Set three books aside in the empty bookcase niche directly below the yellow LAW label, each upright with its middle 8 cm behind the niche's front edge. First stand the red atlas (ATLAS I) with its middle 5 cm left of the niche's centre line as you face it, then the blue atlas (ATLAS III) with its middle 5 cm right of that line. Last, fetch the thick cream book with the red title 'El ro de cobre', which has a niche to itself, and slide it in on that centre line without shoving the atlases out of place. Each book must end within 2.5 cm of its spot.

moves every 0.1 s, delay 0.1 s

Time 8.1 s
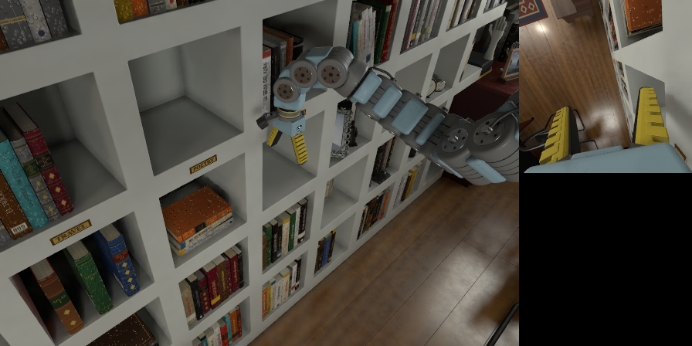C539 R517672480500600500433500574092e569615458

hold
R498500498500501501500
R496499495500503503495
R493498490500505506500e512507505
R490498484501508509496
R487498481500510511500
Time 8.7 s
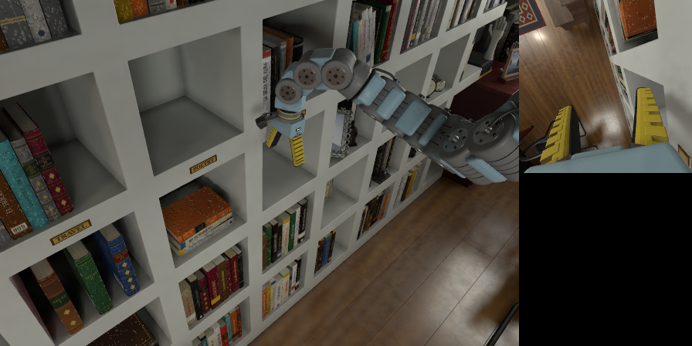C539 R515671477494600501437495578084e571616459

R485497478500511513496
R484497478500512514500
R483497477500513514496
R481496479500513514500
R482497478499512514496e508520490
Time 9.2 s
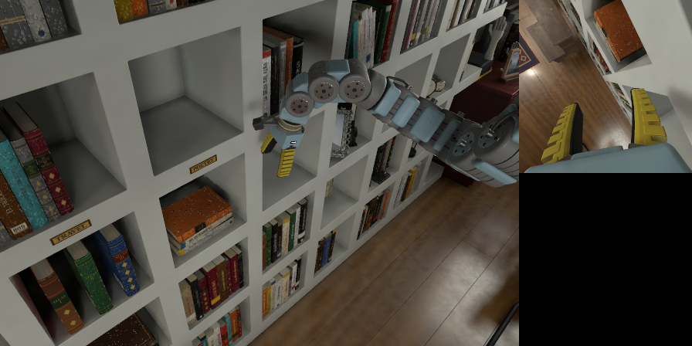C539 R506669465472596507459481589076e579620458

R482497479500512514500
R481496480500512515496
R480496480500512515500
R481497481500512514500
R480497481500512514500e498517481
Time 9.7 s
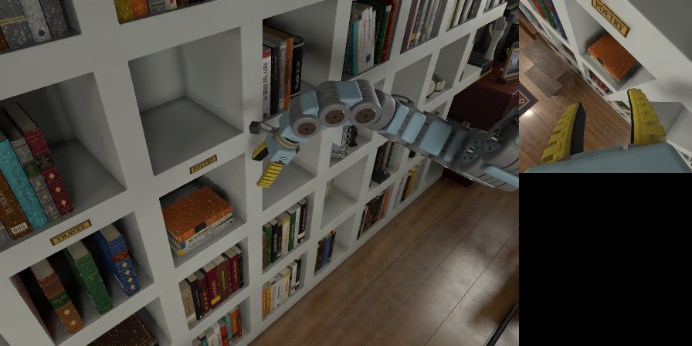C539 R496668454451585517487473595069e582627451

R479495482500512514497
R480496482500512514507
R480497483501512514508
R479497483501512514500
R478495484501512514507
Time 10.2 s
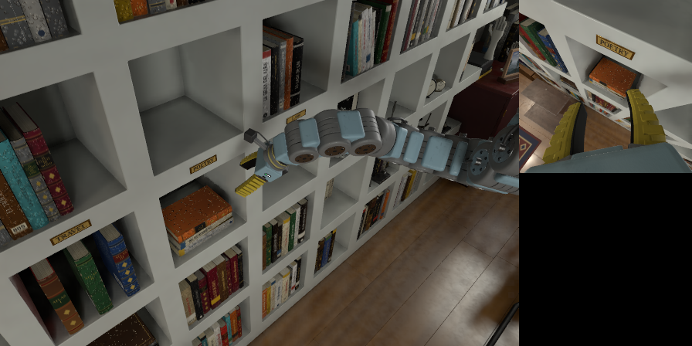C539 R484666444436571531516473595066e579635440

R479495485501512514500
R479496485501512513500
R478496485501513513500
R478495484502513514506
R478496485502512514500
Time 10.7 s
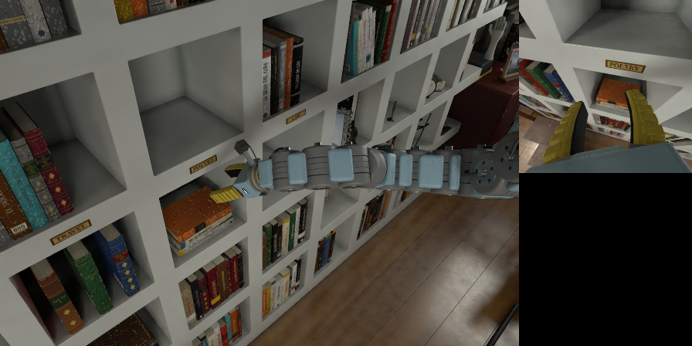C539 R472663436430553547543480588061e571643425

R478496485501512514500
R477496486501513513500
R478495486501513513507
R479495486501512512500
R483497487501510510500
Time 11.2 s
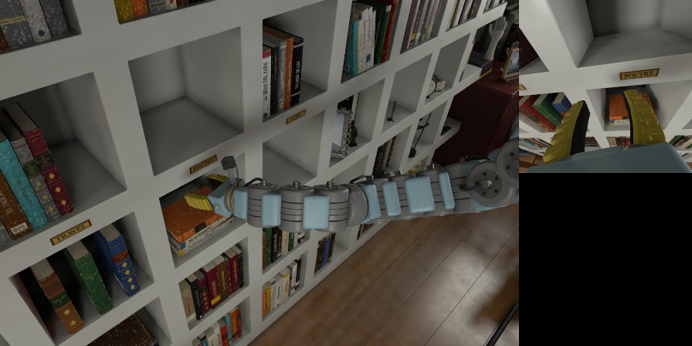C539 R459661428431535564566493575058e559649405

R487497490501508508500
R491498493501505506500
R495500496500503503500
R498500498500501501500
hold
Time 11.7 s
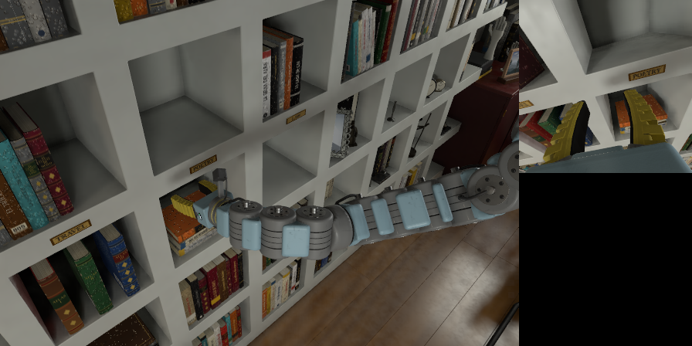C539 R454660424435526572574500567058e552649391

hold
hold
R500501501
R500505500e500504501
R500511500e500510501
R501516500e500516500
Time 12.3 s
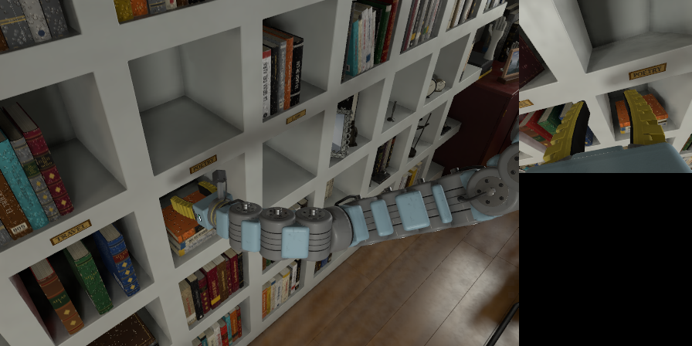C539 R454662424435526572574500567058e552650391

R500520500e500519500
R500524500e500522499
R500525500e501523499
R500524500e501522499
R500520500e500519500
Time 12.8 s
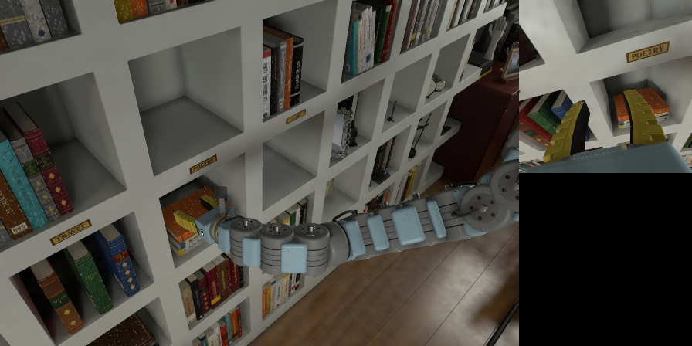C539 R454674424435526572574500567058e552660390

R500519500e500518501
R500519500e500519501
R501520500e500521500
R500521500e500521500
R500522500e500522500
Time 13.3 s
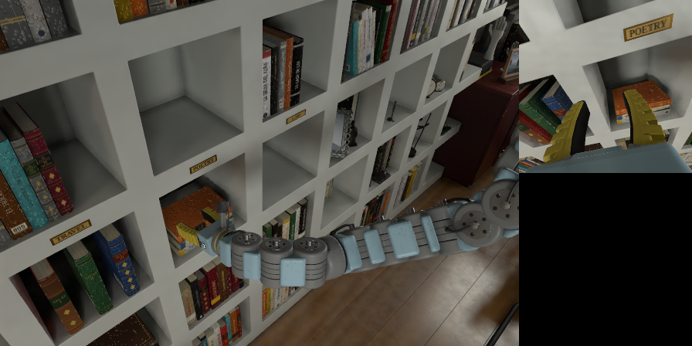C539 R454685424435526572574500567058e552671390

R500521500e500522500
R500521500e500522500
R500521500e500521500
R500521500e500521500
R500521500e500521500
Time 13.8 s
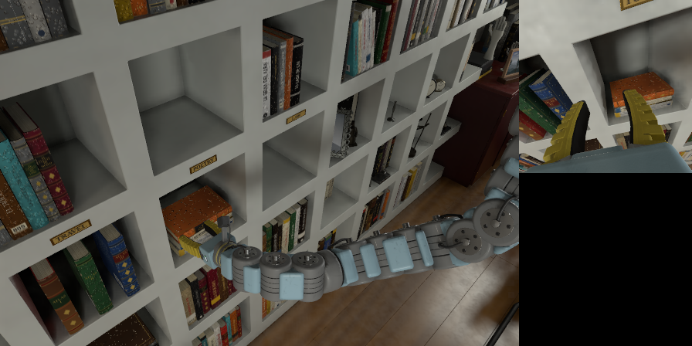C539 R454697424435526572574500567058e552683390

R500521500e500521500
R500520500e500521500
R500521500e500521500
R500521500e500521500
R500518500e500520501
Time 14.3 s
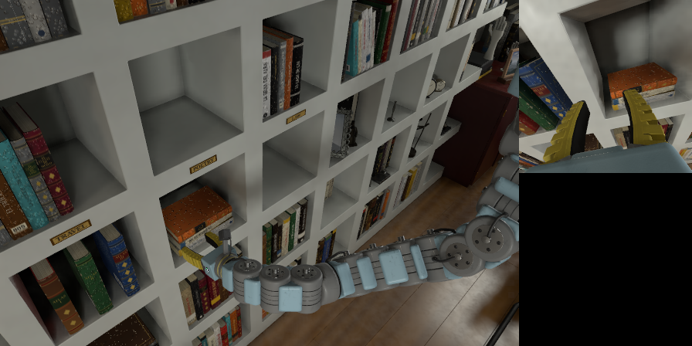C539 R454708424435526572574500567058e552695390

R500513500e499517501
R500508500e500511501
hold
hold
hold
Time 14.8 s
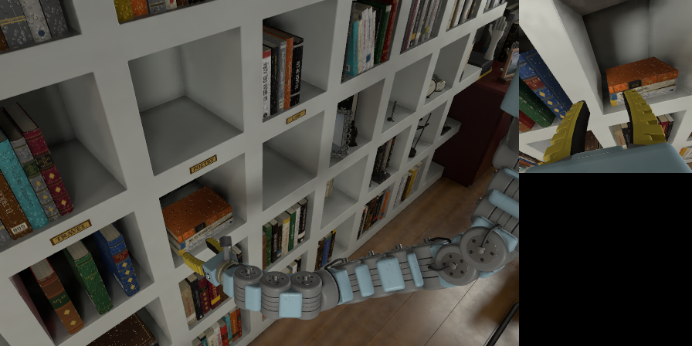C539 R454713425435526572574500567058e552702391

hold
R500501500 B501500500
B506500500
B516500500
B528500500
B539500500
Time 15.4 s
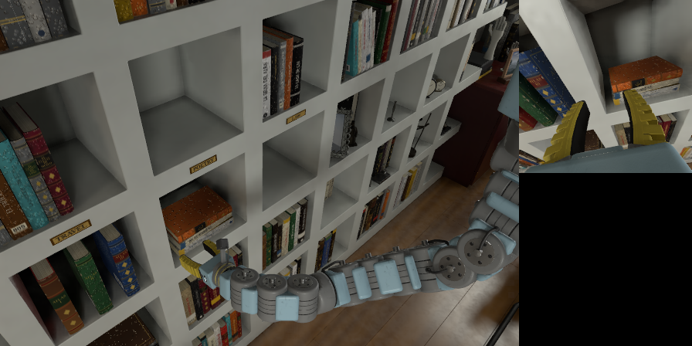C539 R451714422435526571574500567058e549702389

B547500500
B554500500
B560499501
B563499501
B565500500
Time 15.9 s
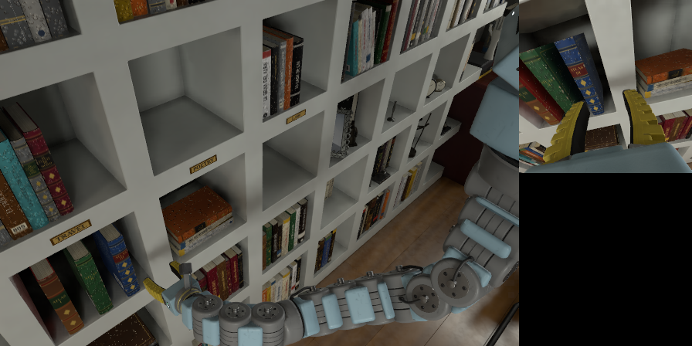C539 R429713402435526571574500567058e530702371

B565500500
B564500500
B560500500
B554499500
B546499500
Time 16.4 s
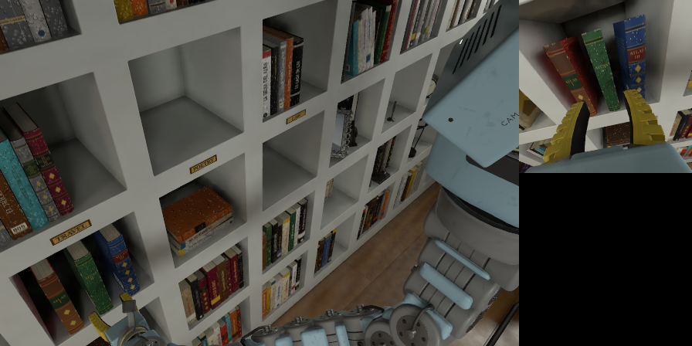C539 R403713378435526572574500567058e504702347

B538500500
B528500501
B517500501
B507500500
hold
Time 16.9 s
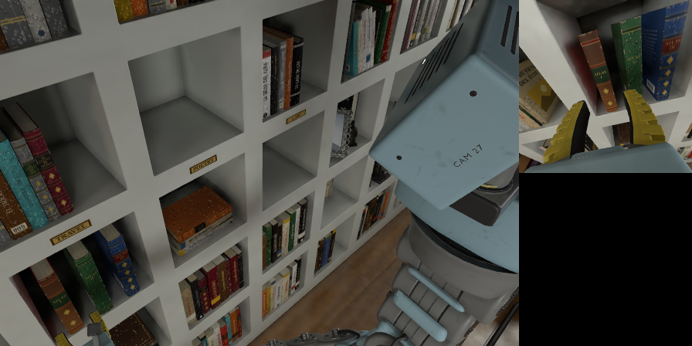C539 R391713367435526571574500567058e489702334

hold
hold
hold
hold
R495500505
R489499510
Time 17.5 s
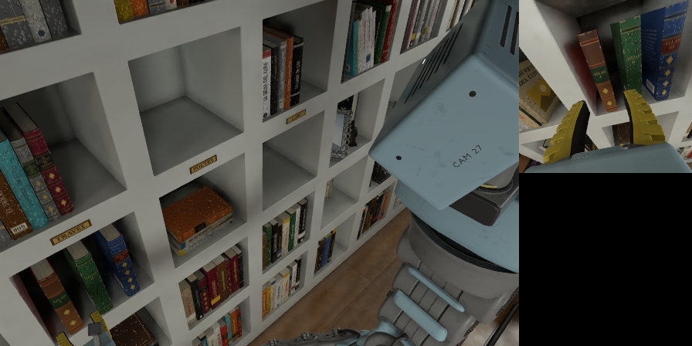C539 R392713368435526571574500567058e489702334

R482498516
R478498520
R477497522
R477496522
R480498522
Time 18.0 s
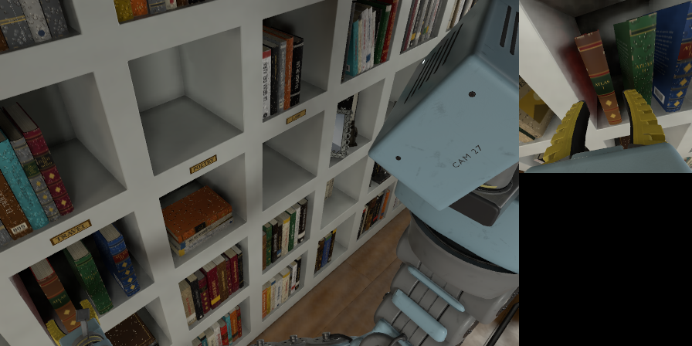C539 R382713377435526572574500567058e481697333

R481499521
R482500521
R482500521
R482500522
R482501521
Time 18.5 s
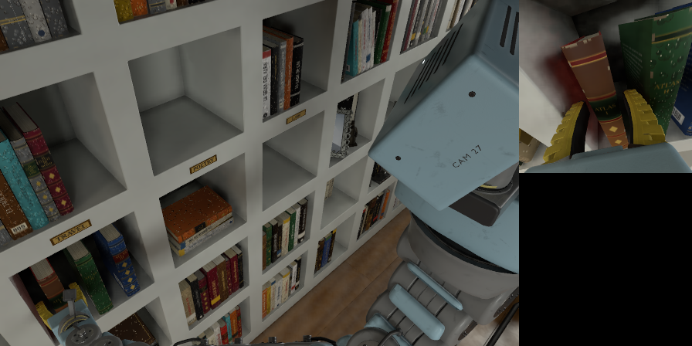C539 R371712388435525572574500567058e469688332

R483499517
R487500514
R490500511
R492500509
hold
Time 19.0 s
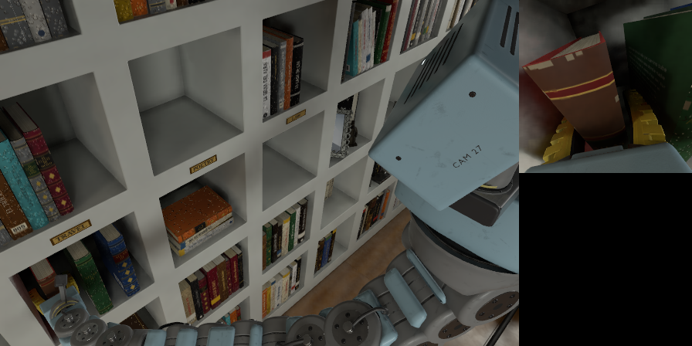C539 R363713397435526572574500567058e459683338

R498499501
hold
R500500500500500500490
hold
hold
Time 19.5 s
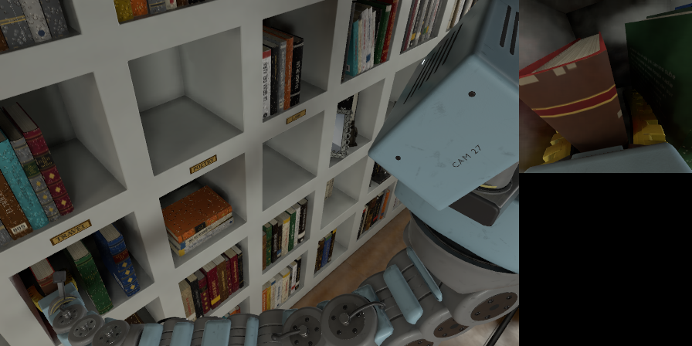C539 R362712398435526571574500567058e458682339

R499499501500500500460
R500500501500500500460
R500500500500500500460
hold
R499496500
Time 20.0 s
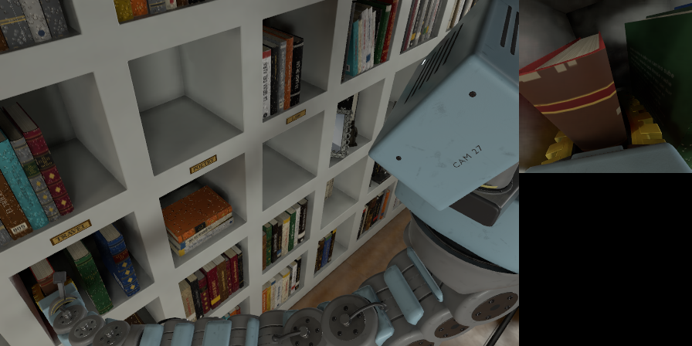C539 R362712398435526571574500567037e458682339

R499492500
R499488500
R497486500
R498490500
R500493500
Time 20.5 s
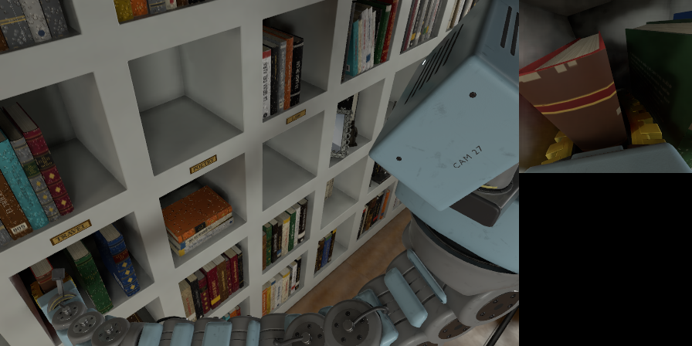C539 R362710398435527571574500567037e458679338

hold
hold
hold
hold
R498498501501500501500
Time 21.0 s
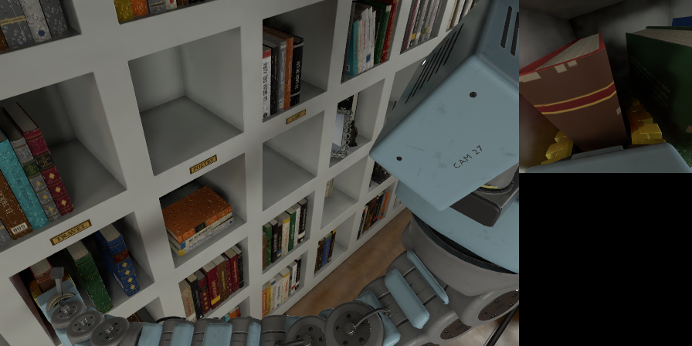C539 R362709398435527571574500567037e458679337

R498497501
hold
hold
hold
hold
R503498495
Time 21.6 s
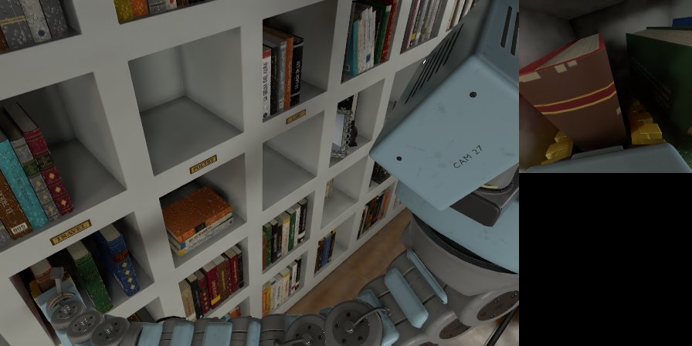C539 R362709398435526571574500567037e458679338

R509498490
R515498482
R519497479e524518489
R521498475501501501500e527524493
R523499474
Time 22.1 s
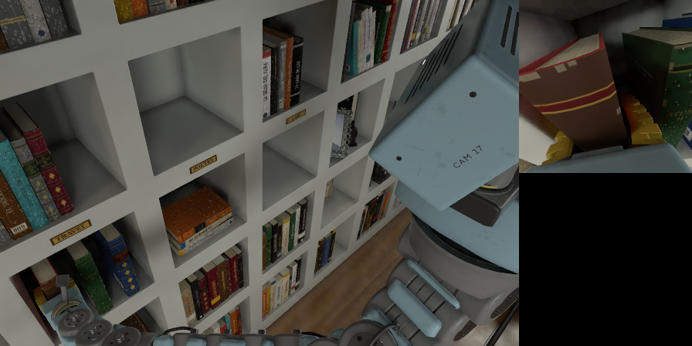C539 R368708392435526571574500567037e466683333

R523499473
R524499474
R525499474
R526500473501500501500
R525500475
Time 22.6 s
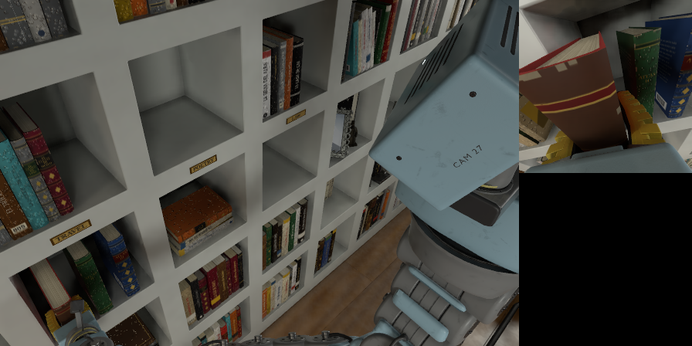C539 R383708375435527571574500567037e481695334

R525500483
R525500493
R526498506
R528499519
R531499530
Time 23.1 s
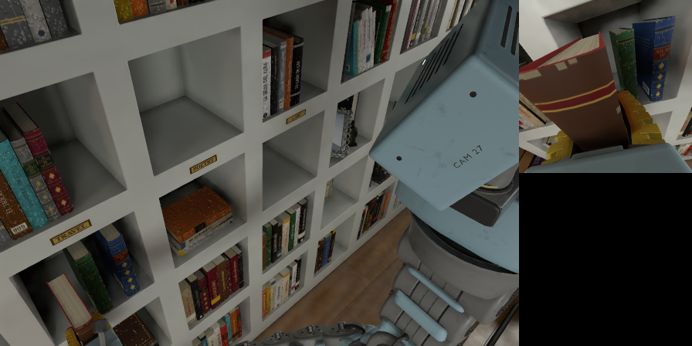C539 R398708367435527571573500568037e493701339

R535499536
R537499539
R537500540
R537499540
R538499540e539498535
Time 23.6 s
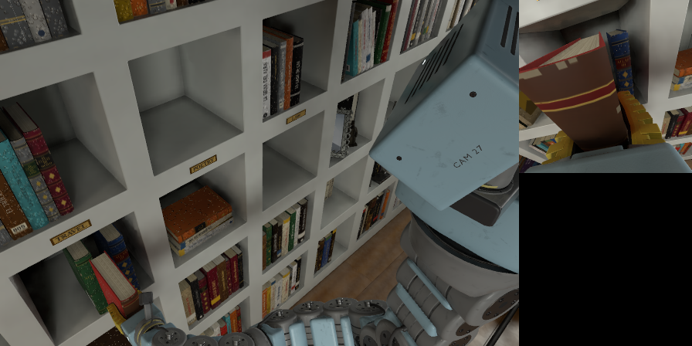C539 R417708383434527571573500568037e511703359

R538498540
R538498540
R539499540
R540498539
R540499540
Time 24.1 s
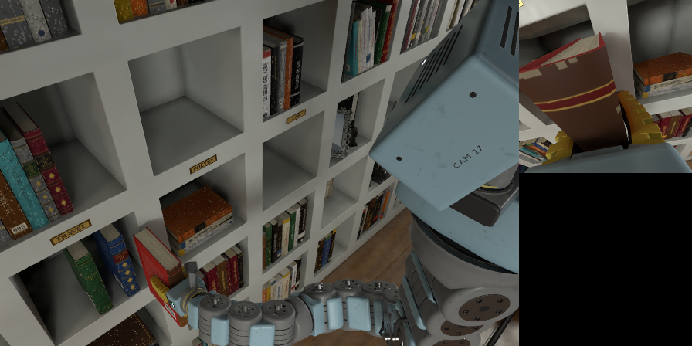C539 R438708403434526570573500568037e534703375

R540498539e544496515
R540498539e544494513
R540499539e543500506
R541499539e541507498
R541497538e539503498
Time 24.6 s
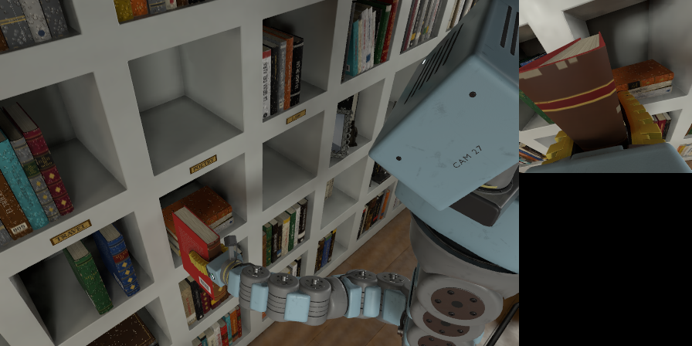C539 R459709422434526571573500568037e558701382

R541497538e537499500
R540498537e533501498
R540498537e530503496
R540498536e528500498
R540498536e526498500
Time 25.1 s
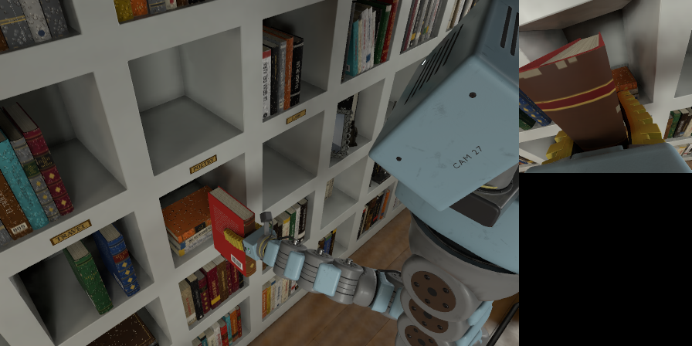C539 R481709442434526571573501568037e578702381

R539498535e523498502
R539498536e522497504
R539498536e522493507
R538497535e522489509
R538500534e521485511
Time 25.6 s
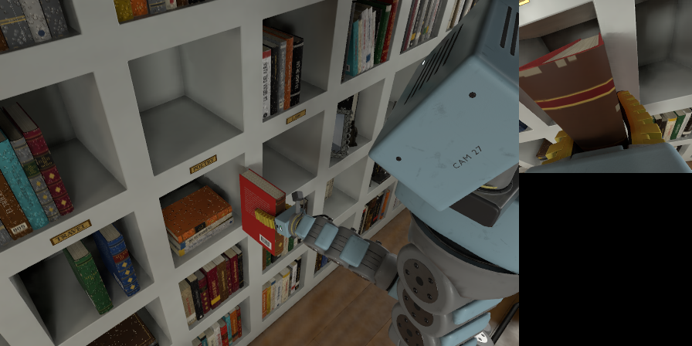C539 R502708462434525571573501568037e592699384

R533499529e517485511
R529499526e513489509
R526499524e509497507
R527498525e505509506
R527497525e502516505
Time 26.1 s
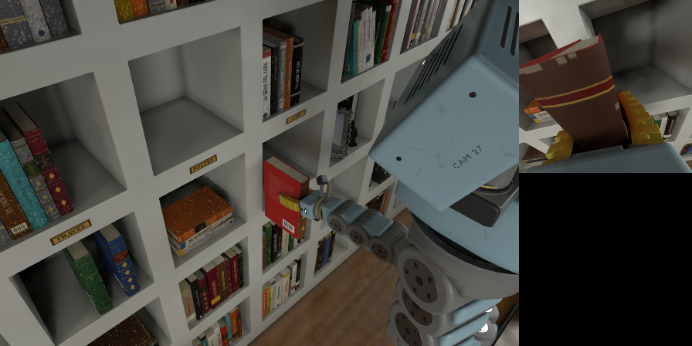C539 R521709478435526571574500567037e601691389

R525497524e502513505
R523498521
R517498516
R512498512
R506499506
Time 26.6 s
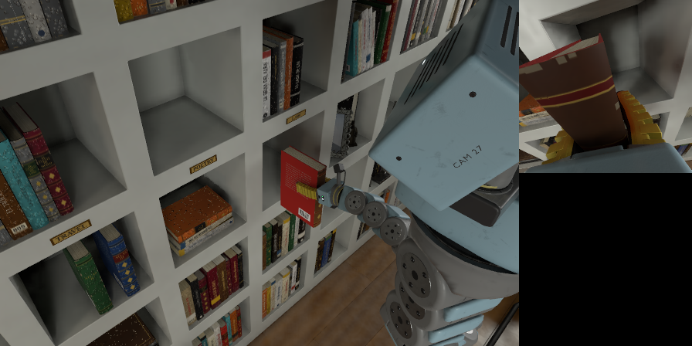C539 R534708490435526571574500567037e601698393

hold
hold
hold
R494497505502500502500
R489497511
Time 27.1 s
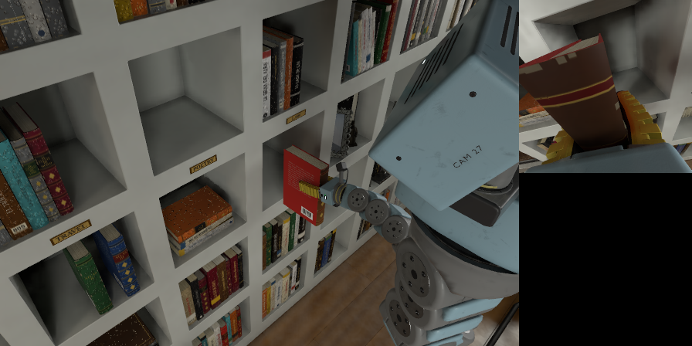C539 R536709491435526572574500567037e601699394

R482496519502500502500
R478497524502500502500
R474499528
R474498529
R473497530
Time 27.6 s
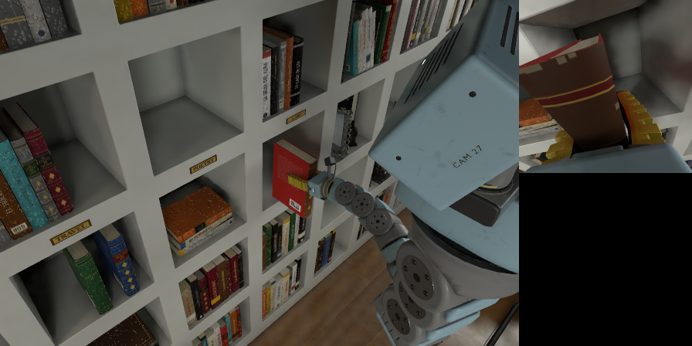C539 R526709502434522572574501568037e589703403

R474499529
R473498529
R473499528
R475498527
R477498524
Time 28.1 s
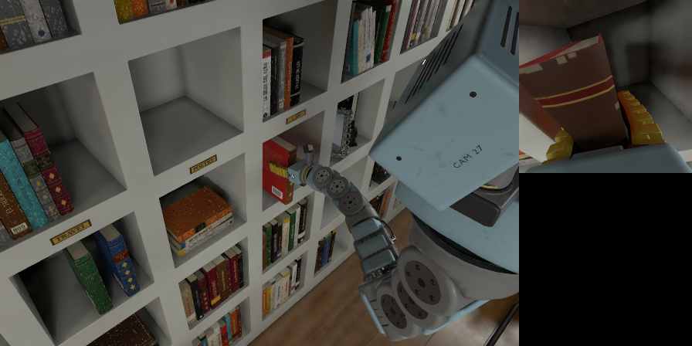C539 R511709519434522572574501567037e571701418

R483500518
R488502511
R495506505
R498507502
R499504500
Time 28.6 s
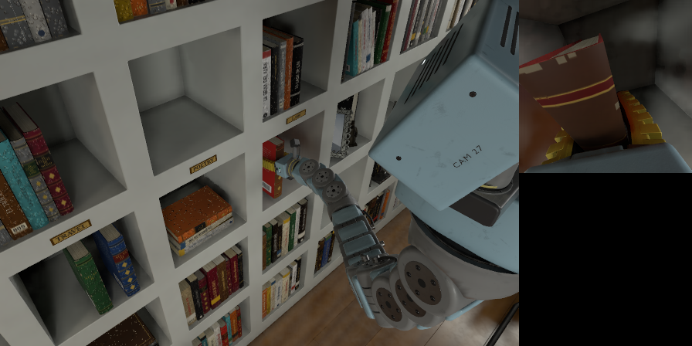C539 R503711527434522572574501567037e559698425

hold
hold
hold
R500500500500500500524
hold
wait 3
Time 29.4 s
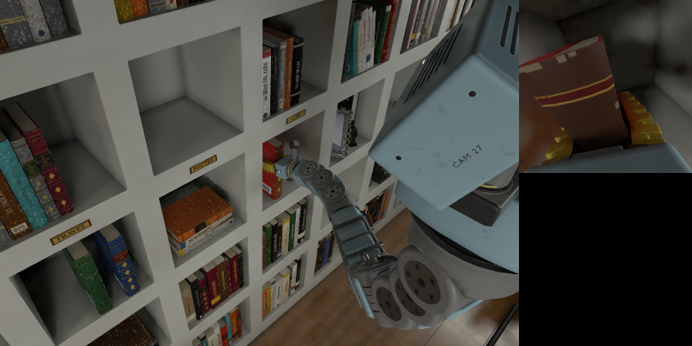C539 R503712527434523572574500567037e559699425

hold
hold
hold
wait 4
R501500500
hold
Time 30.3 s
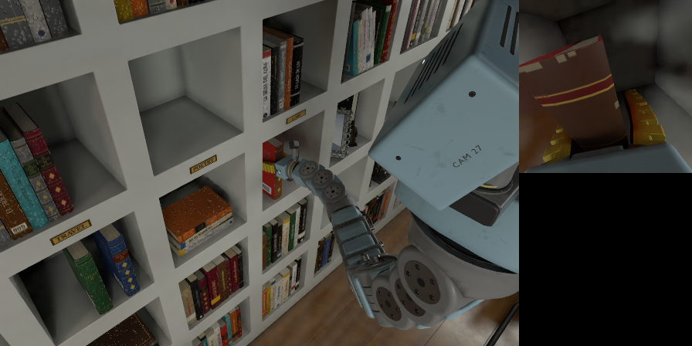C539 R503712527434522572574500567058e559699425

hold
hold
R506500494
R512501487
R520502478
R526501472
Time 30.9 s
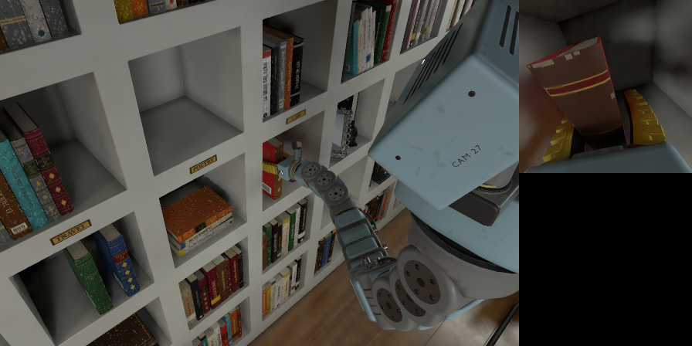C539 R506712525435523572574500567058e563700423

R532500466
R534501462
R531501460
R527501459e540503464
R514500460
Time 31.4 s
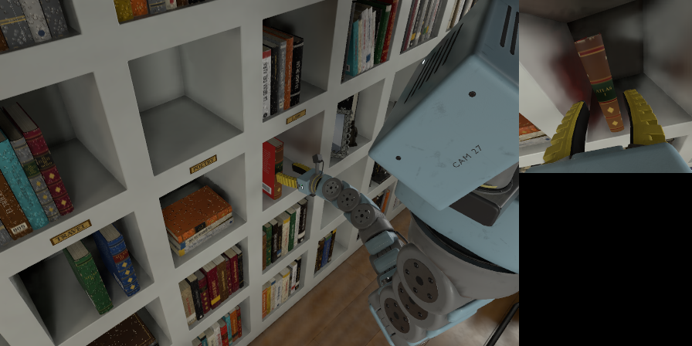C539 R522712506435524573575500567058e584704406

R500501462
R485500465
R477501468e503496485
R470500469e494503487
R469500471500499500500e485516485
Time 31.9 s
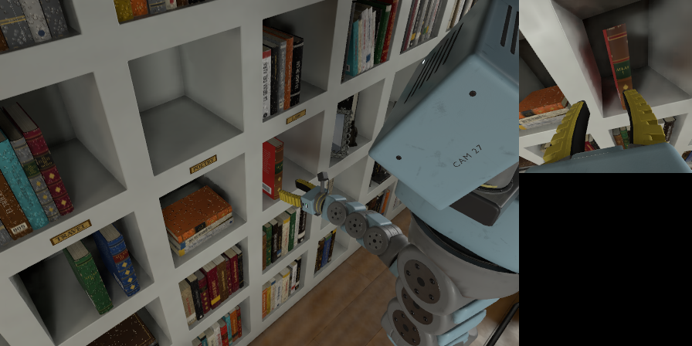C539 R520713485435523572574500567058e595700392

R469498472e480521483
R467498470e475522481
R463500465e467524476
R461500463e462523473
R460499465e460519473
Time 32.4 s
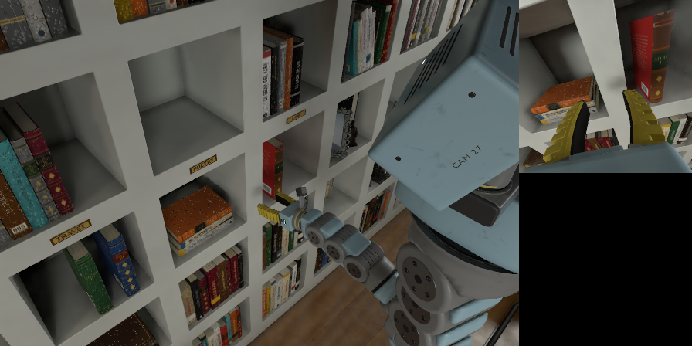C539 R502713468435523572574499567058e582712381

R460500465499499500500e459515473
R461499464e459512471
R462500464499500500500e460509469
R462500464
R461499464
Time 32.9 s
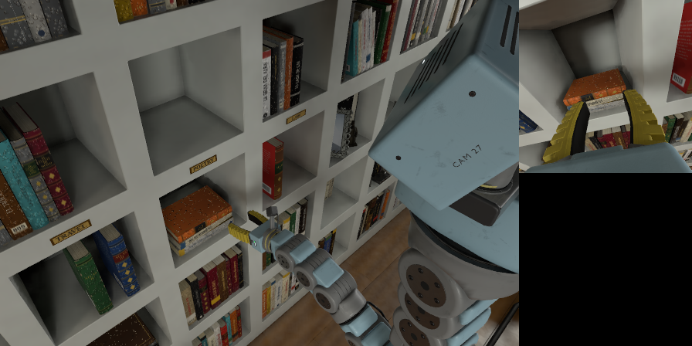C539 R481713449435524572574500567058e559721364

R461499464
R461499464
R461500464499500499500
R461500464
R461499465
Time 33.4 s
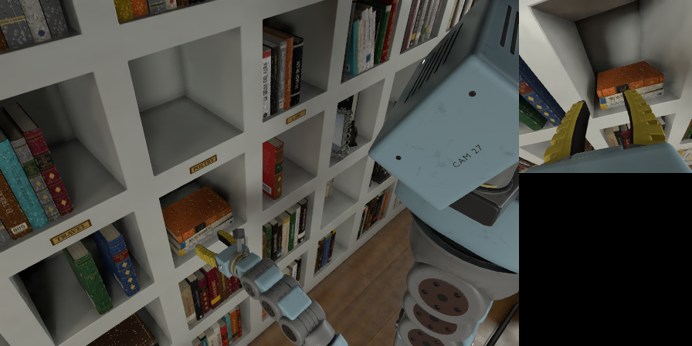C539 R459713429435525572574500567058e537720344

R462500464
R462502463
R462501463
R462499465
R465501468499499499500
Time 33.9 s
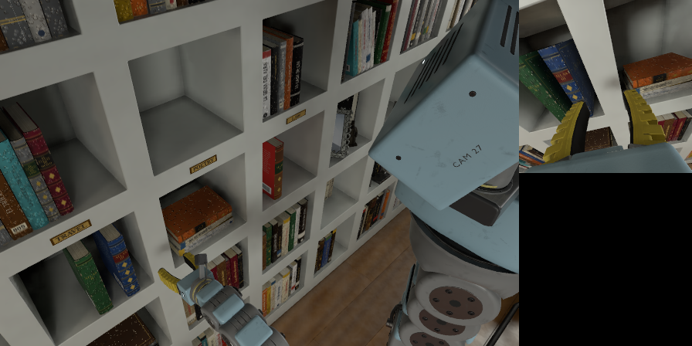C539 R438712409436525572575500567058e519711323

R471501472
R479501479
R486499487
R492500495
R498501499
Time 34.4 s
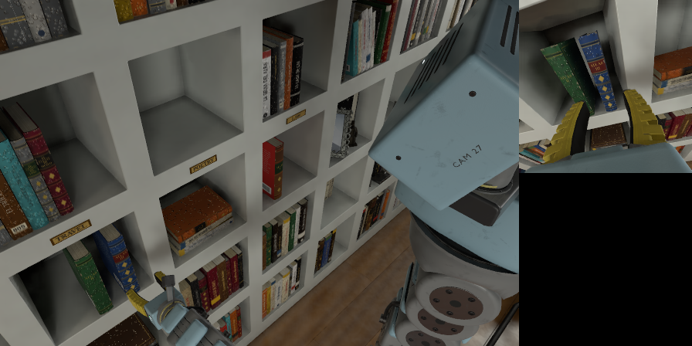C539 R423712395435526572574500567058e510704313

hold
hold
R495500506
R489500511
R482500518
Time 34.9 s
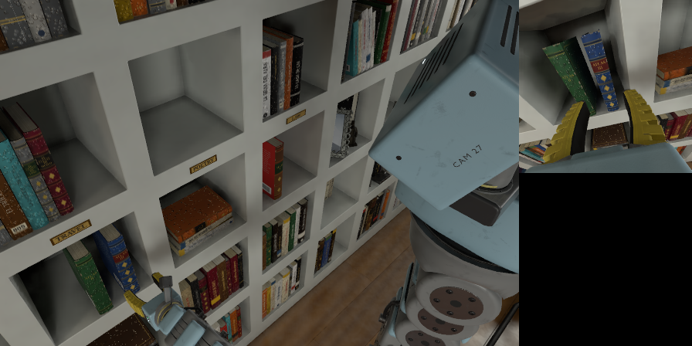C539 R422713395435526571574500567058e509704315

R479501522e480499524
R477500525e479498527
R477499524e481498528
R479501522e484498527
R480501521e485497526
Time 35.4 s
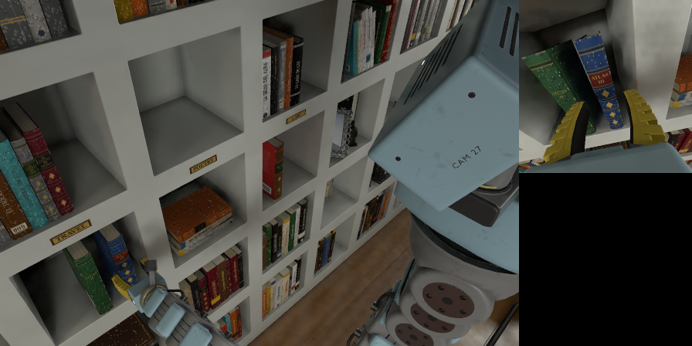C539 R411712407436526572575500566058e499705328

R481500521
R481501520
R481499521
R481500520
R484501516
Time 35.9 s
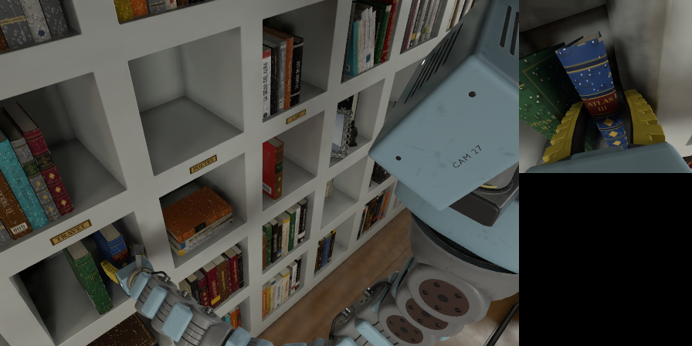C539 R400712419436526572575500566058e490704343

R487499514
R490501510
R492500507
R495499504
hold
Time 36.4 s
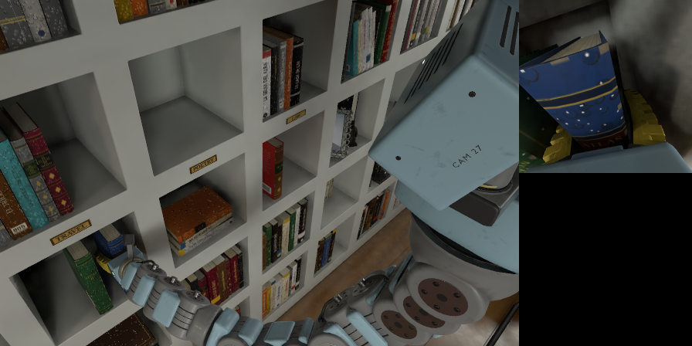C539 R394713426436526572574500567058e486702353

hold
R500500499500500500460
R500500499500500500460
R500500499500500500460
R500500500500500500460
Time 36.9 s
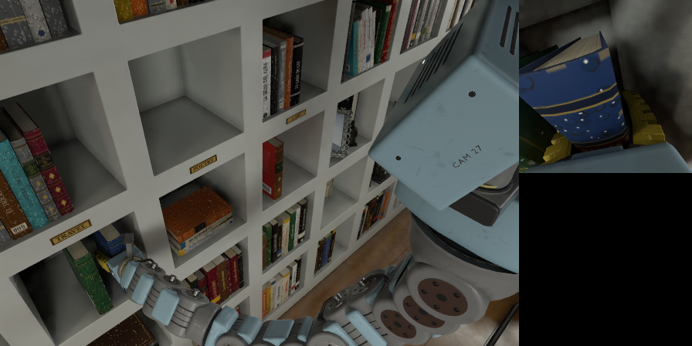C539 R393712427435526572574500567045e485701353

R499501500500500500490
R499501500500500500490
R499500500500500500490
R499496500500500500490
R499492500
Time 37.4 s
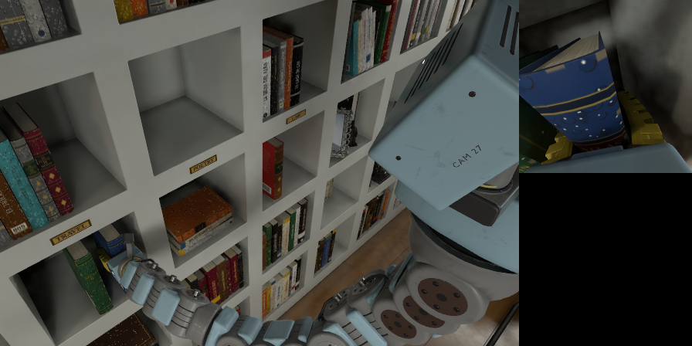C539 R394712426435526572574500567037e485701353

R499489500
R498487501
R499491502
R500493501
hold
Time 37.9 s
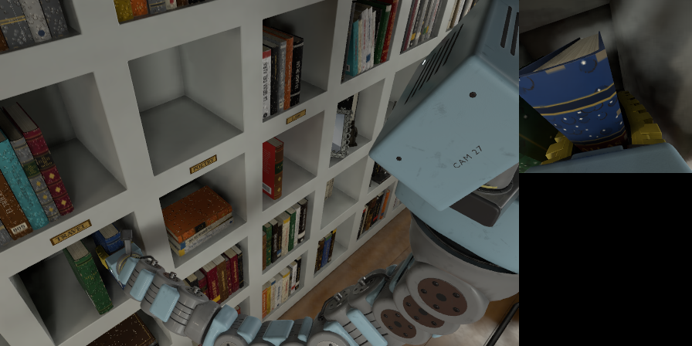C539 R393709426435527572574500567037e485699353

R499496501501500501500
hold
R500497499
R504498495
R509498489
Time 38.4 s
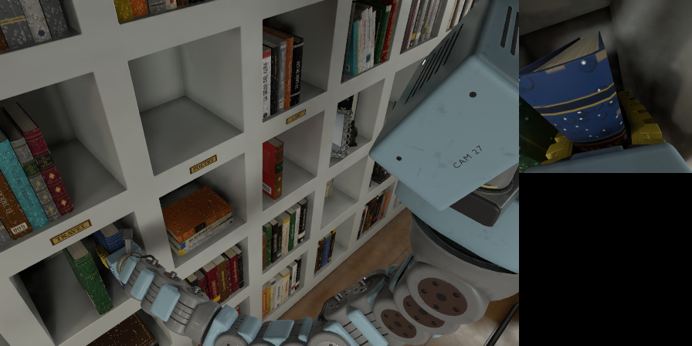C539 R394709426435526572574500567037e485699352

R515498481e511502474
R520498474
R525499470
R527498468501500501500
R528498467e523502458
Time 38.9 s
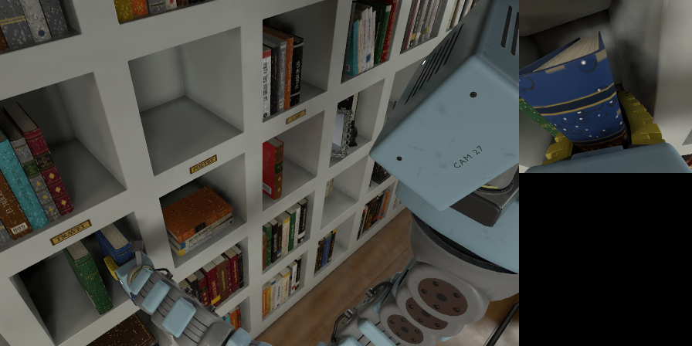C539 R404709415435527571574500567037e492701337

R528499467e523499459
R528499468e524499462
R528499470e525499465
R526498478
R525498490
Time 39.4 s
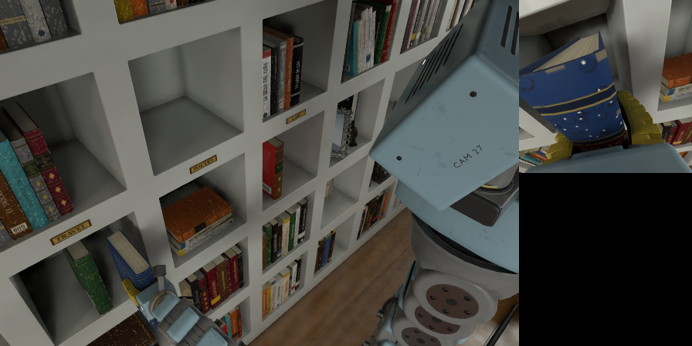C539 R420709397435526571574500568037e506700315

R526498504
R529498517
R533498528
R537498534
R538497536
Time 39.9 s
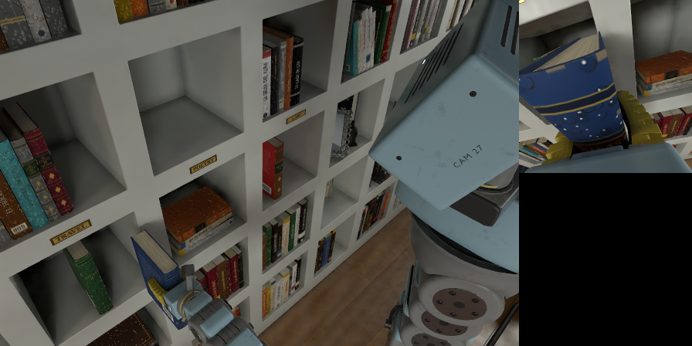C539 R437709401435527571574501567037e517704315

R539496537
R538497537
R539498537
R539498537
R539498536
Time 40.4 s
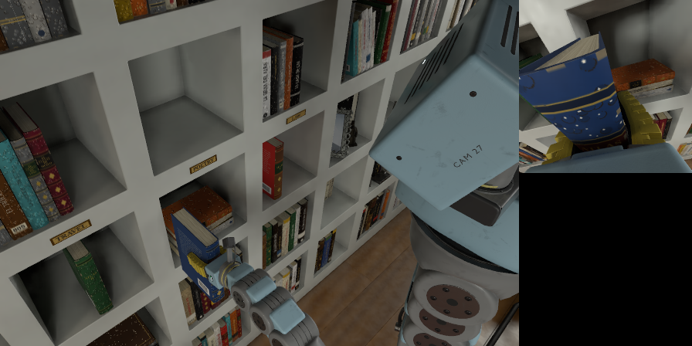C539 R459709421435526571574500568037e534716335

R540497536
R540498536
R540498537e530502531
R539498537
R539498536501501500500
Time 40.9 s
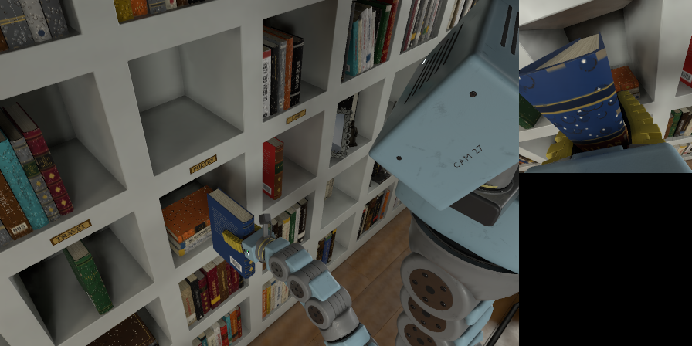C539 R481709441435526571574500568037e552720355

R540498536
R540498536
R540498536
R539497536
R539497535
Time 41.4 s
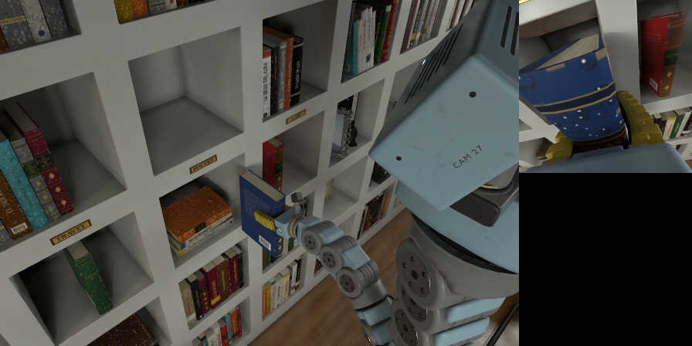C539 R502709461435526571574500567037e572717371

R539497536e530489525
R540498536e526490524
R539497535e523490523
R539498536e520490523
R538497536e521488524
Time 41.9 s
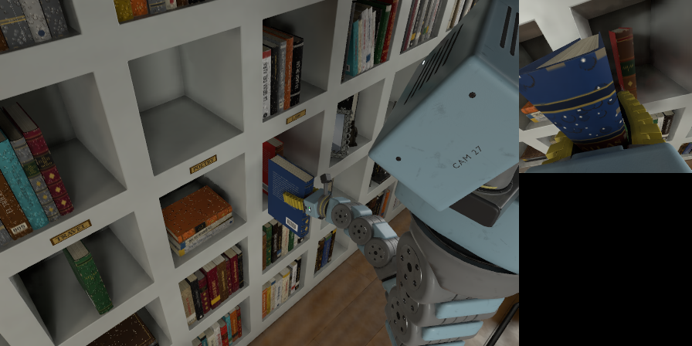C539 R525709481435526571574500568037e589711386

R538498535e519488525
R538498535e517487525
R535497533e515486525
R530497530e511487522
R525498524e506491518
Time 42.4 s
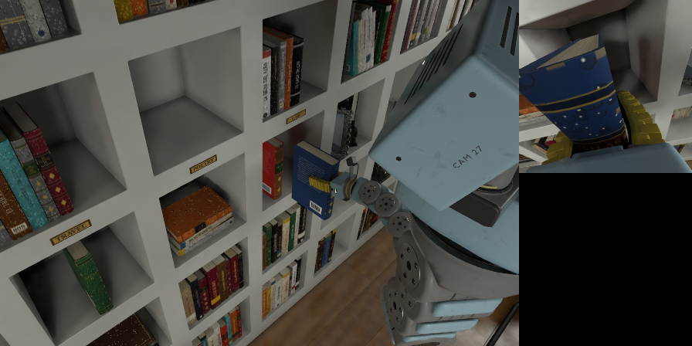C539 R546709500434526571574500568037e599705399

R515498517e503494513
R508500511e501496509
R501498505
hold
hold
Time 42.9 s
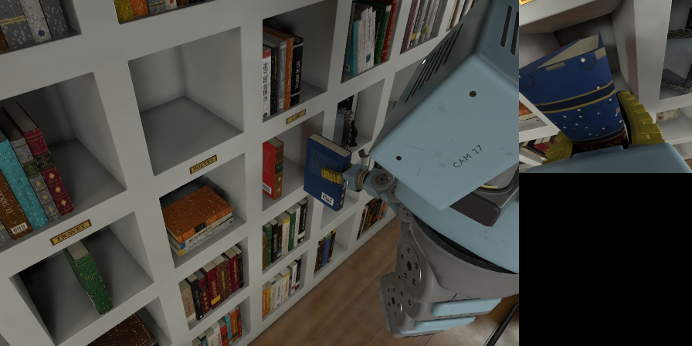C539 R556708509436526572574500567037e601701406

hold
hold
hold
R499498501
R498497501
hold
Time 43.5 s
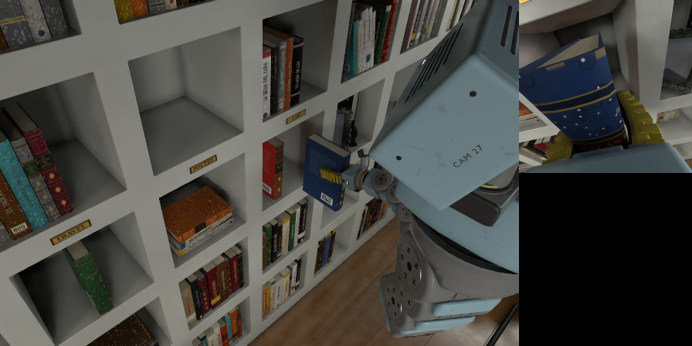C539 R555709508435526572574500567037e601701406

hold
hold
R496498507501500501500
R490498513501500502500
R482497520
R478497524501500501500
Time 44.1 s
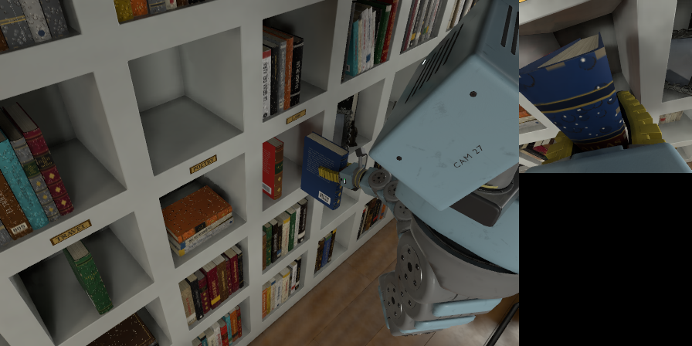C539 R553709511435525572574501567037e598702409

R475497528
R473498530501501500500
R472497530
R473498529
R474496530
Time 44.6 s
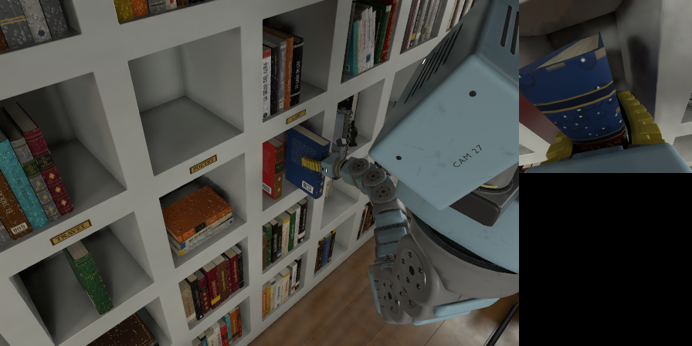C539 R539709526434524572574501567037e584698423

R475498530
R475497529
R477497526
R483500519
R489501512
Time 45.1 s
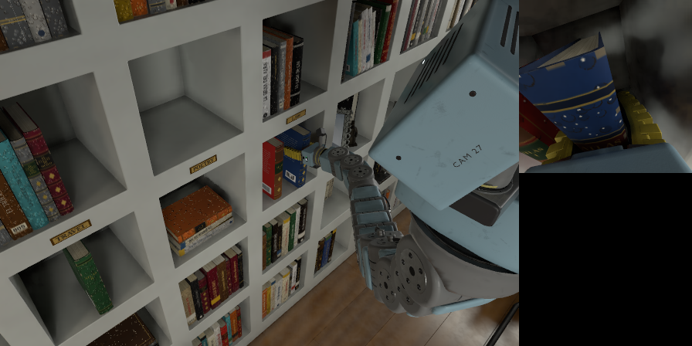C539 R525709542435523572574500567037e570689439

R495505505
R498505502
R500502501
hold
hold
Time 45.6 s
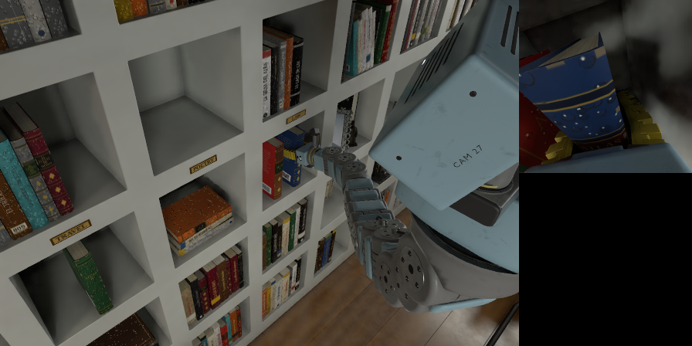C539 R522712545435524572574501567037e567686442

hold
R500500501500500500524
hold
hold
R501502499
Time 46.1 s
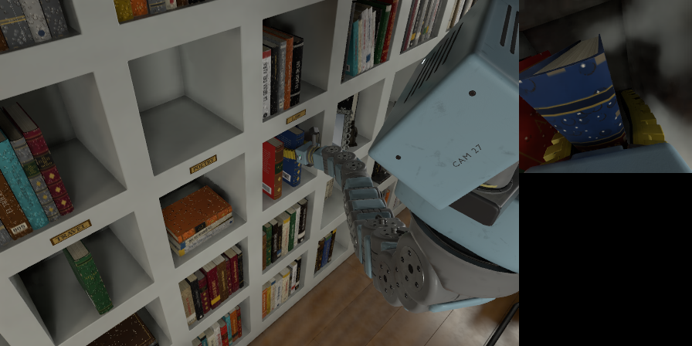C539 R521712545435524572574500567057e566685443

R501501499
R505501495
R510501489
R518500480
R524501474
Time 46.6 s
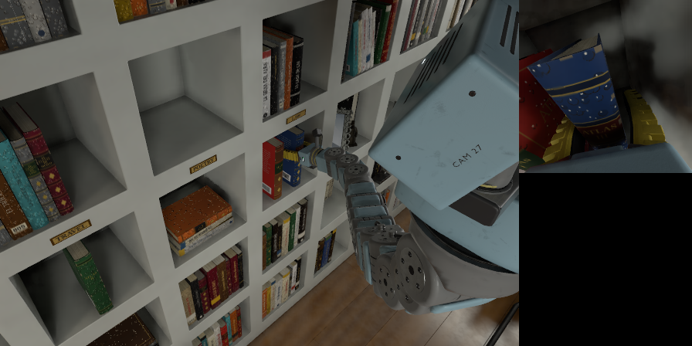C539 R525712542435525572575500567058e568688440

R529502467
R531502464501499501500
R529502464
R523503466501499502505
R510505467502499502500
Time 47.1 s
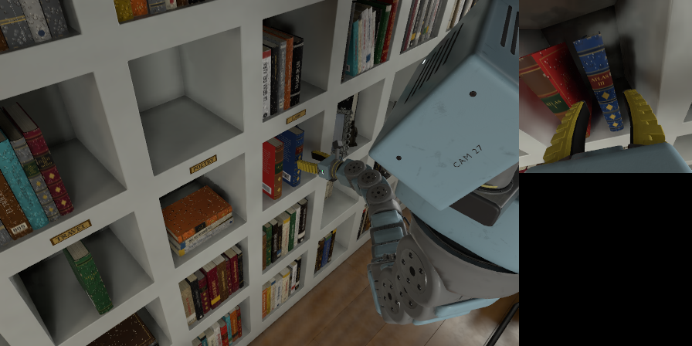C539 R540713524436525572575500566058e583699422

R497507467503499503515
R483511466504499504500
R475514464504499505524
R471514462504499505500
R472515463504499504530
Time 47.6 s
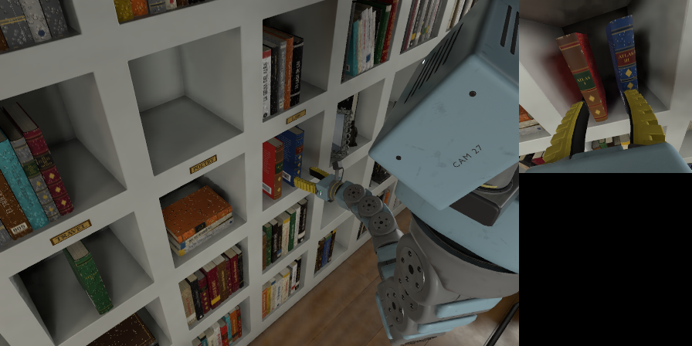C539 R533717505435517574575500567065e587711404

R475512467504499504500
R479511473504500504503
R484508480503499503500
R489505487502499502500
R496501495
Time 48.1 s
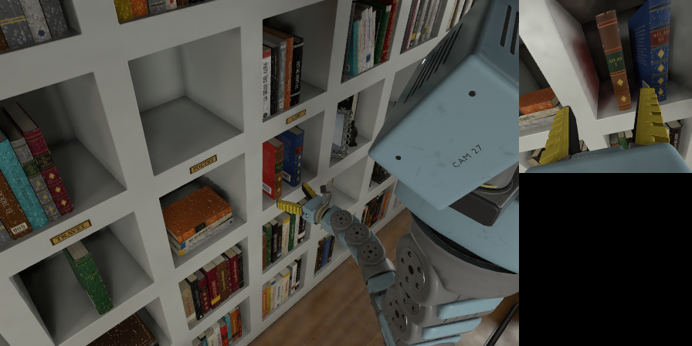C539 R522723490433510574574500567092e580721388

R499500499
hold
hold
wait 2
R500500499
hold
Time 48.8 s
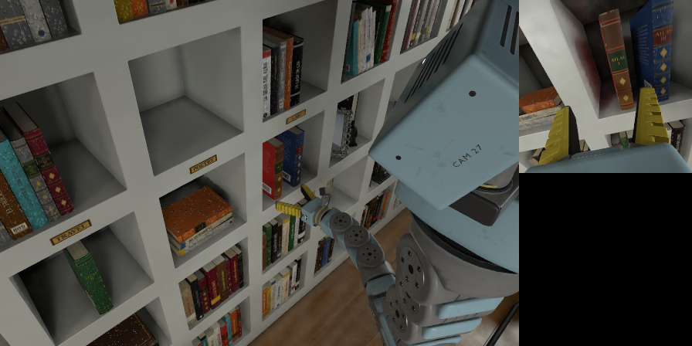C539 R522723490433509574574500567092e579722387

R500500499
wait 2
B499500500
B498500500
B495500500
B492500500
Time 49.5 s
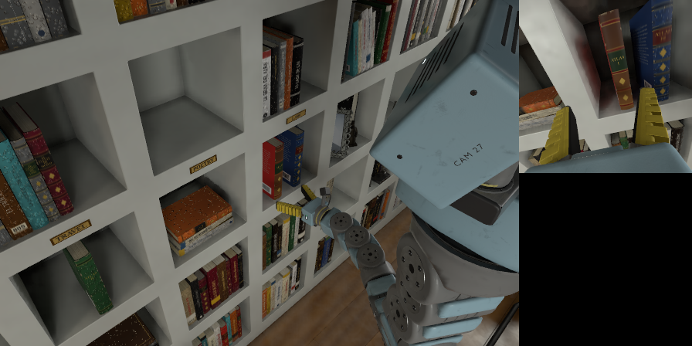C539 R522723490433509574574500567092e579723387

B488500500
B484500500
B481500500
B478501500
B474501500
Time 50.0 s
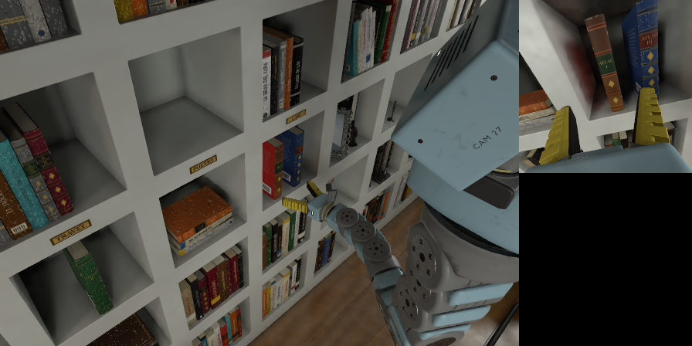C539 R528723495433509574574500567092e585723391

B471500500
B468500500
B465500499
B462500499
B459500500
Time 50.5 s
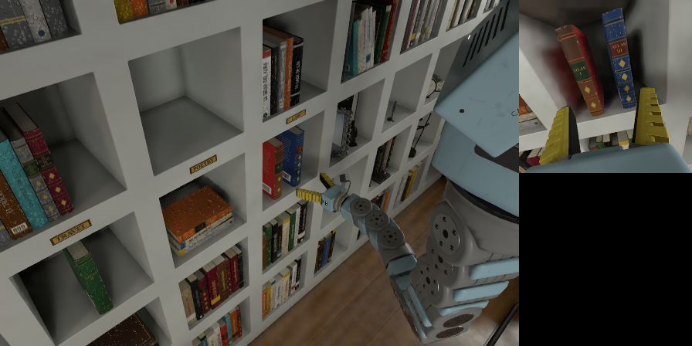C539 R541723507433509574574500567092e597723402

B456500500
B453501500
B450501500
B448500500
B446500499
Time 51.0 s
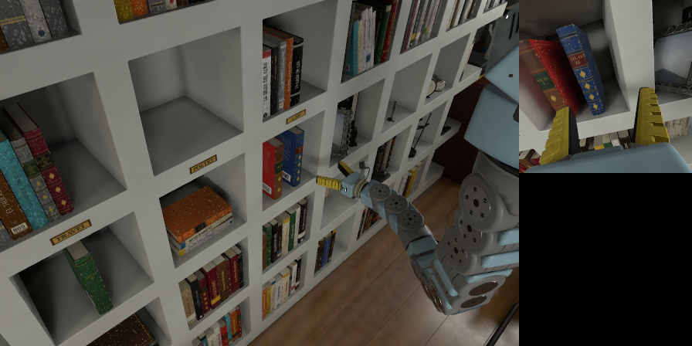C539 R560723524433509574574500567092e615723419

B443500499
B441500500
B439500500
B437500500
B435501500
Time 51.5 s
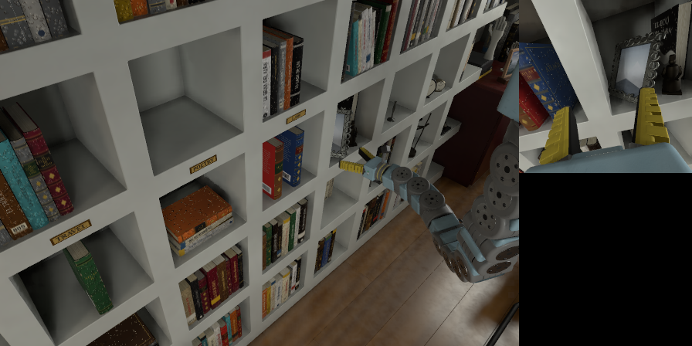C539 R584723546433509574574500567092e639722440

B433501500
B431500499
B430500499
B429500500
B428500500
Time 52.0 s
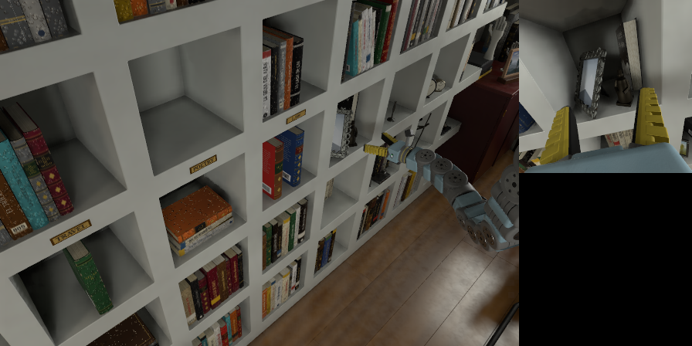C539 R613723571433509574574500567092e667722465

B427500499
B425500499
B425500500
B425500500
B425500500
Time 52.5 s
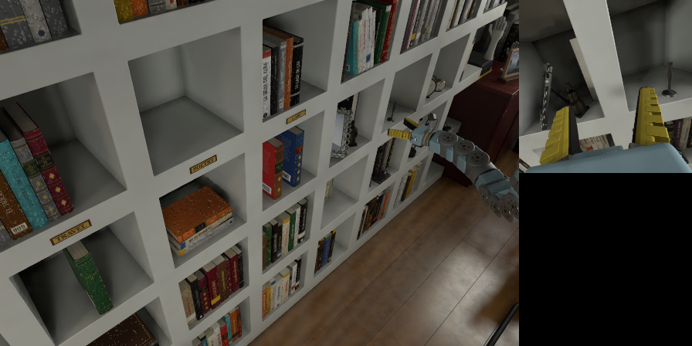C539 R643723599434509574574500567092e697722493

B424500500
B424500499
B424500499
B425500500
B425500500
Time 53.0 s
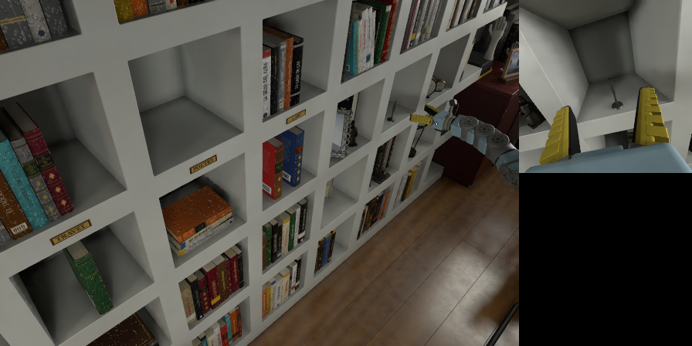C539 R674723627434509574575500567092e728722521

B426500499
B427500499
B428500500
B429500500
B430500500
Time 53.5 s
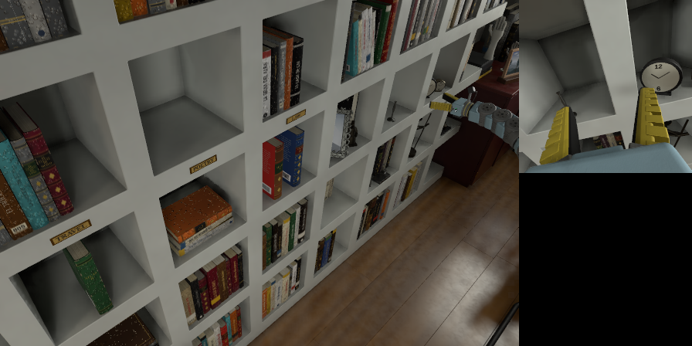C539 R704723654434509574575500567092e758722548

B431500500
B433500499
B434500499
B436499500
B439499500
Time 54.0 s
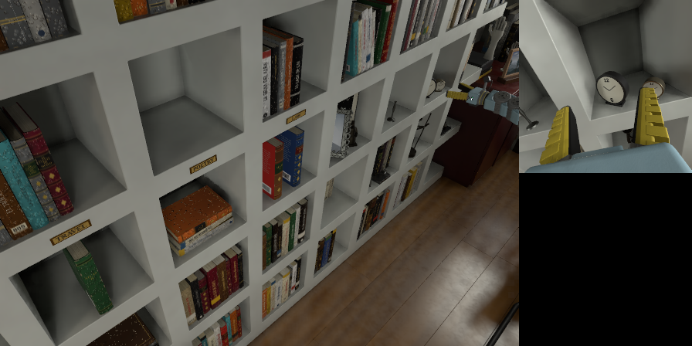C539 R732723679434509575575500566092e786722573

B441500500
B443500500
B445500500
B448500499
B450500499
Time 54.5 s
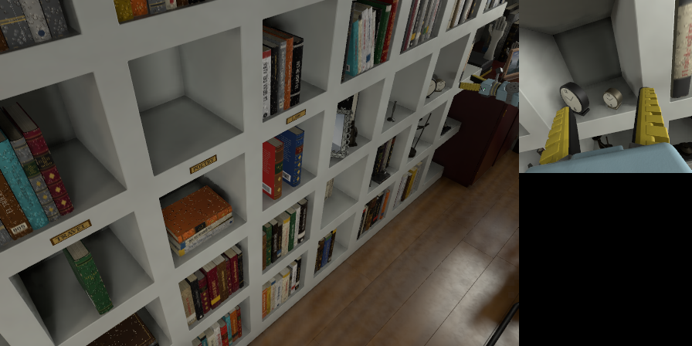C539 R756723701434509575575500566092e810722595

B453500500
B456499500
B459499500
B461500500
B464500500
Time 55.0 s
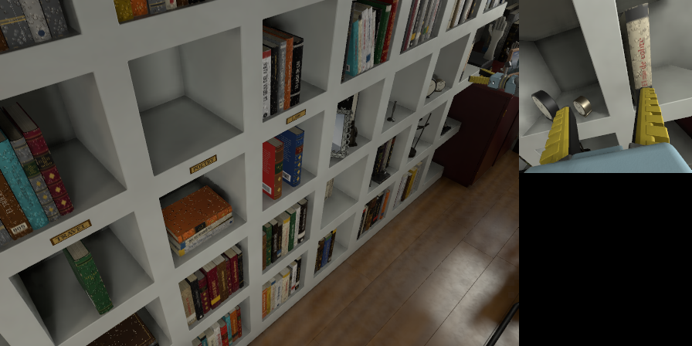C539 R774723717434509575575500566092e829722612

B468500500
B471500500
B474500499
B478500499
B481500500
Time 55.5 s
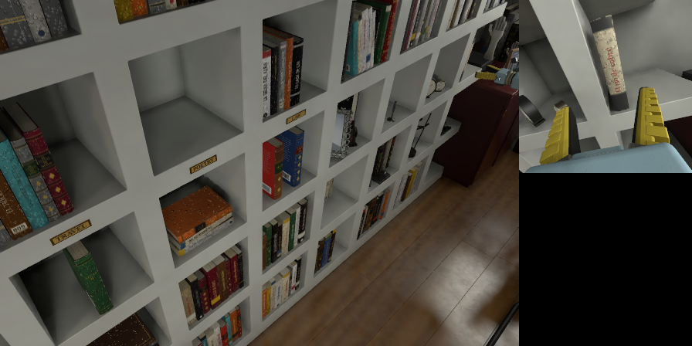C539 R787723728434509575575500566092e842722624

B484500500
B488500500
B492500500
B495500500
hold
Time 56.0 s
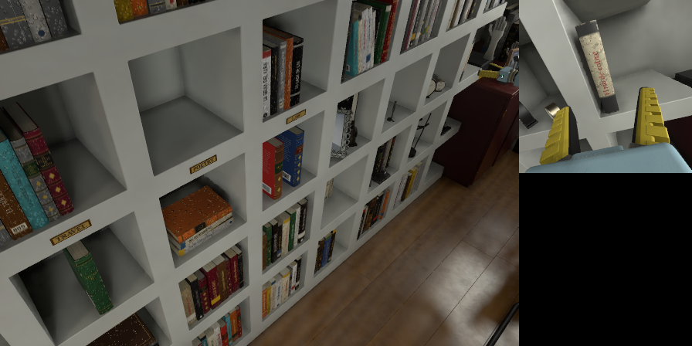C539 R792723733434509575575500566092e848722629

hold
hold
hold
R500501501
R500504506499500499500
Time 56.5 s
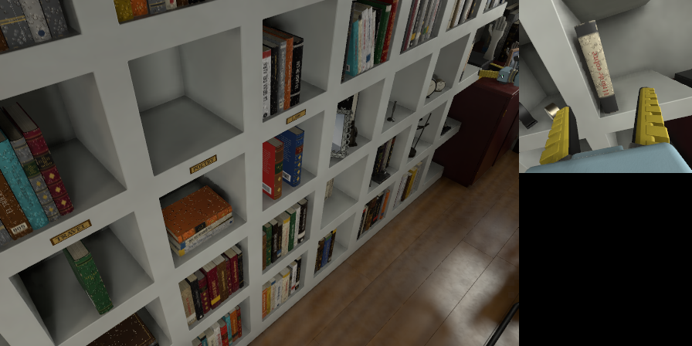C539 R792723733434509575575500566092e848722629

R500508512498500498500
R499514520497500498500
R500520524496499497500
R500521526496499496500
R500520528496500496500
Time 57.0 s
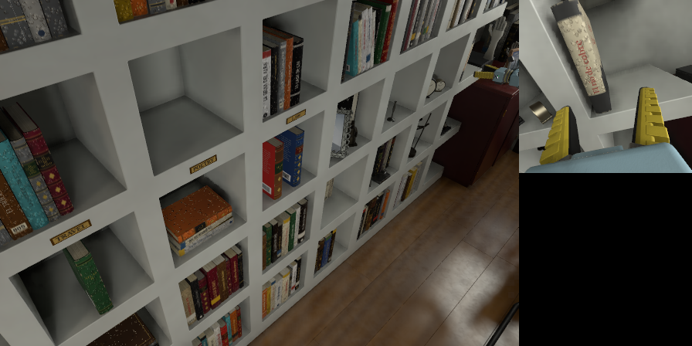C539 R791730743433513573574500567092e845722637

R497517525496501496500
R496514523496501496500
R492509518
R490504515
R491502510
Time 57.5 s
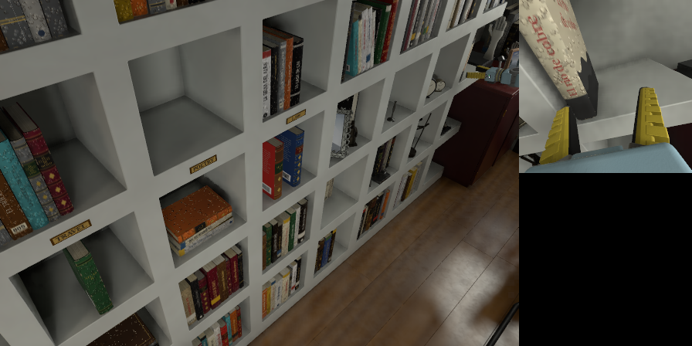C539 R788736755434519573574500567092e840718651

R494503507
R499502507499500499500
R501499510
R503499511
R502499511
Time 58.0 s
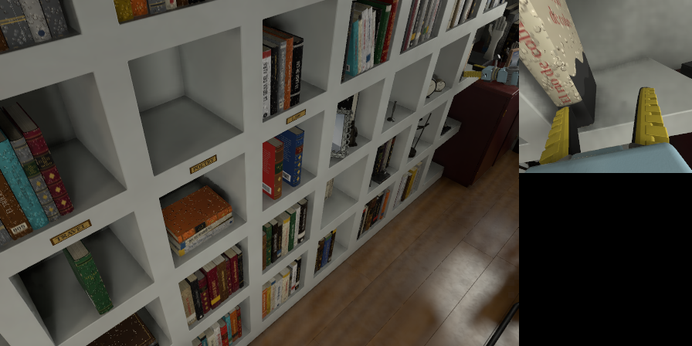C539 R787737760434520572574500568092e837715656

R502500511
R502500509
R505497502
R507494494
R508493486
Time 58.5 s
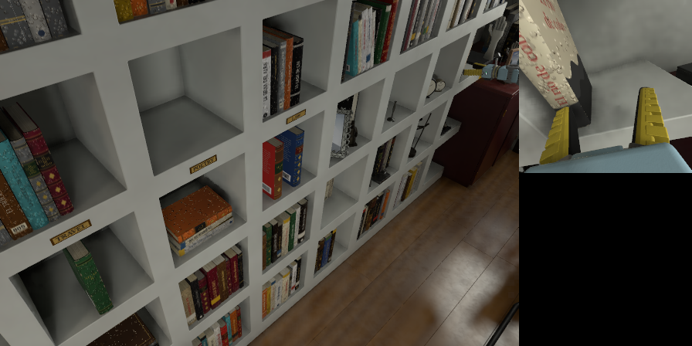C539 R789736763434521572574500567092e837713660

R508491482500500501487
R502487480502498503500
R497483480503496504482
R494481481504496504500
R493482481504496503489
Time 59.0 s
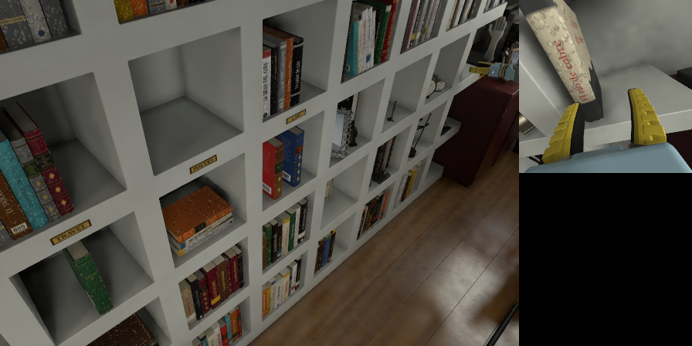C539 R790729753431517571572500570069e843716651

R492482481504496504500
R492482483504496504494
R494487486503497503500
R496490490502498503500
R498494495
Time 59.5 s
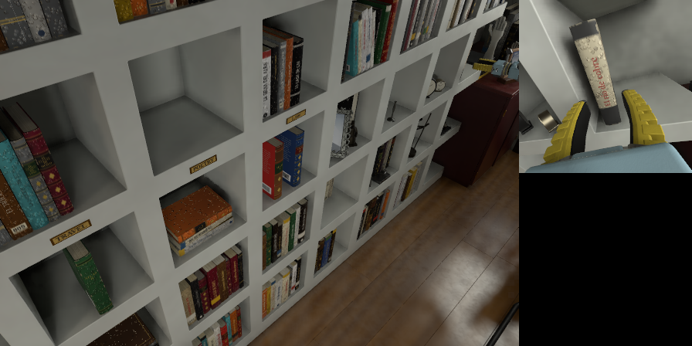C539 R787720744427510568568499573055e844717645

hold
hold
hold
R494499505
R488497510
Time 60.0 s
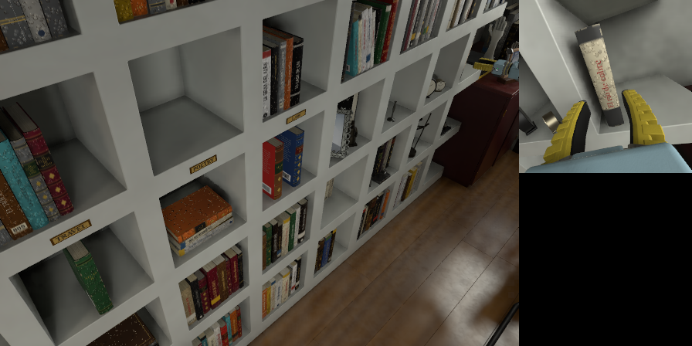C539 R786719744427509567568500574055e844718644

R484496514
R483498514
R484499513
R486500512
R490500509
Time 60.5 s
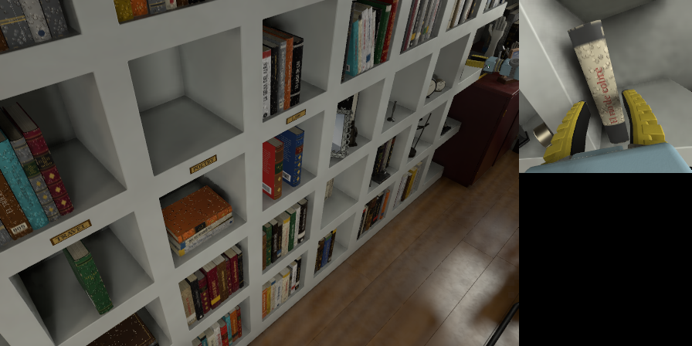C539 R778718751426508567567500574055e838715651

R492500506
R496501503
hold
hold
R500500499500500500460
R500500500500500500460
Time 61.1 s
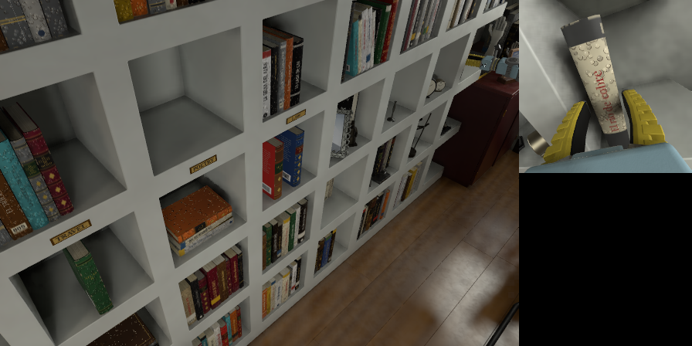C539 R775718754426508567567500574055e834714654

R500500500500500500460
R499500500500500500460
R499500500500500499490
R499500500500500500490
R499500500500500500490
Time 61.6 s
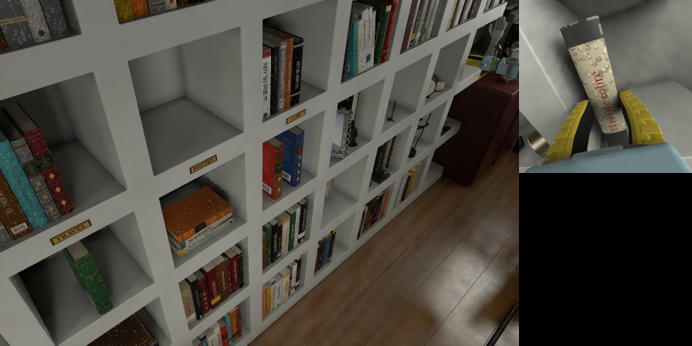C539 R775718753427509568568500574043e835714654

R498500500500500500490
hold
hold
hold
R503500497500501500500
R508500494500502500500
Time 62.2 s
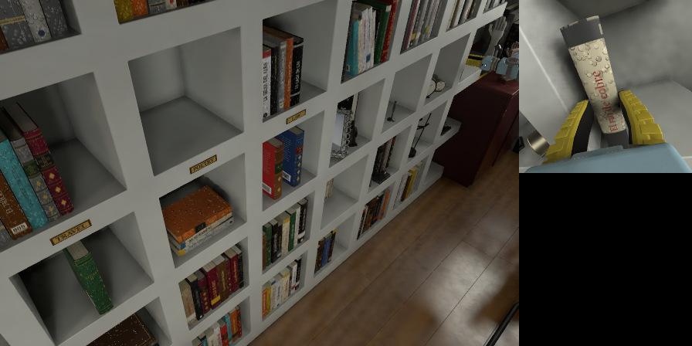C539 R775718753427508568568500573042e834714654

R514500490500503500500
R517500488500503500500
R517499488500504500500
R517499489500504500500
R514499491500503500500
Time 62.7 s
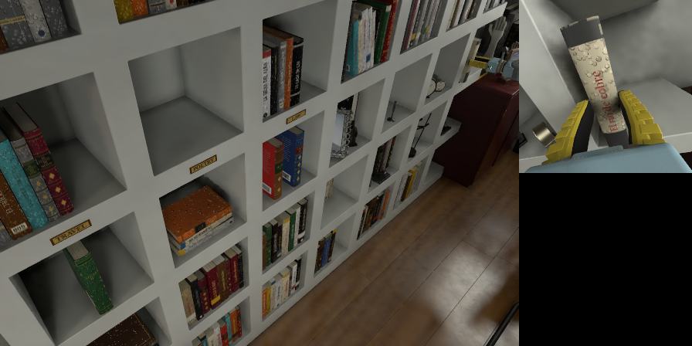C539 R783718747431508572572500569042e839717646

R509499495
R504499498500501500500
hold
hold
R501499500500500500521
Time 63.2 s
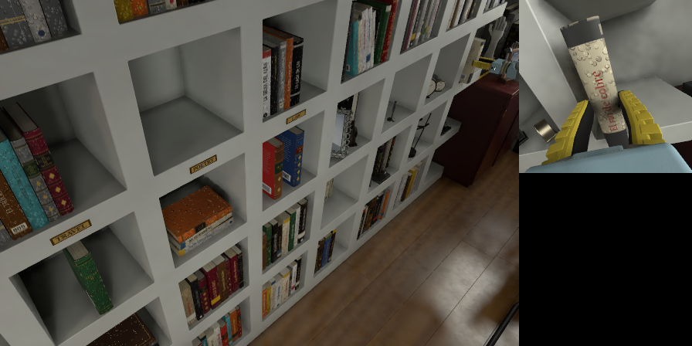C539 R786718745433509574574500567042e842718642

hold
hold
hold
R499500500
R497497504
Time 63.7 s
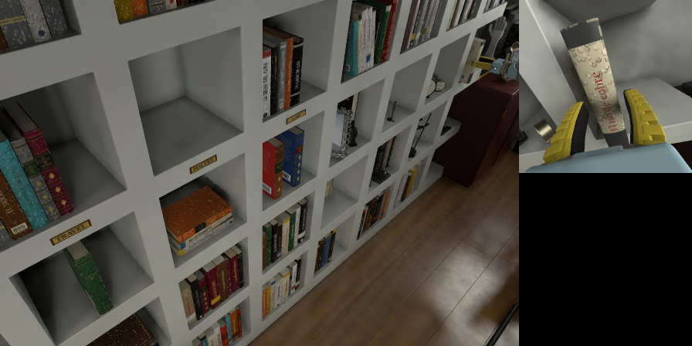C539 R786718745433508574574500567060e843718642

R493493508
R489489511
R487488513
R487487514
R488488513
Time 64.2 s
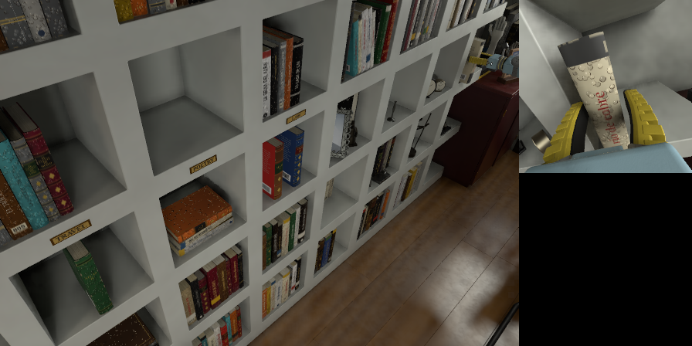C539 R781713751433508573574500568060e840715647

R491492510
R493495508
R493497507
R494498506
R497499503
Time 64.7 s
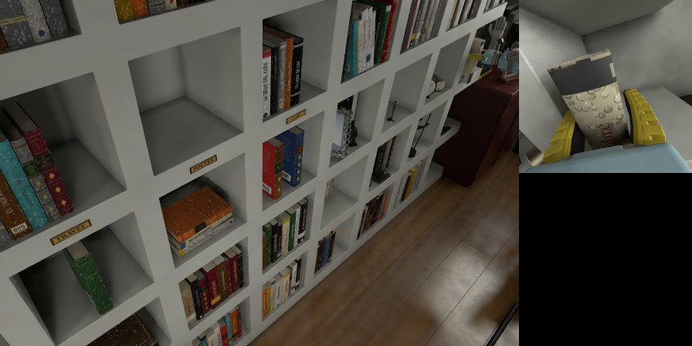C539 R776709755433508573574500568060e836711653

hold
hold
R500500500500500500460
R500500500500500500460
R500500500500500500460
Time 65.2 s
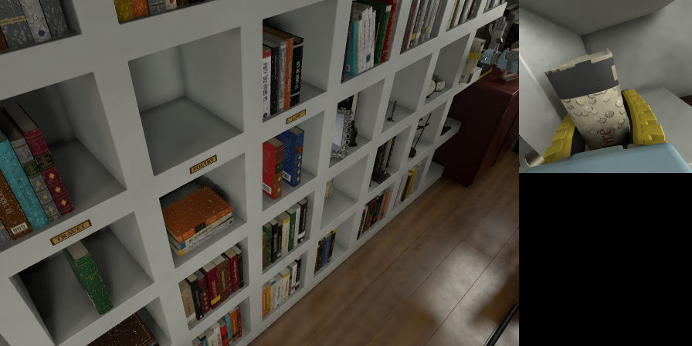C539 R776709756433509574574500568047e835711654

R500500500500500500490
R499500500500500500490
R499500500500500500490
R499500500500500500490
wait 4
R499495500
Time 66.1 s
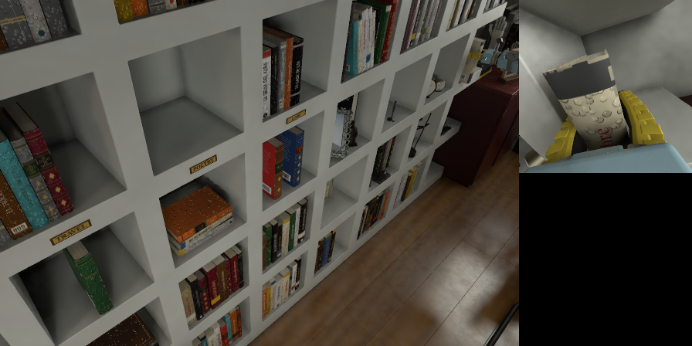C539 R776709756433508574574500567043e835711654

R500491499
R503489497500500500500
R506490495
R512494489
R517495485
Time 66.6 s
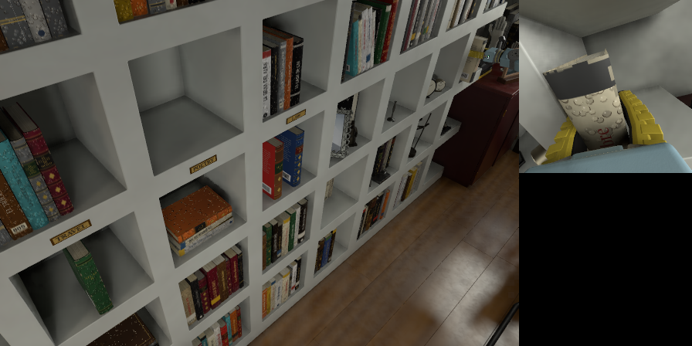C539 R778707753433510574574500567043e838710653

R524496484
R529496484
R532497484
R532497484
R532497484
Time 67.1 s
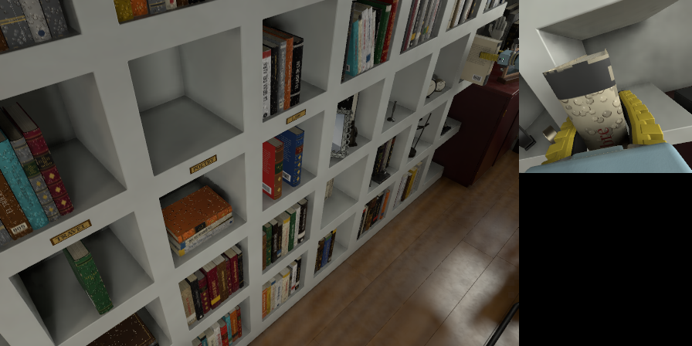C539 R793706743433510574574500567043e850712643

R531498484
R527497487
R522496491
R515496494e512500491
R510497495e510499493
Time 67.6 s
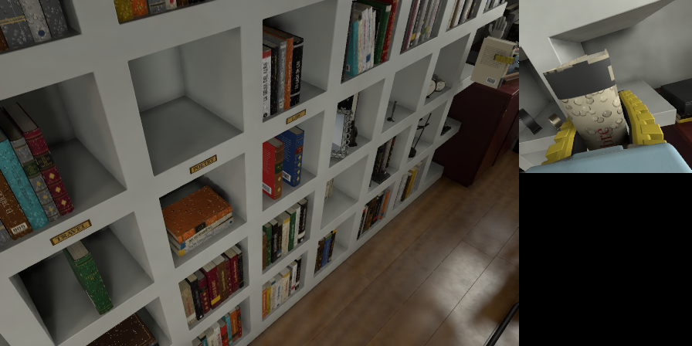C539 R807706736433510574574500567043e861713634

R505498498e505500496
Re501500499
hold
hold
hold
B502500500
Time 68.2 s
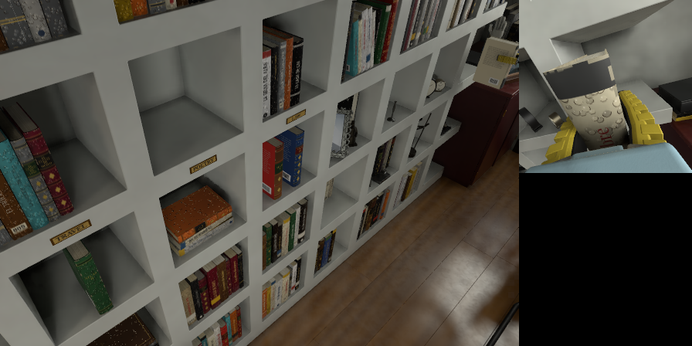C539 R809706735433510574574500567043e864712632

R499498500501500501500 B506500500
R499498500 B510500500
B513500500
B517500500
B521500500
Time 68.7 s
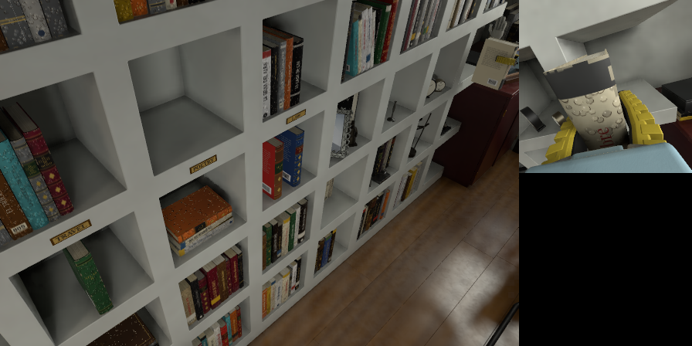C539 R806706731433509574574500567043e861713630

B525500500
B529500500
B532500500
B536500500
B539501500
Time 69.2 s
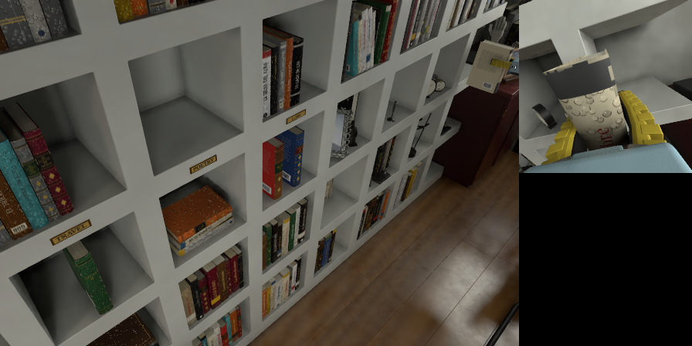C539 R794706721433509574574500567043e850713620

B542501500
B545500500
B549500500
B552500500
B555500499
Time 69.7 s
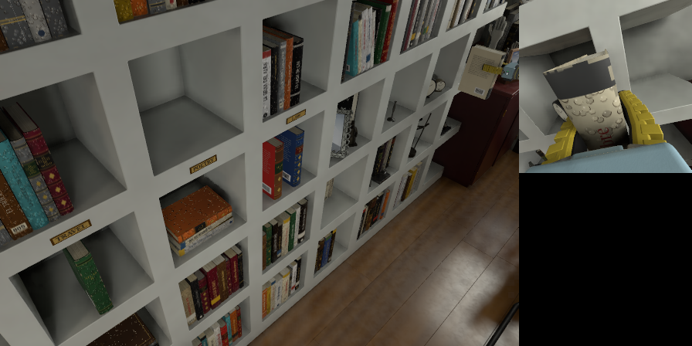C539 R776706705433509574574500567043e832713604

B557501499
B559501500
B561500500
R499497501 B564500500
B566501500
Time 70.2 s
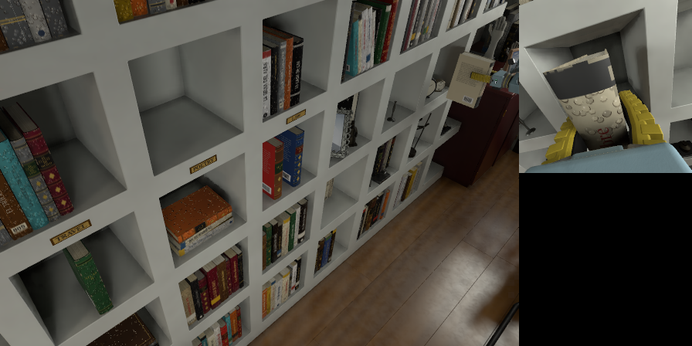C539 R752706683433509574574500567043e809713583

B568501500
B570501500
B571501500
B572500500
B573500500
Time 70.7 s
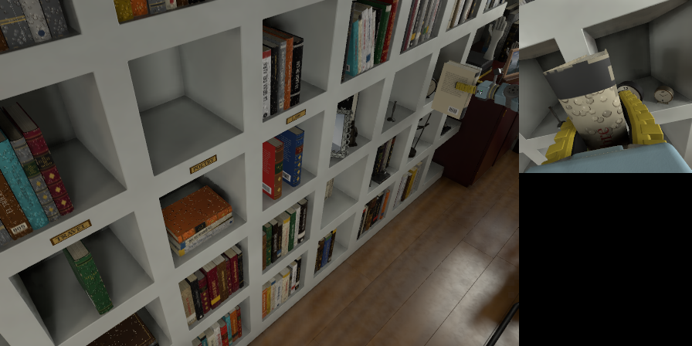C539 R724706657433509574574500567043e781713557

B574501500
B574501500
B575501499
B575501499
B575500500
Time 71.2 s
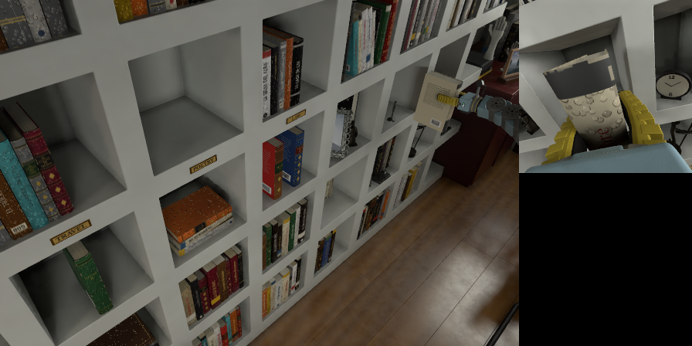C539 R693706630433509574574500567043e751713530

B575500500
B575501500
B574501500
B573501500
B572501500
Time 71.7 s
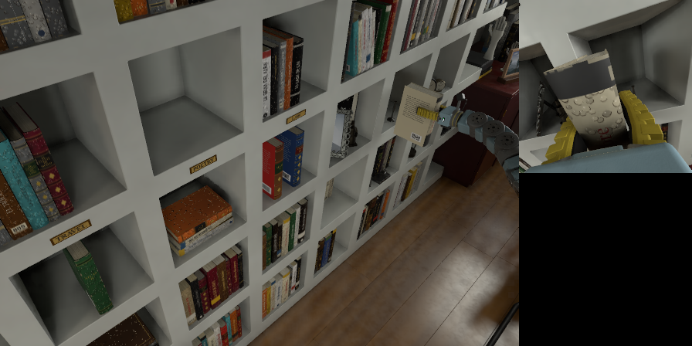C539 R663706602433509574574500567043e720713502

B571501500
B570501500
B568500500
B566500500
B564501499
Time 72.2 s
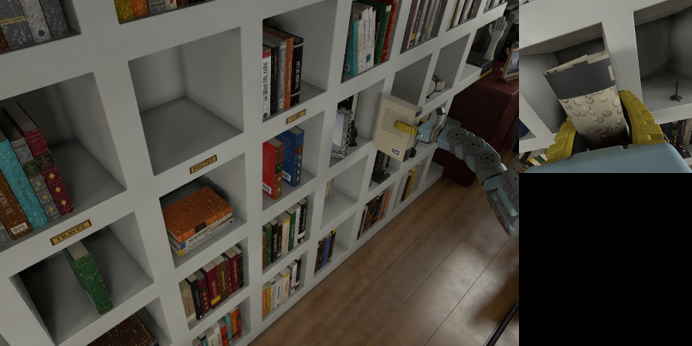C539 R634706576433509574574500567043e691713476

B562501499
B560501500
B557501500
B555500500
B552500500
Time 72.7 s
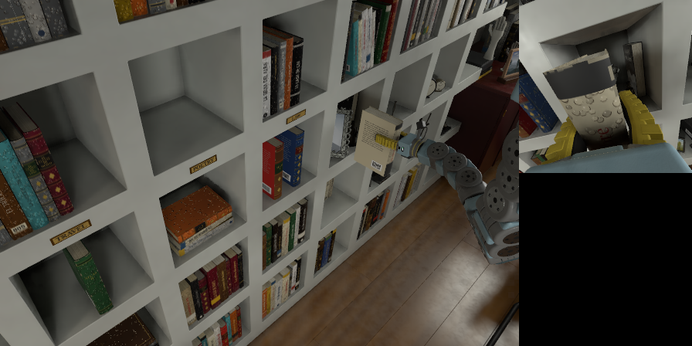C539 R610706554433509574574500567043e666713453

B549501500
B546501500
B543500500
B540500500
B536501500
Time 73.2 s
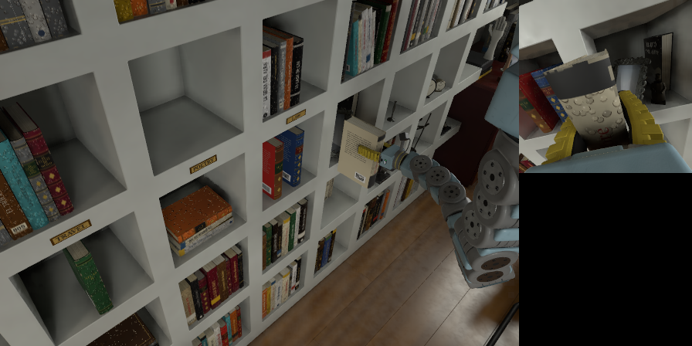C539 R590706537433509574574500567043e646713436

B533501500
B529500500
B525500500
B522500500
B518500500
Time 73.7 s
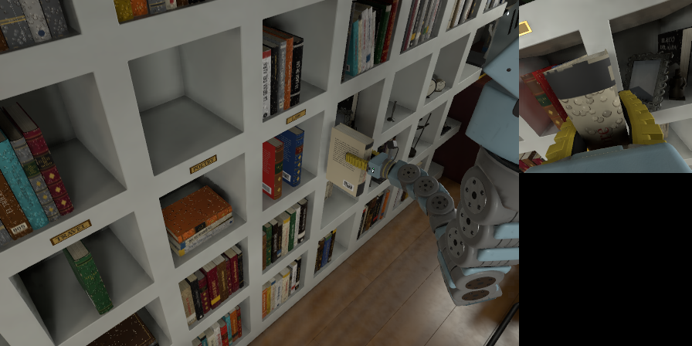C539 R578706526433509574574500567043e634713424

B514501500
B510500500
B506499500
hold
hold
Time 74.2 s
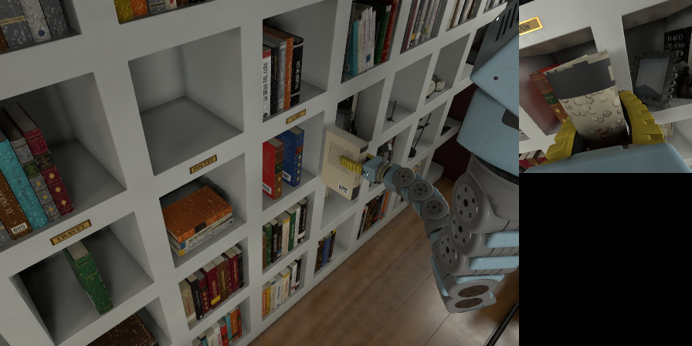C539 R574706522433509574574500567043e628713419

hold
hold
hold
hold
R495498496
R489498491
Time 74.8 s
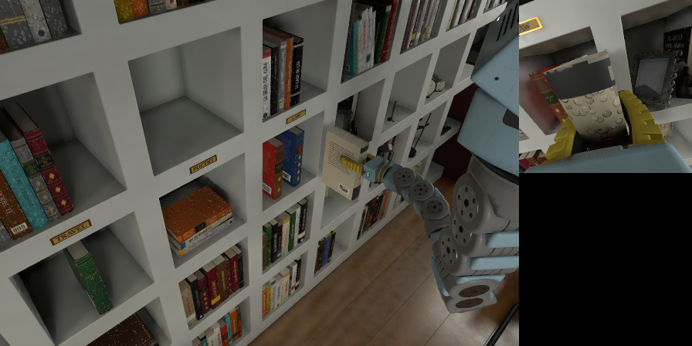C539 R574706522433509574574500567043e628713419

R482498485
R478497482501499501500
R474498479
R473498477
R474499477501499501500
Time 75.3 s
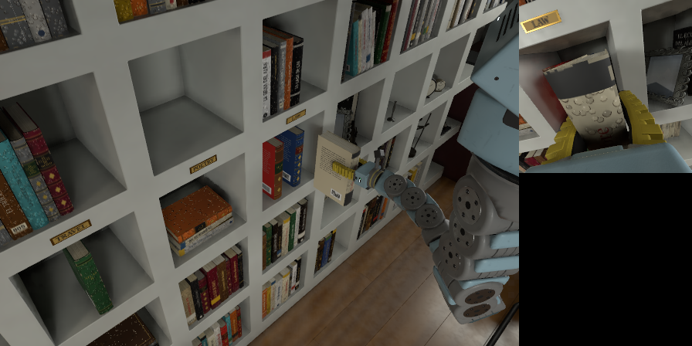C539 R564706513433509574574500567043e627713413

R474499478
R473498478501499501500
R473497480
R476497489500499501500
R478497499
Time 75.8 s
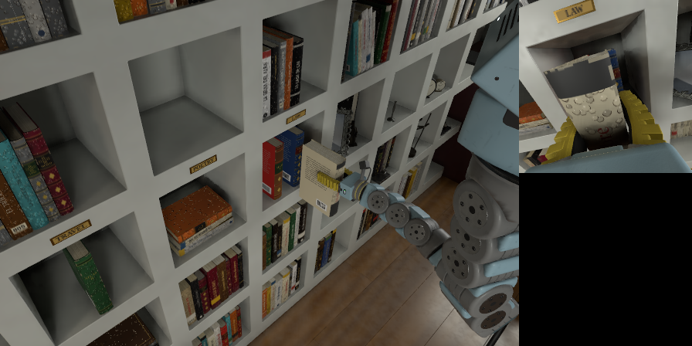C539 R550707500433508574574500568043e625712407

R481496508
R482497514
R484497517
R484497518
R485499518
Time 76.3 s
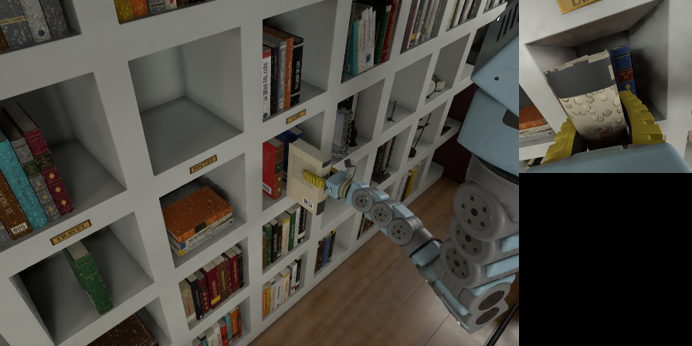C539 R539706504432507573573500568043e615715411

R484499519501500500500
R484498519
R484497520
R485498518
R485498518
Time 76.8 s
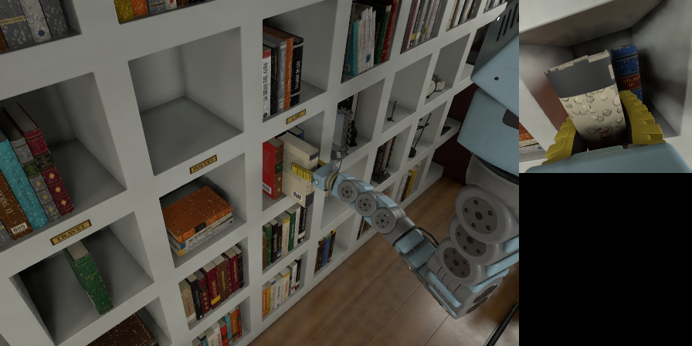C539 R530707514432507573573500568043e606714421

R488500515
R491501511
R496504506
R500506503
hold
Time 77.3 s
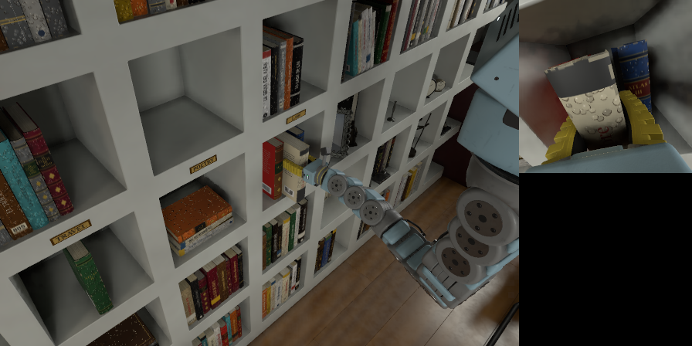C539 R524708521432507573573500568043e600713427

hold
hold
R500501501499500500514
hold
hold
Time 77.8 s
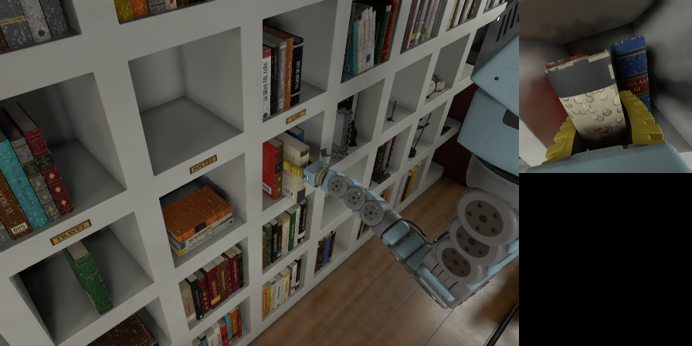C539 R525709521432507573573500568043e600714427

hold
R503503497
R507506492
R513511485e512508484
R519515479
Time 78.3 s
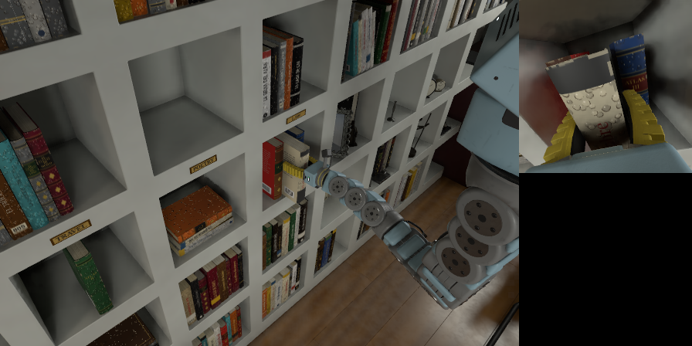C539 R526710520432508573573501568055e602714426

R522516476
R522516475
R518513479
R513509485
R507506491
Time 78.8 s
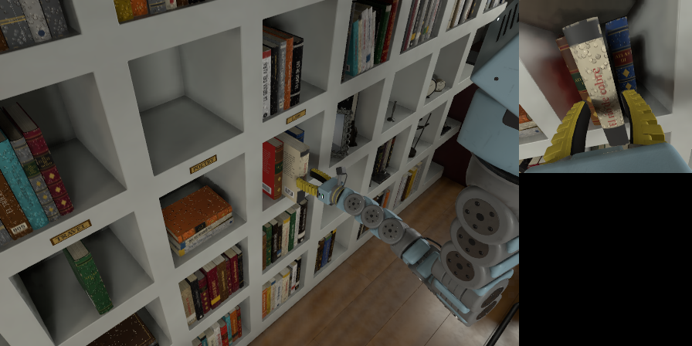C539 R537719508432508573573501568055e613718414

hold
hold
hold
R500500500500500500460
R500500500500500500460
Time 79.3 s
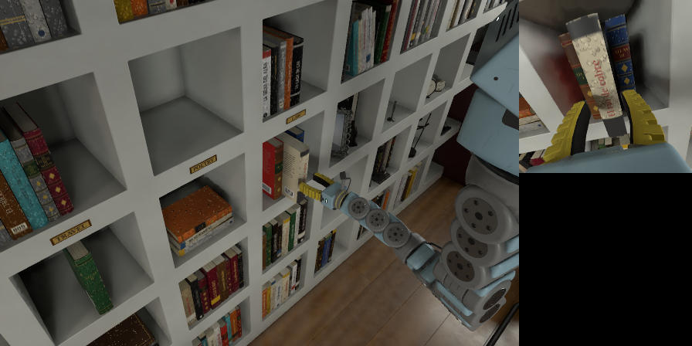C539 R539721505432508573573500568055e615719411

R500500500500500500460
R500500500500500500460
R500500500500500500477
hold
hold
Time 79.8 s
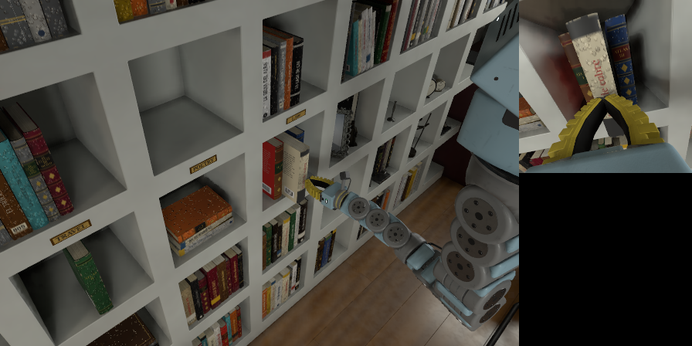C539 R539721505432508573573500568000e615719411

hold
R497500503
R493500507
R491500509
R492501509
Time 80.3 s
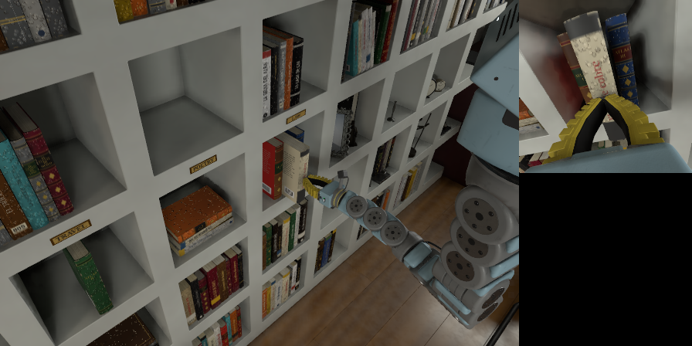C539 R537720508432507573573500568000e613719412

R491501510
R488500513
R486499515
R487499515
R488500515
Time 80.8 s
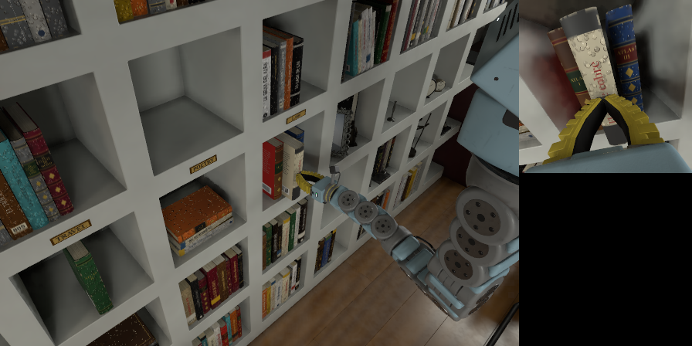C539 R531721514432507573573500569000e606720418

R488500514
R490500511
R492499509
R494500508
R495500507
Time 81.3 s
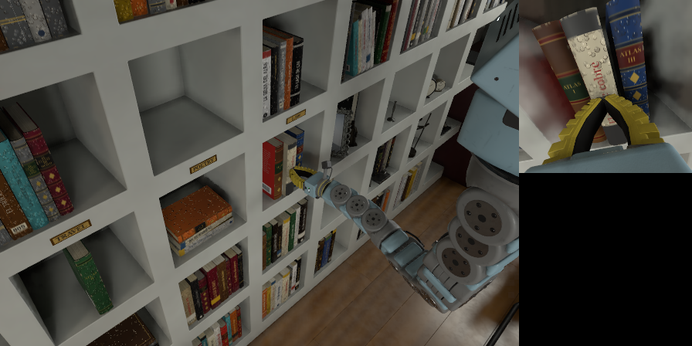C539 R526721519432507573573500568000e599719423

hold
hold
R499501501
hold
R500500500
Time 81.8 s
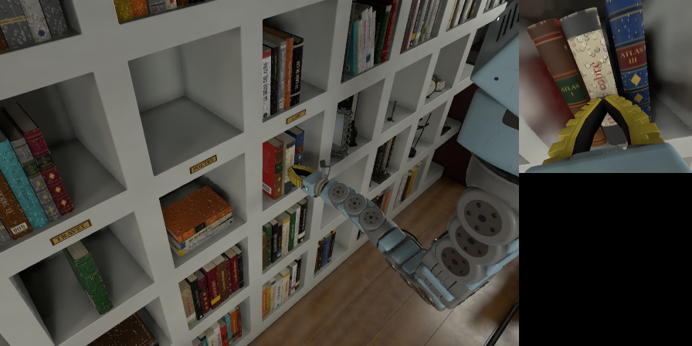C539 R525721521432507573573500568000e598719424

R504500496
R510499490500500500510
R518498482
R522495476501500500540
R526491470501500500540
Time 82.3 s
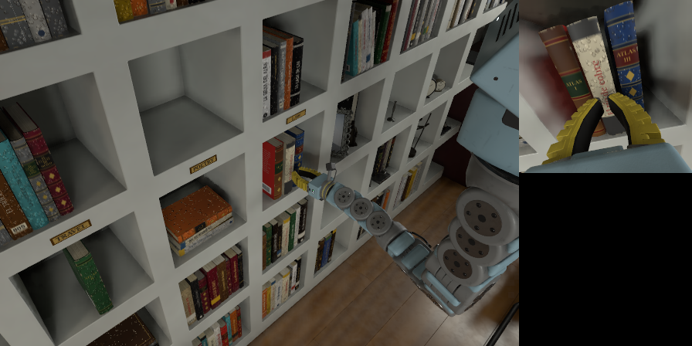C539 R531720515432508573573500568016e604719421

R528491467500499500540
R525488469500499501537
R520489474501499501529
R513490481501499501500
R509495488e511497490
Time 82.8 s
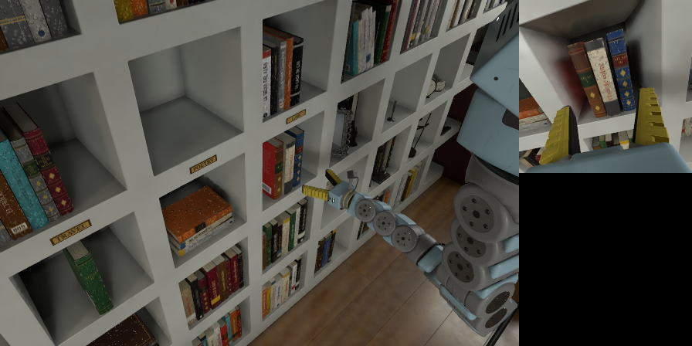C539 R545716500433508573574500568092e621716407

R501496493e506497496
R499498498e503497501
Re502498502
hold
hold
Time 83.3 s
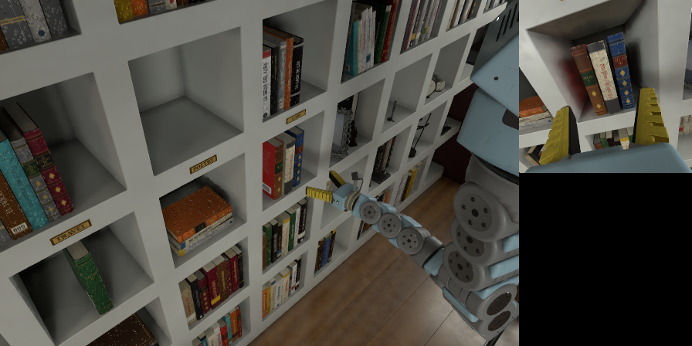C539 R546715498432508573573500568092e623715405

hold
hold
hold
hold
hold
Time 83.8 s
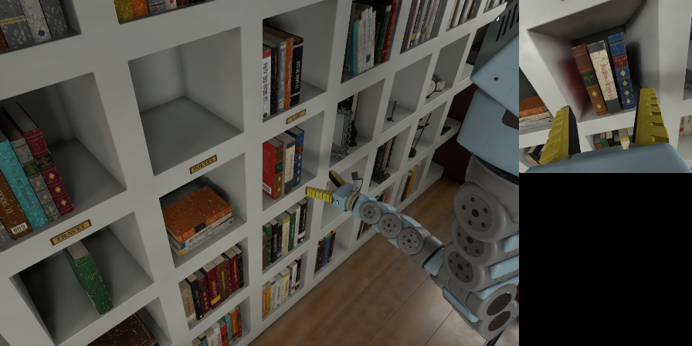C539 R546715498432507573573500568092e624715405

hold
hold
hold
hold
hold
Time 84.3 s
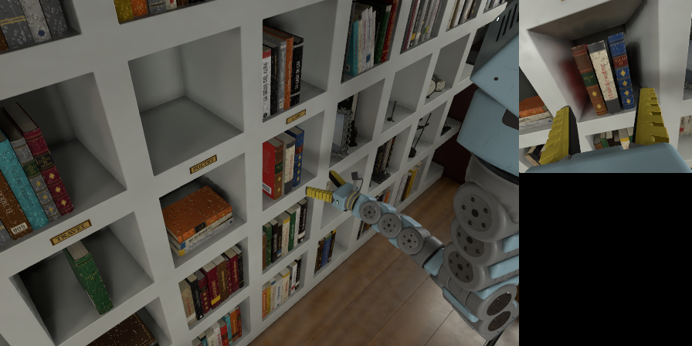C539 R546715498432507573573500568092e624715405

done
